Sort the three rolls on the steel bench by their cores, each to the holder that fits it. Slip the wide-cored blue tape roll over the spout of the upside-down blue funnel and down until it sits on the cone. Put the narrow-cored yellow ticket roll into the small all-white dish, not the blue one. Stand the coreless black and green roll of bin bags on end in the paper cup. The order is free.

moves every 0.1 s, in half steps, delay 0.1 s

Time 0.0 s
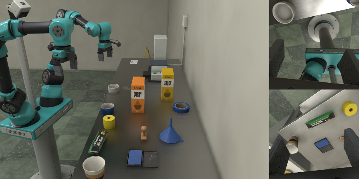C524 R420590509500600500544500590094 L451611630500600500456500410094

hold
L500502496
L501506489
L502514476500502500500
L505522462500504500500
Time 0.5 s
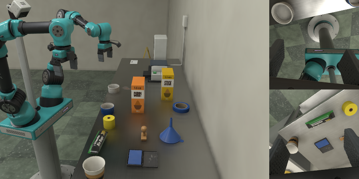C524 R420590509500600500544500590094 L451612629500600500456500410094

L507534445500506500500
L508544430500506500500
L508546421500506500500
L510546422500506500500
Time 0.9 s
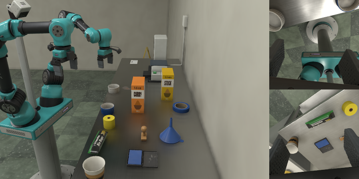C524 R420590509500600500544500590094 L452620615500600500452500412094

L509548419498508499500
L508548418498508499500
L508548416500506500500
L509546419500506500500
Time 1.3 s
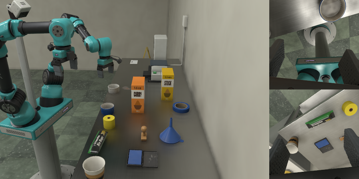C524 R420590509500600500544500590094 L454630597500600500448500415094

L508548418500508500500
L507548420498508499500
L508550418498506499500
L509550419500506500500
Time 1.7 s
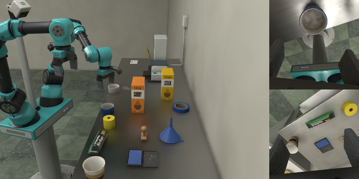C524 R420590509500600500544500590094 L456641579500600500443500418094

L512552418500506500500
L510550422
L511552424498502499500
L513554425
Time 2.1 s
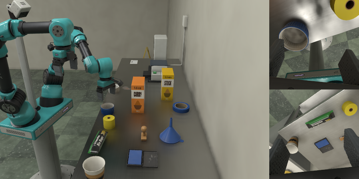C524 R420590509500600500544500590094 L458652562500600500440500420094

L512550431
L509538446
L507528461
L504518475
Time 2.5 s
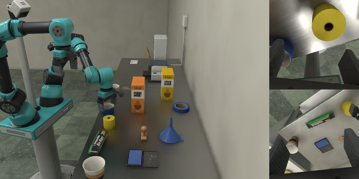C524 R420590509500600500544500590094 L460662548500600500440500420094

L502508488
hold
hold
L500502500
L502504496
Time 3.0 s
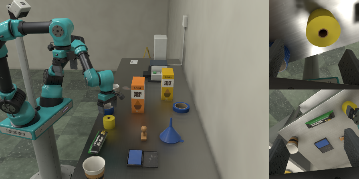C524 R420590509500600500544500590094 L461663546500600500440500420094

L504508493
L504516488
L505524482
L508534477
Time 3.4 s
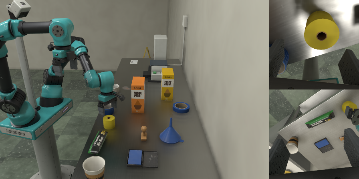C524 R420590509500600500544500590094 L461665544500600500440500420094

L508542477
L503542486
L501536494
L500524500
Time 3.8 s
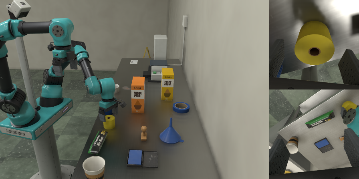C524 R420590509500600500544500590094 L463673540500600500440500420094

L500516500
hold
hold
hold
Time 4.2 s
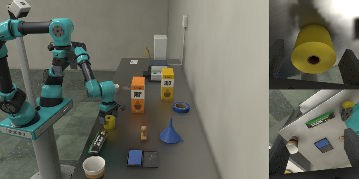C524 R420590509500600500544500590094 L463677540500600500440500420094

L500500500500502500494
hold
L500500500500500500494
hold
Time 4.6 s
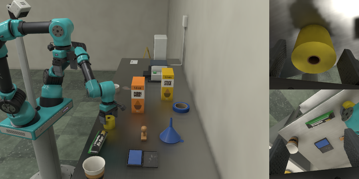C524 R420590509500600500544500590094 L463677540500600500440500420088

L500500500500500500494
hold
L500500500500500500494
hold
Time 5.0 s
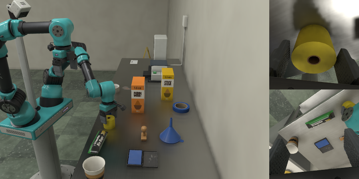C524 R420590509500600500544500590094 L463677540500600500440500420077

L500500500500500500494
hold
L500500500500500500494
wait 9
L501492503
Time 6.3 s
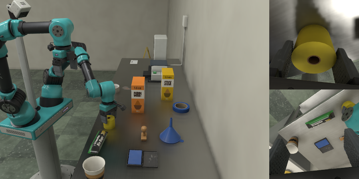C524 R420590509500600500544500590094 L463677540500600500440500420067

L501482503
L500462504
L499446506
L499426511
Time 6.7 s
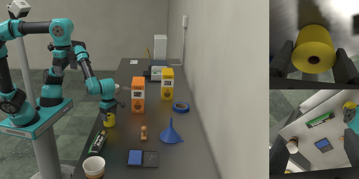C524 R420590508500600500544500590094 L463673540500600500440500420067

L497422519502498501500
L497436539502496501500
L498462560500494500500
L496482580500494500500
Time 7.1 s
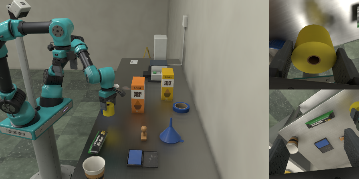C524 R420590509500600500544500590094 L462658547500600500441500419067

L494492592500492500500
L496500597500492500500
L496498597500492500500
L496498597502492501500
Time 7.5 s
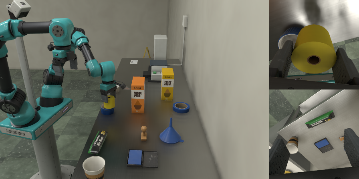C524 R420590509500600500544500590094 L461656567500600500446500416067

L496496597502490501500
L498498597500490500500
L497498596500492500500
L496500600500492500500
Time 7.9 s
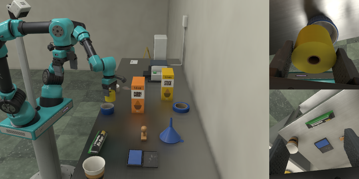C524 R420590509500600500544500590094 L461656588500600500452500412067

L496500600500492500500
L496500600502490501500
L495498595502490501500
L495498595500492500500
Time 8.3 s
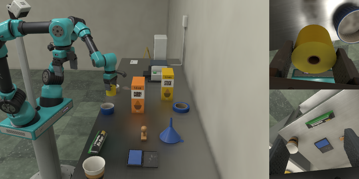C524 R420590509500600500544500590094 L460656610500600500458500409067

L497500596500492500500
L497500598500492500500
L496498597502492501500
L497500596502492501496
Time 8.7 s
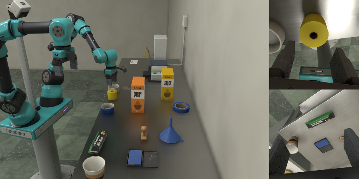C524 R420590509500600500544500590094 L459656631500600499464499407062

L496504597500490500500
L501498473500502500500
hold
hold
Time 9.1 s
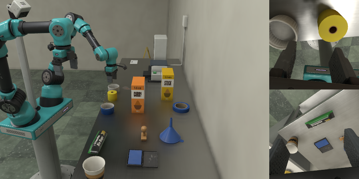C524 R420590508500600500544500590094 L459656635500600499465499406058

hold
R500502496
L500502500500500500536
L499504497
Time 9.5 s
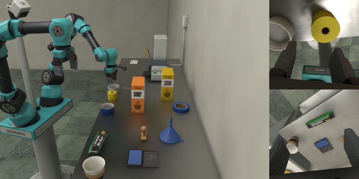C524 R420590509500600500544500590094 L459656635500600500465500406058

L500508496500498500500
L500516487500496500500
L501526480500496500500
L502536476500496500500
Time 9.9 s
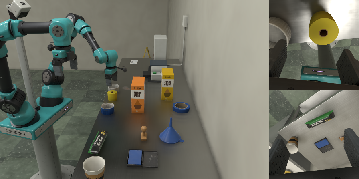C524 R420590509500600500544500590094 L459658633500600500467500406091

L502542476500494500500
L501544478500494500500
L500546482500496500500
L499548488
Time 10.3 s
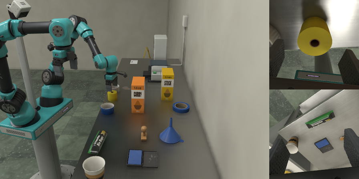C524 R420590509500600500544500590094 L459667628500600500470500405094

L500548496
L500540500
L500532500
L500520500
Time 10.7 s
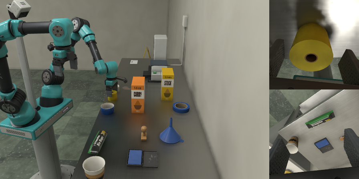C524 R420590509500600500544500590094 L459677627500600500470500404094

L500512500
hold
hold
L499500502
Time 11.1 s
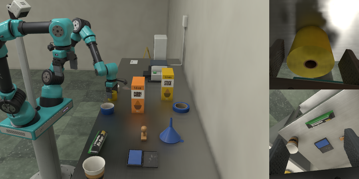C524 R420590509500600500544500590094 L459679627500600500470500404094

hold
L500500500500500500460
L500500500500500500460
L500500500500500500461
hold
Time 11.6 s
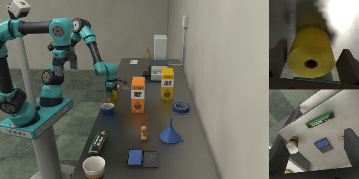C524 R420590509500600500544500590094 L459679628500600500470500404080

hold
hold
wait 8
L500494500
L501486503
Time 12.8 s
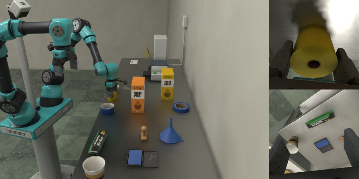C524 R420590509500600500544500590094 L459679628500600500470500404067

L502474505
L501466507
L499470506
L500480504
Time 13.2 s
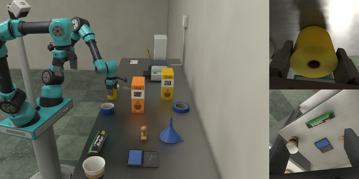C524 R420590509500600500544500590094 L459674629500600500471500404067

L499490502
hold
hold
hold
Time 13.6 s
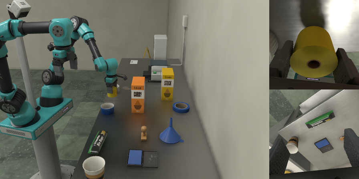C524 R420590509500600500544500590094 L459672629500600500470500404067

L500496504
L500488509
L500476518
L499468527
L501464541
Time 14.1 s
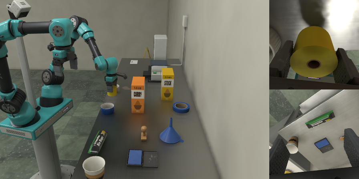C524 R420590508500600500544500590094 L459669631500600500471500404067

L500466555
L499478565
L496492571
L496500575
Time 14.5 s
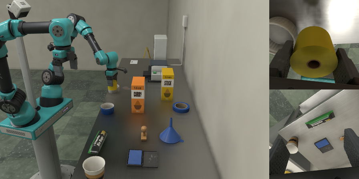C524 R420590508500600500544500590094 L459663642500600500470500404067

L498502576
L499506561
L500508547
L499506531
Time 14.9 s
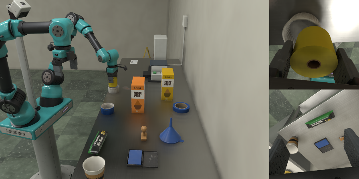C524 R420590509500600500544500590094 L458663658500600499471499404067

L500504518
L501502507
hold
hold
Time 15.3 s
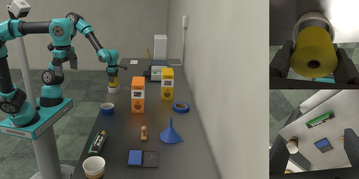C524 R420590509500600500544500590094 L458665662500600500470500404067

hold
L500504500
L500508500
L500510500
L500510500
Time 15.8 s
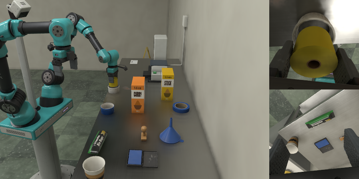C524 R420590509500600500544500590094 L458666662500600500470500404067

L500510500
L500510500
L501510498
L501510498
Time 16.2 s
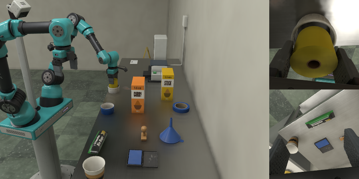C524 R420590509500600500544500590094 L458668662500600500470500404067

L500510500
L500510500
L500510500
L500510500
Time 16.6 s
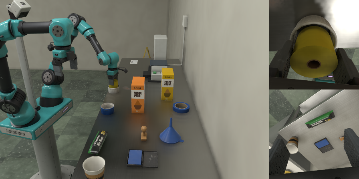C524 R420590509500600500544500590094 L458670662500600500471500404067

L500510500
L500508500
L500508500
L500510500
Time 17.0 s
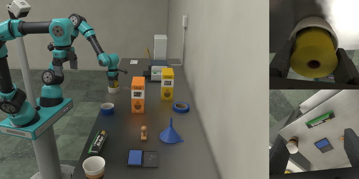C524 R420590509500600500544500590094 L458673662500600500470500404067

L500510500
L499510502
L500510500
L500510500
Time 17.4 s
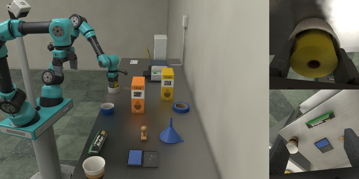C524 R420590509500600500544500590094 L458675662500600500471500404067

L500510500
L500510500
L500510500
L500500500
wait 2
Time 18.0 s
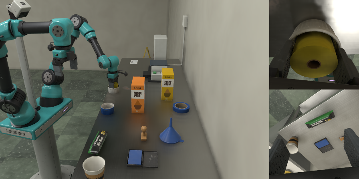C524 R420590509500600500544500590094 L458677662500600500471500404067

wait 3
L500498500500500500517
hold
L500496500
hold
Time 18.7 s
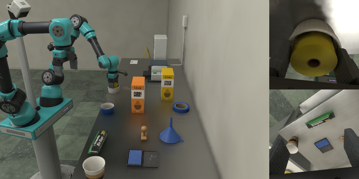C524 R420590509500600500544500590094 L458676662500600500471500404077

hold
hold
L500492500
L501480498
L501460498
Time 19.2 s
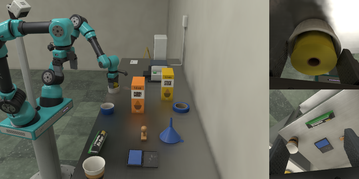C524 R420590509500600500544500590094 L458676662500600500471500404084

L502440501
L503420506
L509408509
L510414510
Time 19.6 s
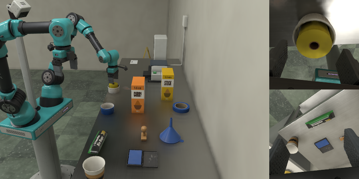C524 R420590509500600500544500590094 L459663663500600500471500404084

L510432510
L510456507
L507474504
L504488502
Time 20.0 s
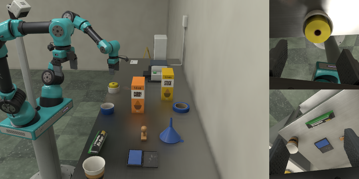C524 R420590509500600500544500590094 L461648665500600500470500404084

hold
hold
R501504498500498500491
R504508497500494500500
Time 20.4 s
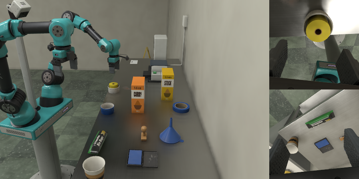C524 R420590508500600500544500590094 L461646665500600500471500404084

R506516492501486498500
R510522490501480498500
R515532485501474498500
R516538483502468496500
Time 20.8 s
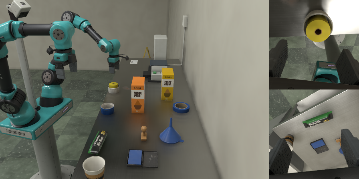C524 R422594507501600501533499594085 L461646665500600500471500404084

R517542482502466496500
R518540480502464496500
R519540481502464496500
R516540483502466496500
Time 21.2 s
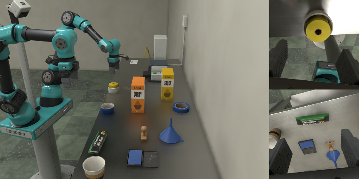C524 R425602503503600502511497599085 L462646665500600500471500404084

R516540483502466496500
R517540482500466496500
R517542482500466496500
R518542483502464496500
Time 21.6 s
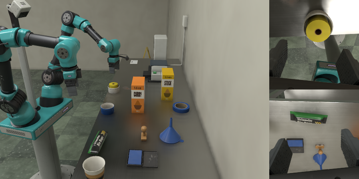C524 R429612499505600505481496598085 L461646665500600500471500404084

R517542482502464496500
R517542482502466496500
R517540482502466496500
R518540483502466496500
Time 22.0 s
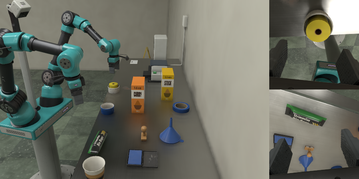C524 R433621495505600508456495590085 L461646665500600500471500404084

R518540483502466496500
R517542482502466496500
R517540482502466496500
R517540482500464496500
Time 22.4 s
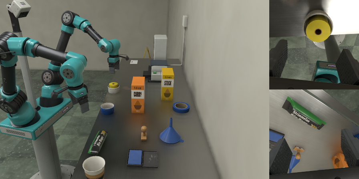C524 R437630491505599511434495575085 L461646665500600500471500404084

R517542482500464496500
R517540482502466496500
R517540482502466496500
R517540482502466496500
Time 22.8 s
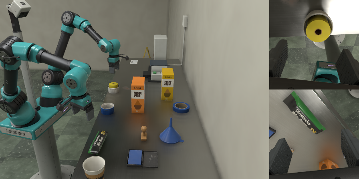C524 R440639487505599513416497555085 L461646665500600500471500404084

R518542483502466496500
R518542483502466496500
R517544482502468496500
R517550482501472498500
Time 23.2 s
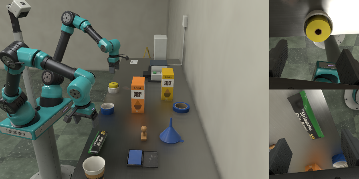C524 R444648483504599516405499531085 L461646665500600500471500404084

R520560484501478498500
R523566487499484497500
R521562491499492497500
R516552495500496500500
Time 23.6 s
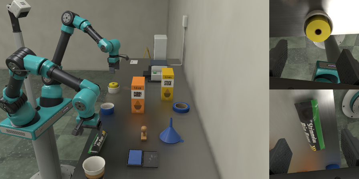C524 R449661480503599517401500517085 L461646665500600500471500404084

R511538497
R508522498
R503510499
hold
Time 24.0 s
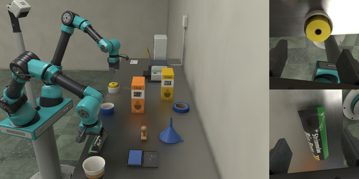C524 R451668479502598517401500516085 L461646665500600500471500404084

R500500500
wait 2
R500504500
R501508503
R502516505
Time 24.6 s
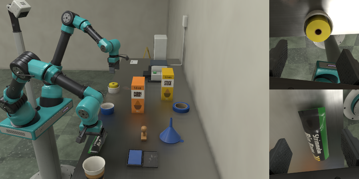C524 R451668479502599517401500516085 L461646665500600500471500404084

R502524508
R501536512
R501542514
R503546515
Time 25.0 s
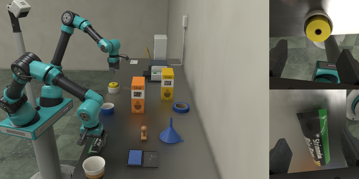C524 R451673481502599517401500516085 L461646665500600500471500404084

R503544515
R502538513
R502530510
R501520507
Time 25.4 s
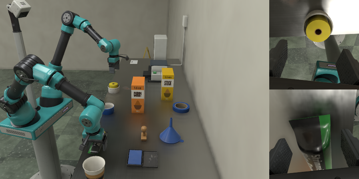C524 R452683484502599517401500516085 L461646665500600500471500404084

R500512504
hold
R500502500
hold
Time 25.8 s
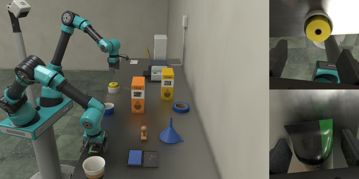C524 R452686485502599517401500516085 L461646665500600500471500404084

hold
R500500500500500500460
R500500500500500500460
R500500500500500500460
R500500500500500500460
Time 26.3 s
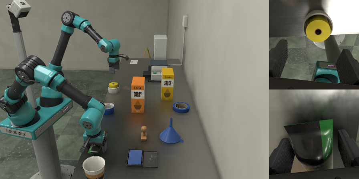C524 R452686485502599517401500516071 L461646665500600500471500404084

R500500500500500500464
hold
hold
hold
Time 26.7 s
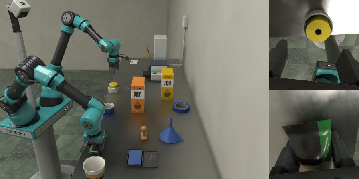C524 R452686485502599517401500516050 L461646665500600500471500404084

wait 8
R500492500
R500482500
R502462501
R502452501
R500458500
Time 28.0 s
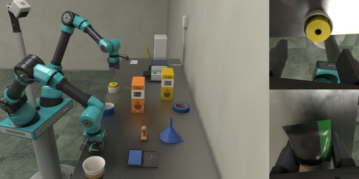C524 R452682485502599517401500516050 L462646665500600500471500404084

R500474500
R500486500
hold
hold
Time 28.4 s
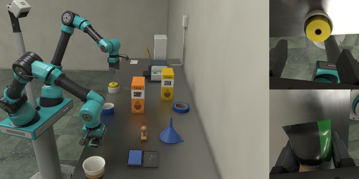C524 R452676485502599517401500516050 L461646665500600500471500404084

hold
R501494498498500499500
R500488496496500500500
R499476493490500502500
R498466490485500503500
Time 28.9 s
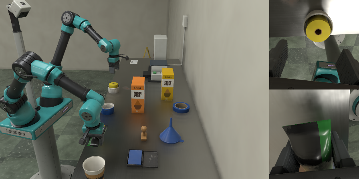C524 R452675485502599515401500516050 L461646665500600500471500404084

R500452487478500504500
R500444482473500504500
R501438480470500505500
R502438479470500505500
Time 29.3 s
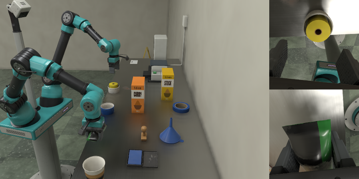C524 R452667482500600502401500516050 L461646665500600500471500404084

R503442477470500505500
R504444475470500505500
R504446468470500505500
R505448462470500505500
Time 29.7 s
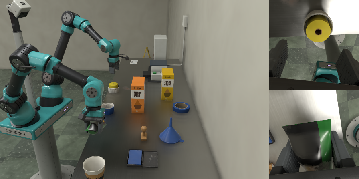C524 R453653476496597476401500516050 L461646665500600500471500404084

R505454457471500503500
R504456454470500505500
R504454450470500505500
R507454454470500505500
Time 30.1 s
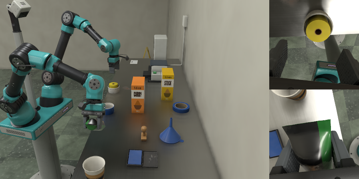C524 R453642467493589455401500516050 L461646665500600500471500404084

R505454453470500505500
R505456453470500505500
R504454450470500505500
R503456452470500505500
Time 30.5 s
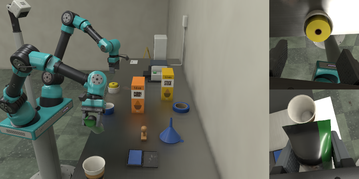C524 R455632456490576436401500516050 L461646665500600500471500404084

R504458450470500505500
R505462448470500505500
R507472445470500505500
R508484438470500505500
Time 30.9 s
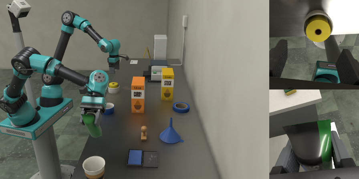C524 R455624447487562423401500516050 L461646665500600500471500404084

R509496432468498505500
R507502431470498505500
R507506440476500503500
R505504453480500503500
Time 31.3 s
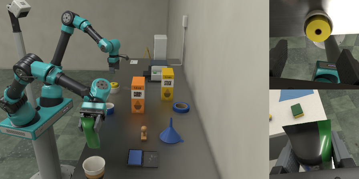C524 R457621431486540410401500516050 L461646665500600500471500404084

R504502468486500501500
R503500481491500500500
R502500492
R499500497499500502500
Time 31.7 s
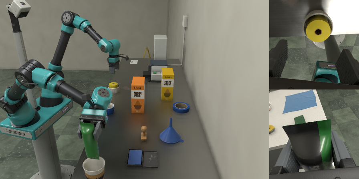C524 R458622424485530406401501516050 L461646665500600500471500404084

hold
hold
R500506500
R500514500
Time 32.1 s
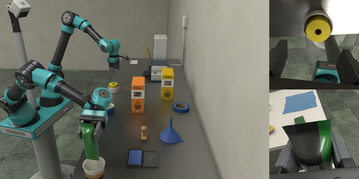C524 R458622423485529406401500516050 L461646665500600500471500404084

R500524500
R502534501
R502546501
R502550501
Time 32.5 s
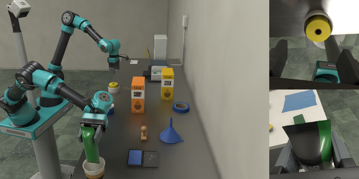C524 R458627423485529406401500516050 L461646665500600500471500404084

R502550501
R502550501
R500546500
R498540499
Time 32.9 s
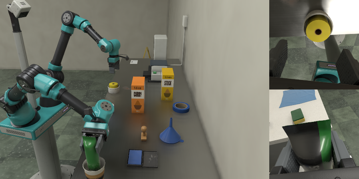C524 R459638423485529406401500516050 L461646665500600500471500404084

R500526500
R500516500
R502506501
R500502500
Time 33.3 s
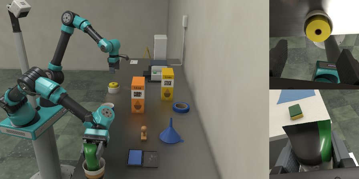C524 R459645423485529406401500516050 L461646665500600500471500404084

hold
hold
hold
R500502500
R500506500
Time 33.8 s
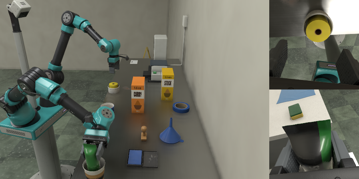C524 R459645423485529406401500516050 L461646665500600500471500404084

R500508500
R500506500
R500508500
R499508502
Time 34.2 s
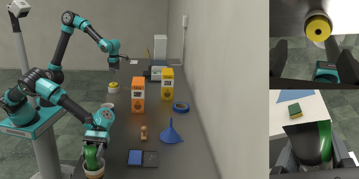C524 R459647423485529406401500516050 L461646665500600500471500404084

R500508500
R500508500
R500510500
R500508500
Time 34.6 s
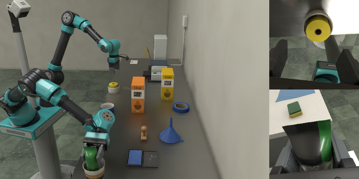C524 R459649423485529406401500516050 L461646665500600500471500404084

R500508500
R500508500
R500508500
R500508500
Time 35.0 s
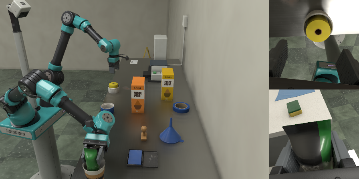C524 R459651423485529406401500516050 L461646665500600500471500404084

R500508500
R500508500
R500506500
R500506500
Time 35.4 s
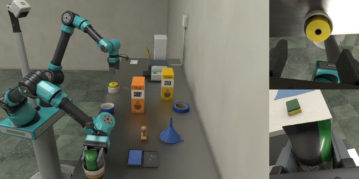C524 R459653423485529406401500516050 L461646665500600500471500404084

R500508500
R500508500
R500498500
hold
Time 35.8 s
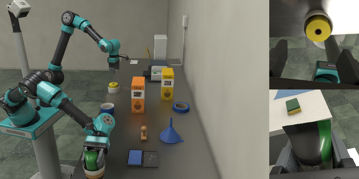C524 R458654423485529406401500516050 L461646665500600500471500404084

hold
R500500500
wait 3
R499500497503500499500
R500500496
R500500496503500499500
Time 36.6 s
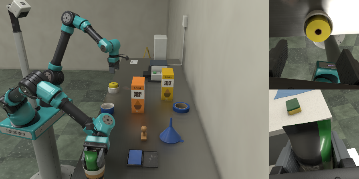C524 R459653423485530406401500516050 L461646665500600500471500404084

R499500497504500500500
R497500496
R499500497
hold
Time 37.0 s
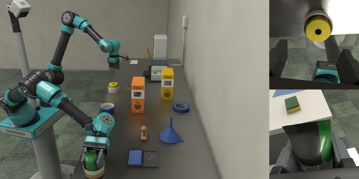C524 R458654422485533407401500516050 L461646665500600500471500404084

hold
R500500500501500498525
hold
hold
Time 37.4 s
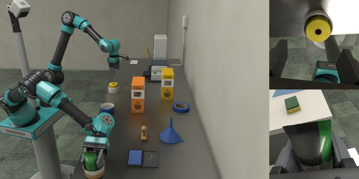C524 R458654422485533407401500516055 L461646665500600500471500404084

hold
hold
hold
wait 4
R502498508500500500519
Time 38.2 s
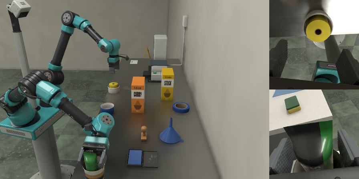C524 R458654422485533407401500516075 L461646665500600500471500404084

R504494518
R504486534
R506478548
R513472568502500501500
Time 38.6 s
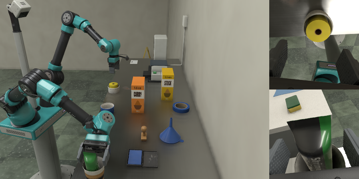C524 R459653425485533407401500516092 L461646665500600500471500404084

R518470582507500499500
R520472590517500498500
R523476594526498498500
R526480596531498496500
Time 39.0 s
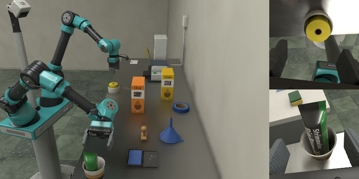C524 R462646443486539409401500516094 L461646665500600500471500404084

R526484596536500496500
R527482594536500496500
R529482595536498496500
R530482597536498496500
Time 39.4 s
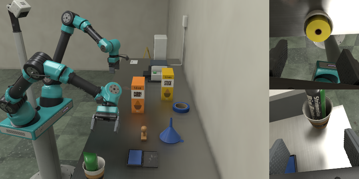C524 R468642463488560421401499514094 L461646665500600500471500404084

R528482596536498496500
R527482598536500496500
R525482597536500496500
R526482596534498496500
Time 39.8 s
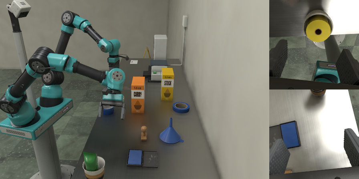C524 R474638485491579440401498513094 L461646665500600500471500404084

R528478596536498496500
R528480596536498496500
R528480596536500496500
R528486596533500497500
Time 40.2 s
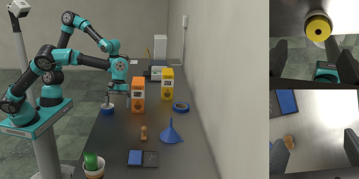C524 R479635503494591460401498511094 L461646665500600500471500404084

R529490599531498496500
R528496596529498497500
R530500597527500496500
R531504598524500497500
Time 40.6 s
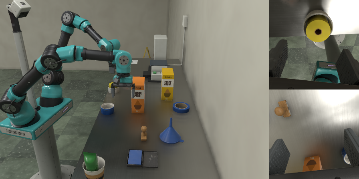C524 R486632527497599485400498509094 L461646665500600500471500404084

R530504597524498497500
R530506600524498497500
R532504597524500497500
R534504598524500497500
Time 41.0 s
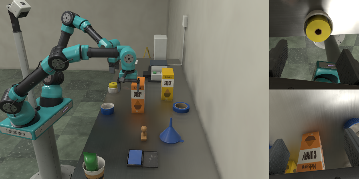C524 R493632548500600503400499509094 L461646665500600500471500404084

R532504597524498497500
R532502597524498497500
R532504597523500499500
R526502582522500498500
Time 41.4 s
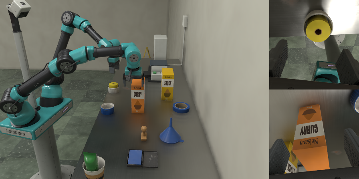C524 R500633570501598521400500508094 L461646665500600500471500404084

R522502566517498498500
R512500541512500499500
R508502527507500499500
R504500509
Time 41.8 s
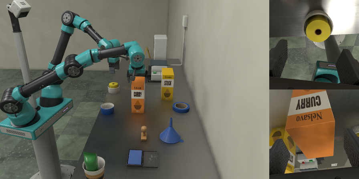C524 R505634584502594533400500507094 L462646665500600500471500404084

hold
hold
hold
R501502503
R499506506
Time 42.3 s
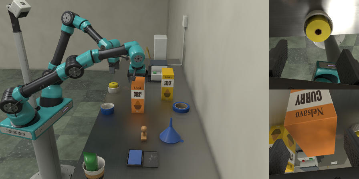C524 R505634586503594534400500507094 L461646665500600500471500404084

R501514512
R501520514
R502528522
R502532526
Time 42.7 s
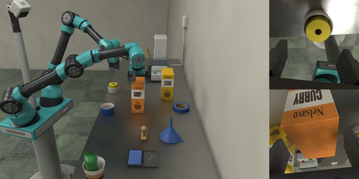C524 R506637588502594534400500507094 L462646665500600500471500404084

R502536530
R501536528
R501528523
R501522519
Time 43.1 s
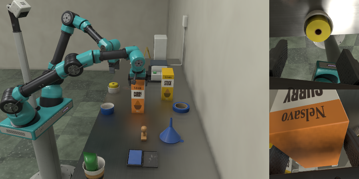C524 R506644594503594534400500507094 L461646665500600500471500404084

R501514514
R501510507
hold
hold
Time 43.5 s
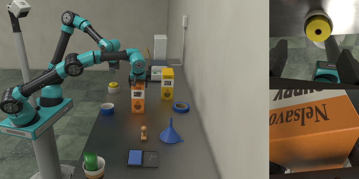C524 R506648597503594534400500507094 L461646665500600500471500404084

hold
R500500500500500500466
hold
hold
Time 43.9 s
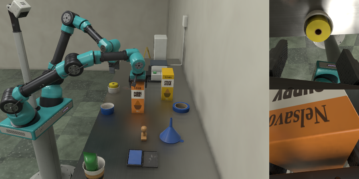C524 R506648597503594534400500507084 L461646665500600500471500404084

hold
hold
hold
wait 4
R500500500500500500514
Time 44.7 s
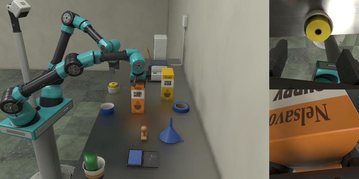C524 R506648597503594534400500507069 L461646665500600500471500404084

R500500500500500500504
hold
hold
R500500500500500500497
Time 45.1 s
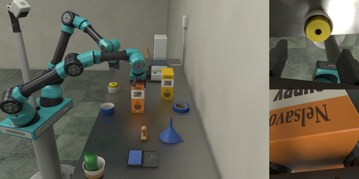C524 R506648597503594534400500507075 L461646665500600500471500404084

hold
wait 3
R500502500500500500492
hold
hold
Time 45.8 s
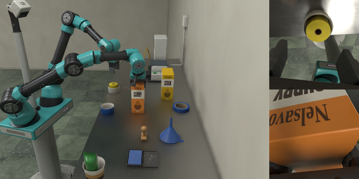C524 R506648597503594534400500507071 L461646665500600500471500404084

hold
R500498500
R500496500500500500507
R498488499
R497476496500500500505
R498474495
R499478497
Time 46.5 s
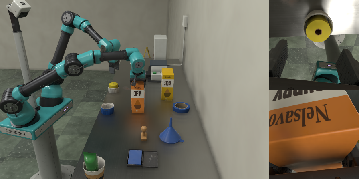C524 R506646597503594534400500507072 L461646665500600500471500404084

R499484497
hold
hold
hold
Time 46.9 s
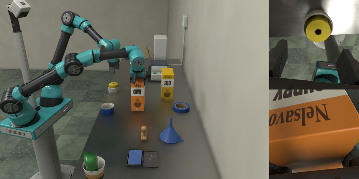C524 R506643596503594534400500507072 L461646665500600500471500404084

R498496495
R497494489
R493490476
R487488466
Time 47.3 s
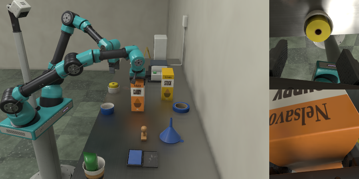C524 R505642595503594534400500507072 L461646665500600500471500404084

R481490451
R476494439
R472496429
R469496427
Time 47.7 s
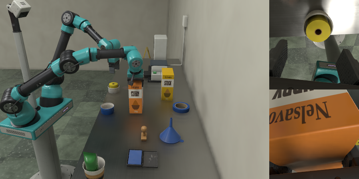C524 R502641585503594534400500507072 L462646665500600500471500404084

R465498420
R467496421
R467496421
R468496424
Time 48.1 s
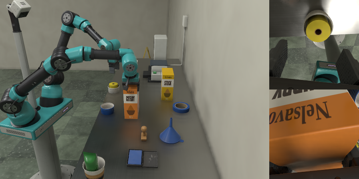C524 R495641569503594535400500507072 L461646665500600500471500404084

R468494424
R468496424
R470496425
R469498422
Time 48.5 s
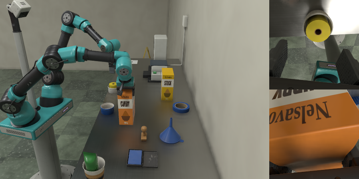C524 R488641552503594535400500507072 L461646665500600500471500404084

R469496422
R469496422
R468494424
R466496423
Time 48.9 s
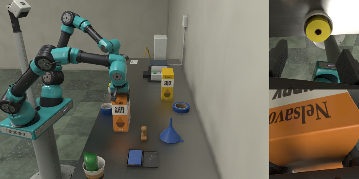C524 R481641535503594534400500507072 L461646665500600500471500404084

R468496424
R471498423
R471500430
R474504438
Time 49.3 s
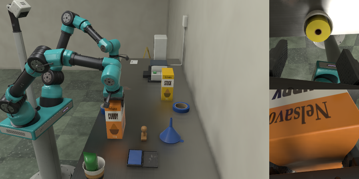C524 R474641519503594534400500507072 L461646665500600500471500404084

R481514456
R489522474
R494520486
R498514492
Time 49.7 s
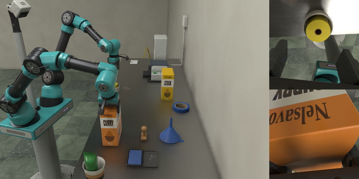C524 R470644509503594534400500507072 L461646665500600500471500404084

R499508497
R501506498
R500502500
R500500500
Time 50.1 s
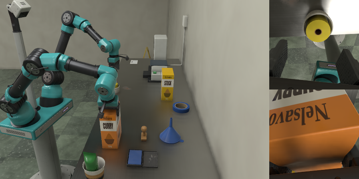C524 R469647508503594534400500507072 L461646665500600500471500404084

hold
hold
L504498497500498500466
L510498494498494499500
L518496487496488498500
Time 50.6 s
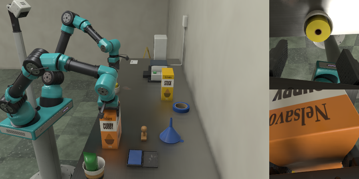C524 R469647508503594534400500507072 L462646665500600500471500404080

L525494479496482498500
L535490469495474497500
L544490464491468495500
L548490460491466495500
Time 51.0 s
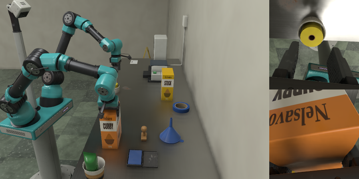C524 R469647508503594534400500507072 L467645660502600497484497401050

L548492460491468495500
L550492457489468494500
L550494457489468494500
L549494458488468496500
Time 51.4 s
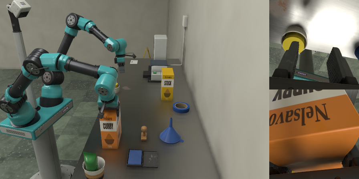C524 R469647508503594534400500507072 L478643651507599491509491401050

L549496458488466496500
L547496459488468496500
L547498459488470498500
L549498458486468497500
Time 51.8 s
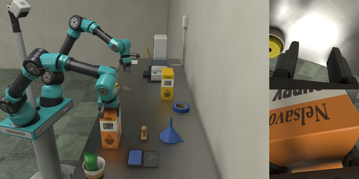C524 R469647508503594534400500507072 L488642642512598485533482407050

L550500457486468497500
L549500456486468497500
L548502457485468499500
L547502459485468499500
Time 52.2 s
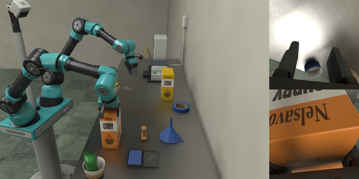C524 R469647508503594534400500507072 L499642633518596479553473420050

L548504460485470499500
L547506459484470500500
L548508462482470500500
L548508462482470500500
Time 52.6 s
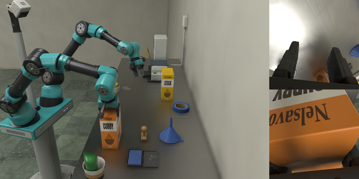C524 R469647508503594534400500507072 L509642624523593473570464438050

L548508462482470500500
L545508463484470500500
L545508463483470502500
L545512463481472501500
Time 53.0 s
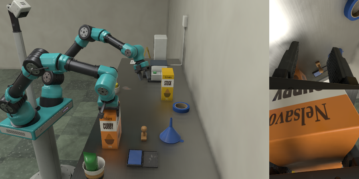C524 R469647508503594534400500507072 L520644616530590467582458461050

L542512464481472501500
L544512464481472501500
L544514464480472503500
L543516466478472502500
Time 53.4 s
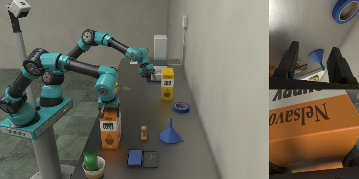C524 R469647508503594534400500507072 L528646608535586462588456483050

L542518468478472502500
L544518469479474500500
L544518469478474502500
L543518471478474502500
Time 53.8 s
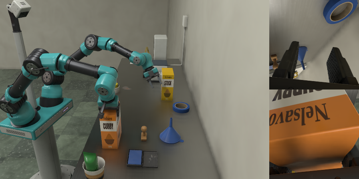C524 R469647508503594534400500507072 L539651600543580457590458511050

L543522471477474501500
L543524471477474501500
L542522472477474501500
L539524473475476500500
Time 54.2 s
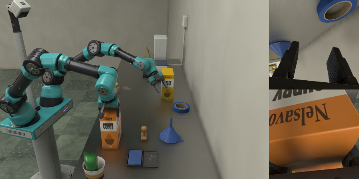C524 R469647508503594534400500507072 L548655594550573453586464535050

L538526475475476500500
L540530476474476502500
L539530478474476502500
L537530481474478502500
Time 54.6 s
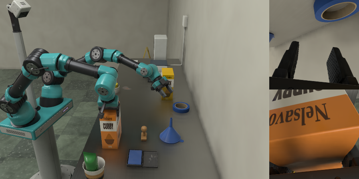C524 R469647508503594534400500507072 L557661588558565450578474556050

L535528480475478500500
L534530482474478502500
L531530485474478502500
L526528489477482501500
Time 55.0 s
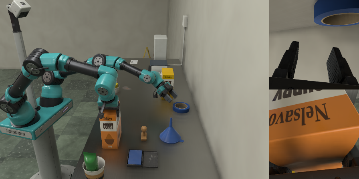C524 R469647508503594534400500507072 L565667584565556449568488573050

L520522492482486500500
L514514496488490501500
L508510498493494501500
L503502499496498498500
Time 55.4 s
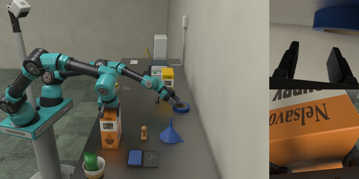C524 R469647508503594534400500507072 L569672582570550449559499581050

L500502500
hold
hold
hold
L503502499
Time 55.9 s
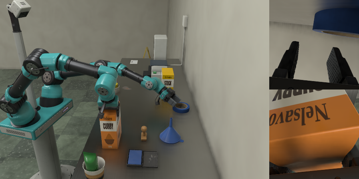C524 R469647508503594534400500507072 L569672582571548449558500581050

L504504497498500499500
L505508498
L505508498499500497500
L506510497497500496500
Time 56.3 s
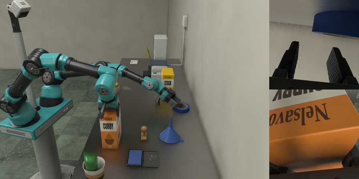C524 R469647508503594534400500507072 L570674582571548449558500581050

L506508497
L507508499499500497500
L507508499499500497500
L508508498497500496500
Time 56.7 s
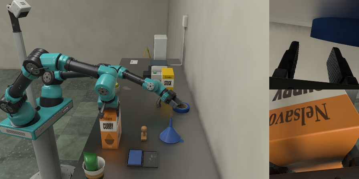C524 R469647508503594534400500507072 L572675581572545448558500581050

L506508497
L506508497498500499500
L508508498498500499500
L507510499497500496500
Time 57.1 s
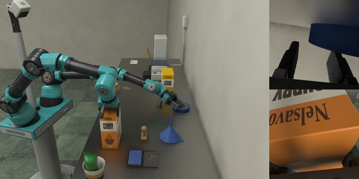C524 R469647508503594534400500507072 L573677581573544447558500581050

L505510498
L503508499
L504512497499500497500
L503512499
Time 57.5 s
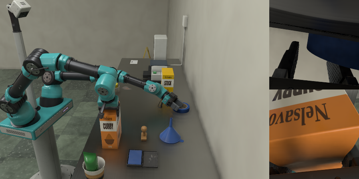C524 R469647508503594534400500507072 L574679580574542447558500581050

L503512499498500499500
L503506499
L501510498
L501506498
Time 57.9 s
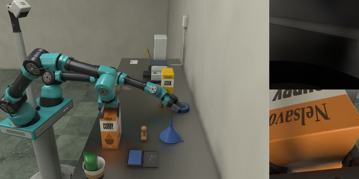C524 R469647508503594534400500507072 L575681580574541447558500581050

hold
hold
L500500500498500499460
hold
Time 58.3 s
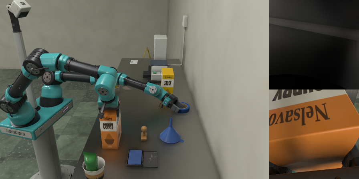C524 R469647508503594534400500507072 L575682580574541447558500581050

hold
hold
hold
hold
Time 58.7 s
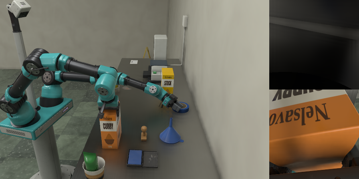C524 R469647508503594534400500507072 L575682580574540446558500581024

hold
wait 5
L498498499
L496492500
L492482498500502500500
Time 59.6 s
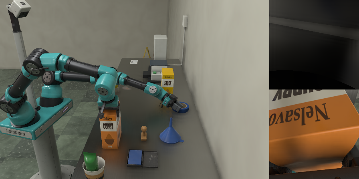C524 R469647508503594534400500507072 L575682580574540447558500581023

L487474495
L480472487500506500500
L472476476500510500500
L467488464500512500500
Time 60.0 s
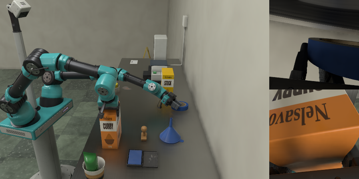C524 R469647508503594534400500507072 L572677578573540445560500580021

L463494455500514500500
L462500452500514500500
L462496452500514500500
L462500452500516500500
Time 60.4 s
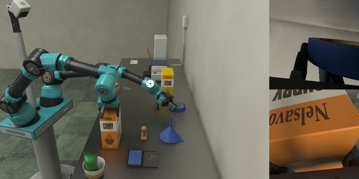C524 R469647508503594534400500507072 L564675569568540438567500574021

L462498452500516500500
L463498455500514500500
L463498455500514500500
L461498454500514500500
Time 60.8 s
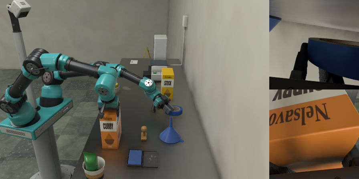C524 R469647508503594534400500507072 L556675559561540431575500566021

L460498452500514500500
L461500454500516500500
L461502454500516500500
L463502455500514500500
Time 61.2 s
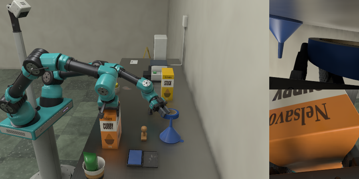C524 R469647508503594534400500507072 L547675549553540425582500558021

L466506457500512500500
L476514469500510500500
L484520480500506500500
L492518489500504500500
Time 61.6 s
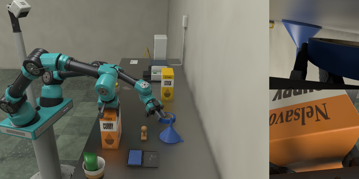C524 R469647508503594534400500507072 L541676541546540421586500551021

L497512494
L498506499
hold
hold
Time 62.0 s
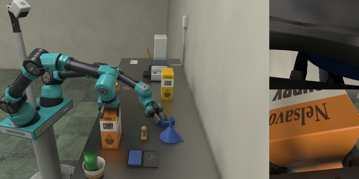C524 R469647508503594534400500507072 L539680539544540420588500548021

hold
L500502500
L500504500
L500508500500500500500
L500508500
R500498500 L500498500
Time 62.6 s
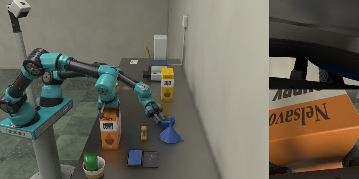C524 R469647508503594534400500507072 L539680539544540420587500548021

hold
hold
hold
hold
hold
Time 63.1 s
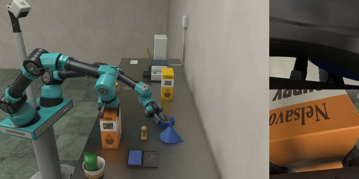C524 R469647508503594534400500507072 L539680539544540420587500548021

L500500500500500500539
hold
hold
hold
R500498500
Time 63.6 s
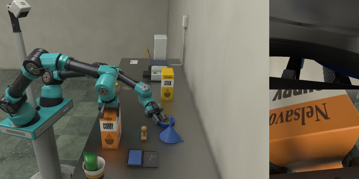C524 R469647508503594534400500507072 L539680539544540420587500548035

hold
hold
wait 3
L500498500
L499492502502500501500
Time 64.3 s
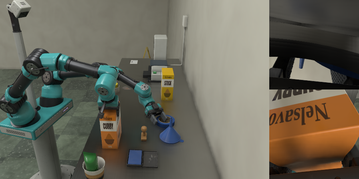C524 R469647508503594534400500507072 L539680539544540420587500548060

L498482504
L496468507505500503500
L493458512509500505500
L486446522509500505500
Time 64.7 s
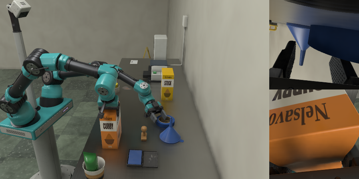C524 R469647508502594535400500507072 L539676540544542421587500548060

L480446537511500506500
L469448558511498506500
L461458572511498506500
L458460579511498506500
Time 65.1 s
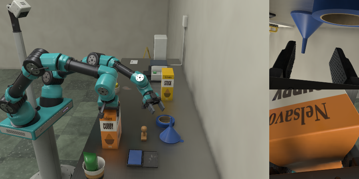C524 R469647508503594535400500507072 L534665548542549424587500549060

L459464578511500506500
L457462581511500506500
L458464582510498507500
L458462579510498507500
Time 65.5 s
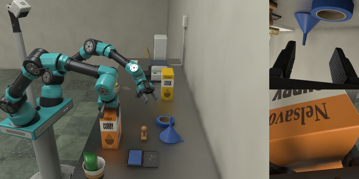C524 R469647508503594535400500507072 L525657565541556428587500550060

L458460582511498506500
L458464584509498505500
L462470584509498505500
L466474589509500505500
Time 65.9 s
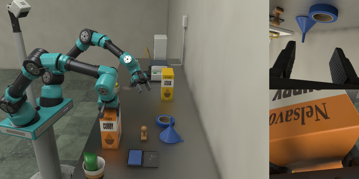C524 R469647508503594535400500507072 L516648583540562433586500551060

L469480592506500506500
L471484593506498506500
L472486591507498504500
L472484591507500504500
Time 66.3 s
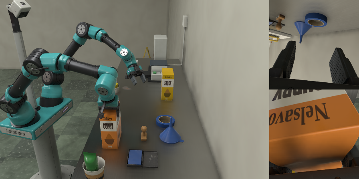C524 R469647508503594534400500507072 L509644603539567437585500552060

L472484594507500504500
L472484594506498506500
L472484591506498506500
L472484591507500504500
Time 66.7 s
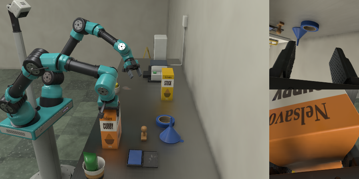C524 R469647508503594534400500507072 L502640623537571440585500553060

L473484590505500503500
L473486585505498503500
L474488574505498503500
L480490559505500503500
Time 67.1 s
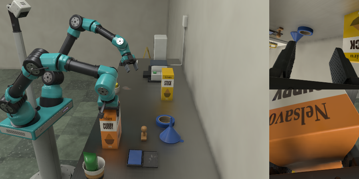C524 R469647508503594534400500507072 L496637643536574443584500554060

L486492547503500504500
L490496531
L495498518502500501500
L498498508
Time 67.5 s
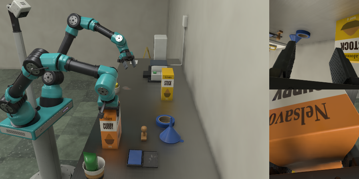C524 R469647508503594534400500507072 L493635653535576445584500554060

hold
hold
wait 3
R502492501
R503486504
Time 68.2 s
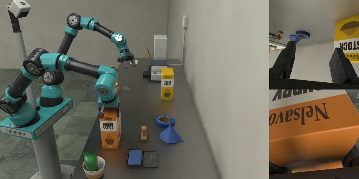C524 R469647508503594534400500507072 L492635654535576446584500554060

R503476511
R506468519
R513470532
R520480547
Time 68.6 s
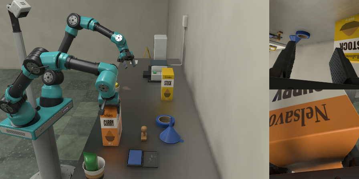C524 R470643510503594534400500507072 L492635654535576446584500554060

R526490562
R530494571
R530496571
R530498571
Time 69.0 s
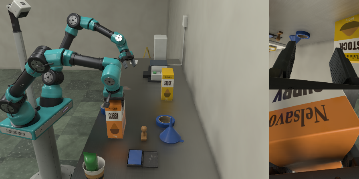C524 R476641523503594534400500507072 L492635654535576446584500554060

R529498572
R529496572
R529494572
R531496573
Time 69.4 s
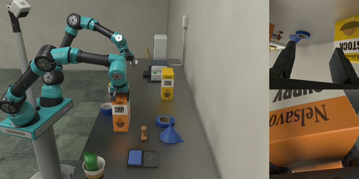C524 R482641538502594534400500507072 L492635654535576446584500554060

R529496572
R530498575
R529498572
R530498571
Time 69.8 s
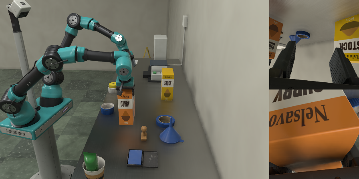C524 R489640555502594534400500507072 L492635654535576446584500554060

R529498572
R529498572
R530498571
R530496571
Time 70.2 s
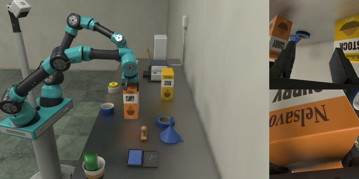C524 R496641570502594534400500507072 L492635654535576446584500554060

R531496573
R529498572
R526500566
R523504560
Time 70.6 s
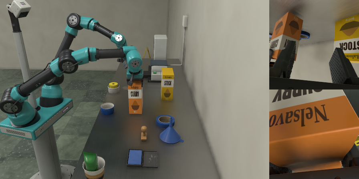C524 R502641586503594534400500507072 L492635654535576446584500554060

R516512542
R510520528
R505516516
R502512508
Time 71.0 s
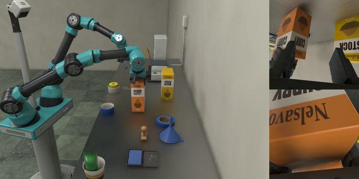C524 R506644596503594534400500507072 L492635654535576446584500554060

R501508503
R500508500
R500504500
hold
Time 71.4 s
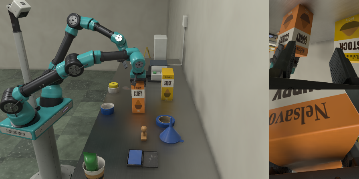C524 R506647597503594534400500507072 L492635654535576446584500554060

hold
R500500500
hold
R500500500
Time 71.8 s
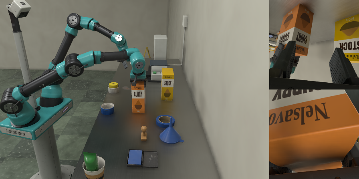C524 R506647597503594534400500507072 L492635654535576446584500554060

hold
hold
hold
R499504502500500500522
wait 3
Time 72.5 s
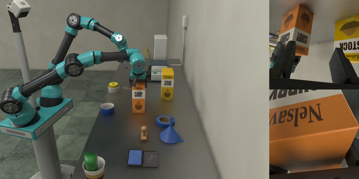C524 R506648597503594534400500507089 L492635654535576446584500554060

hold
hold
hold
hold
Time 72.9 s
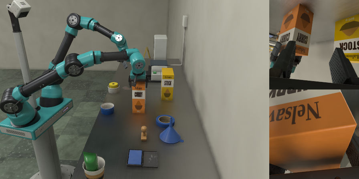C524 R506648597503594534400500507094 L492635654535576446584500554060

hold
hold
R498494495
R499488488
R499478477
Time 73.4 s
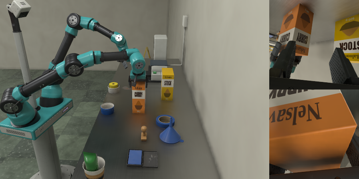C524 R506647597503594534400500507094 L492635654535576446584500554060

R499468468
R499454454
R498450444
R496460435495496497500
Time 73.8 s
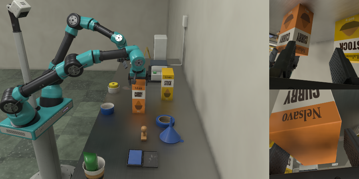C524 R506640590503594534400500507094 L492635654535576446584500554060

R497470428489492494500
R498484422487488491500
R500494416485486490500
R499494413483484489500
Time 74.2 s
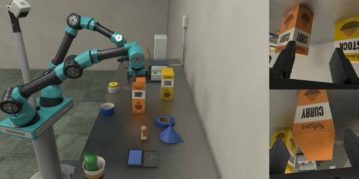C524 R506633575505596529400505502094 L492635654535576446584500554060

R501496417482484491500
R501498417483484489500
R503502422482484488500
R510506439482484488500
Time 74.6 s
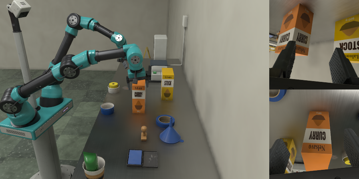C524 R506633556510598518401512488094 L492635654535576446584500554060

R518514458480482487500
R522522464478480486500
R523520469478480486500
R524522472478482486500 L500500500
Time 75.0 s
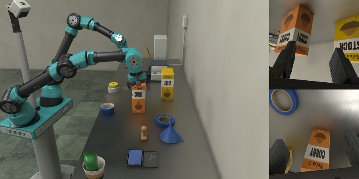C524 R508635546517598507405518475094 L492635654535576446584500554060

R523520474478482486500
R524520472480480487500
R526520473479480484500
R527520471479480484500
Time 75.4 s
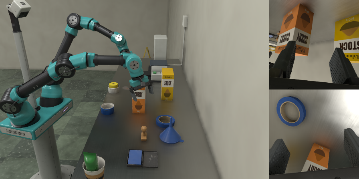C524 R514640539527596493413522456094 L492635654535576446584500554060

R524520472480482487500
R524522472478482486500
R524520472479480484500
R524520472479480484500
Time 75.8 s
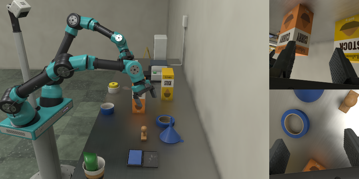C524 R519645533539590482423522441094 L492635654535576446584500554060

R524520472478482486500
R524518476480482487500
R525522479481480485500
R529530493479480484500
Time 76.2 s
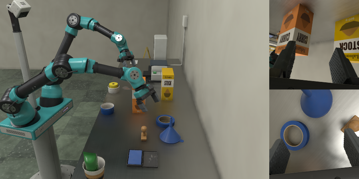C524 R524649527551582475435519427094 L492635654535576446584500554060

R532538508478482486500
R535546523478480486500
R536548530479480484500
R538552536481480485500
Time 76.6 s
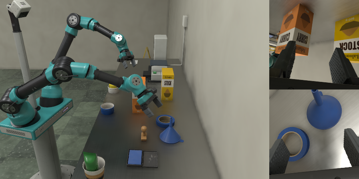C524 R531657528563572471448512415094 L492635654535576446584500554060

R538550536481482485500
R531546530483484489500
R525534525487486491500
R517522516490490493500
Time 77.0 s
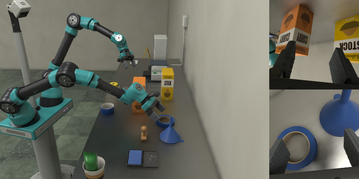C524 R539667535573562471461503408094 L492635654535576446584500554060

R510512507494494494500
R505506503
hold
hold
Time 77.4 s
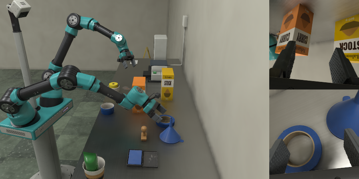C524 R541671538577557472466500406094 L492635654535576446584500554060

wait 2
R500500500500500500460
R500502500500500500460
R503506499500500500460
R505508498500500500463
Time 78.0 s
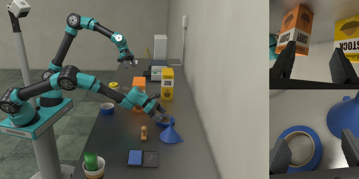C524 R541671538577557472466500406082 L492635654535576446584500554060

R505510498
R505510498
R505512498
R505510498
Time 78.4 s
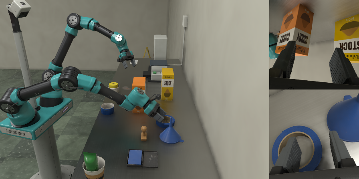C524 R542673537577557472466500406046 L492635654535576446584500554060

R505510498
R504508500
R504510500
R505510498
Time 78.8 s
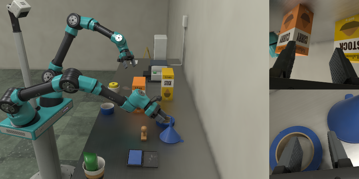C524 R543675537577557472466500406045 L492635654535576446584500554060

R505512498
R503510499
R503510499
R504510497
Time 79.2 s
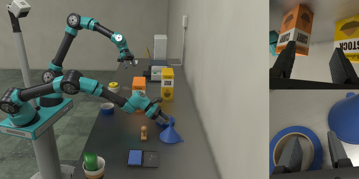C524 R544677537577557472466500406045 L492635654535576446584500554060

R505512498
R504512497
R503512499
R503512499
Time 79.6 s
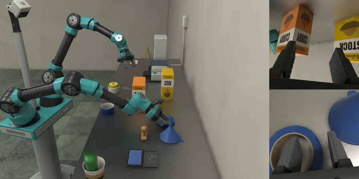C524 R545679536577557472466500406045 L492635654535576446584500554060

R503510499
R501508498
hold
R500502500
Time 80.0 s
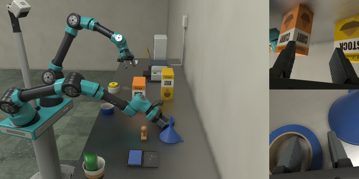C524 R546682536577557472466500406045 L492635654535576446584500554060

hold
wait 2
R500500500500500500464
hold
hold
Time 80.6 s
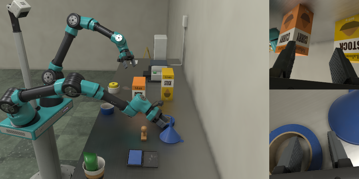C524 R546682536577557472466500406041 L492635654535576446584500554060

hold
hold
R500500500
hold
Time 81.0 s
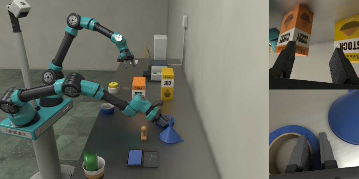C524 R546682536577557472466500406020 L492635654535576446584500554060

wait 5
R500494500
R501486498
R502472496
R502466496
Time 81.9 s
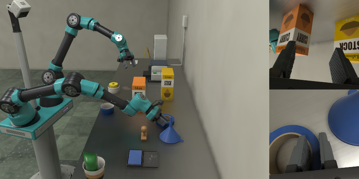C524 R546680536577557472466500406020 L492635654535576446584500554060

R501470498
R500480500
hold
hold
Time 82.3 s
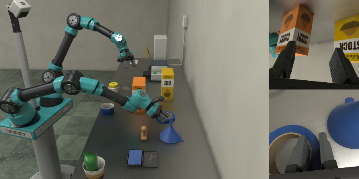C524 R546674535577557472466500406020 L492635654535576446584500554060

hold
R501492498
R499484497
R499472497501502498500
R501460494
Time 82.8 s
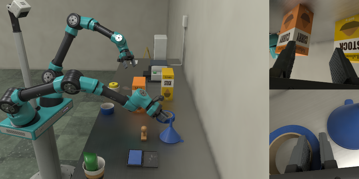C524 R546673535577557472466500406020 L492635654535576446584500554060

R500444491499504497500
R499432488
R502426488499504497500
R502428488499504497500
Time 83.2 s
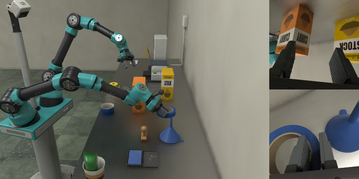C524 R546661533577556470464501407020 L492635654535576446584500554060

R500432487498506499500
R499440477499508497500
R499458459499510497500
R498480440497514496500
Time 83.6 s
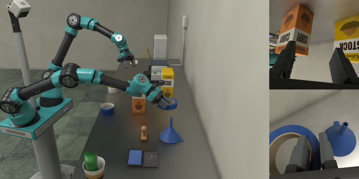C524 R546648531577555467461500408020 L492635654535576446584500554060

R498496431497516496500
R498498424498516495500
R498502422498516495500
R497504426497516496500
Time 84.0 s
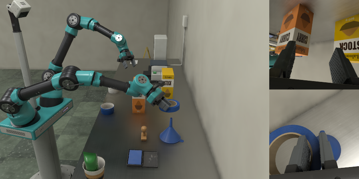C524 R546644515574552457450500413020 L492635654535576446584500554060

R495510441499514497500
R497512455498512499500
R499512472500508500500
R500508484500504500500
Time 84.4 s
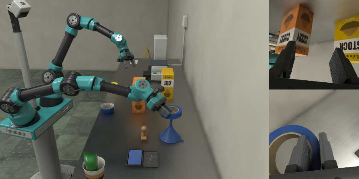C524 R545646502570550449441500419020 L492635654535576446584500554060

R499504493500502500500
hold
hold
hold
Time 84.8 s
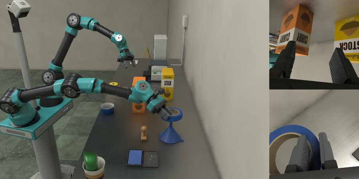C524 R545647500569550448440500420020 L492635654535576446584500554060

R502504501
R502510501
R502522501502500501500
R500530500503500504500
R500540500504500505500
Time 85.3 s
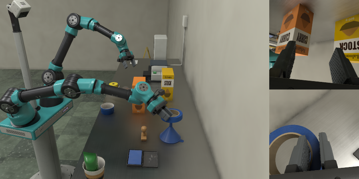C524 R545650500569551448439500420020 L492635654535576446584500554060

R500544500504500505500
R500548500504500505500
R500546500503500504500
R500540500503500504500
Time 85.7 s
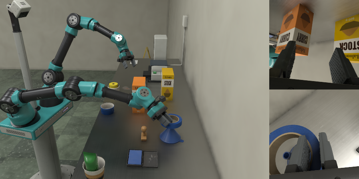C524 R545659500567555450440501420020 L492635654535576446584500554060

R502534501503500504500
R502524501
R500516500502500501500
hold
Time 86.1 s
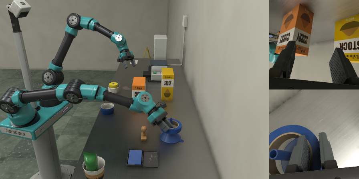C524 R545666500566557450439500420020 L492635654535576446584500554060

hold
hold
R500502500
R500506500
R500508500
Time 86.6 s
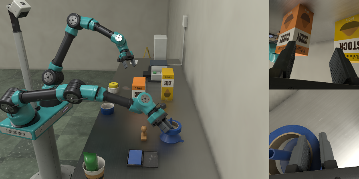C524 R545668500565557451440501420020 L492635654535576446584500554060

R500510500
R500510500
R498510499
R498510499
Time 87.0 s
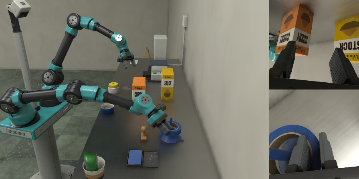C524 R545670500566557451440500420020 L492635654535576446584500554060

R500508500
R500508500
R500506500
R501506498
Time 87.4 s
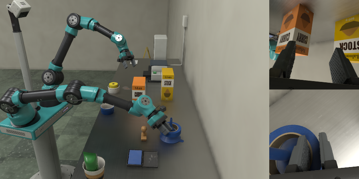C524 R545672500565557451440500420020 L492635654535576446584500554060

R500504500
R500504500
R500500500
hold
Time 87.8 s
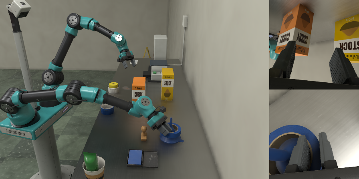C524 R545673500566557451439501420020 L492635654535576446584500554060

hold
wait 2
R500498500
R500498500500500500514
R500498500500500500505
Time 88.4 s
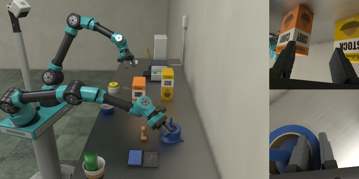C524 R545672500565557451440500420020 L492635654535576446584500554060

R500498500
hold
hold
hold
R500496500
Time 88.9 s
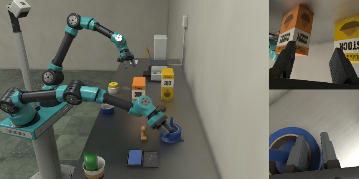C524 R545672500565557451440500420025 L492635654535576446584500554060

R500490500
R497480501
R496474503
R492468507
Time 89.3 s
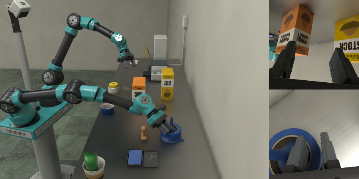C524 R545670500565557451440501420025 L492635654535576446584500554060

R486466513
R481466515
R478468516
R479470514
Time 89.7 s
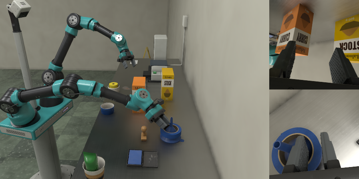C524 R541662502566557451439500420025 L492635654535576446584500554060

R483476511
R487484507
R493490505
R496496503
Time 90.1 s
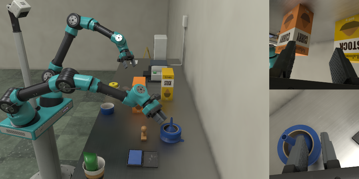C524 R538657505566557451440500420025 L492635654535576446584500554060

hold
hold
hold
R496494500502500501540
R487486500501500503540
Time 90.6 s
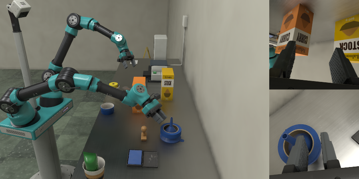C524 R538657505565557451440501420025 L492635654535576446584500554060

R474470498503502504540
R461456497504502505540
R444438495505504507540
R432432496507504508540
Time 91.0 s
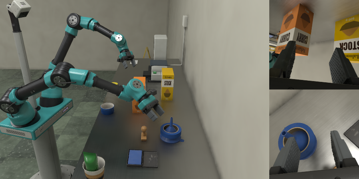C524 R531649504563560451439501421059 L492635654535576446584500554060

R421428494509506509500
R417434490508506511500
R413438490510508512500
R413444490511508513500
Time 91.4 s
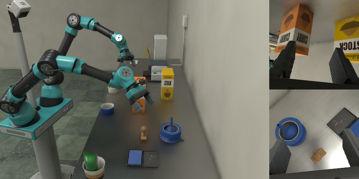C524 R514634503557567452435501424094 L492635654535576446584500554060

R413444490511508513500
R415444489511508513500
R426452490510506512500
R443462492508506511500
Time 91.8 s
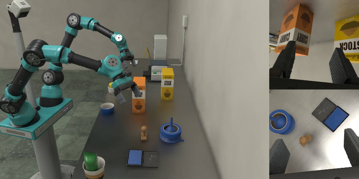C524 R495622501548575455431501428094 L492635654535576446584500554060

R462474495505504507500
R477484497503502504500
R488494498
R497498501
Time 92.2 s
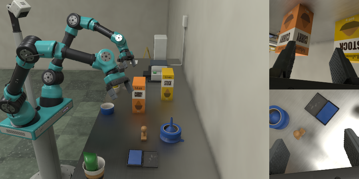C524 R487617500544579457429501429094 L492635654535576446584500554060

hold
hold
hold
hold
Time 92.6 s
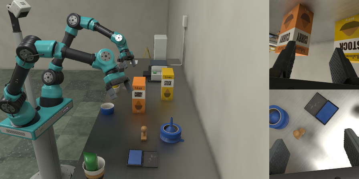C524 R487617500544579457429500429094 L492635654535576446584500554060

hold
hold
hold
hold
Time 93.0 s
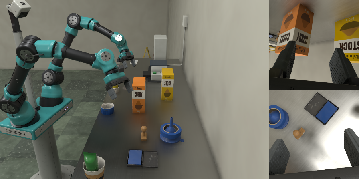C524 R487617500544579457429500429094 L492635654535576446584500554060

hold
hold
hold
hold
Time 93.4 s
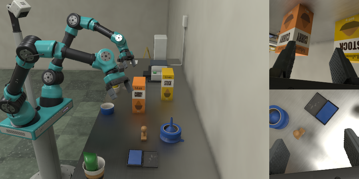C524 R487617500544579457429500429094 L492635654535576446584500554060

done
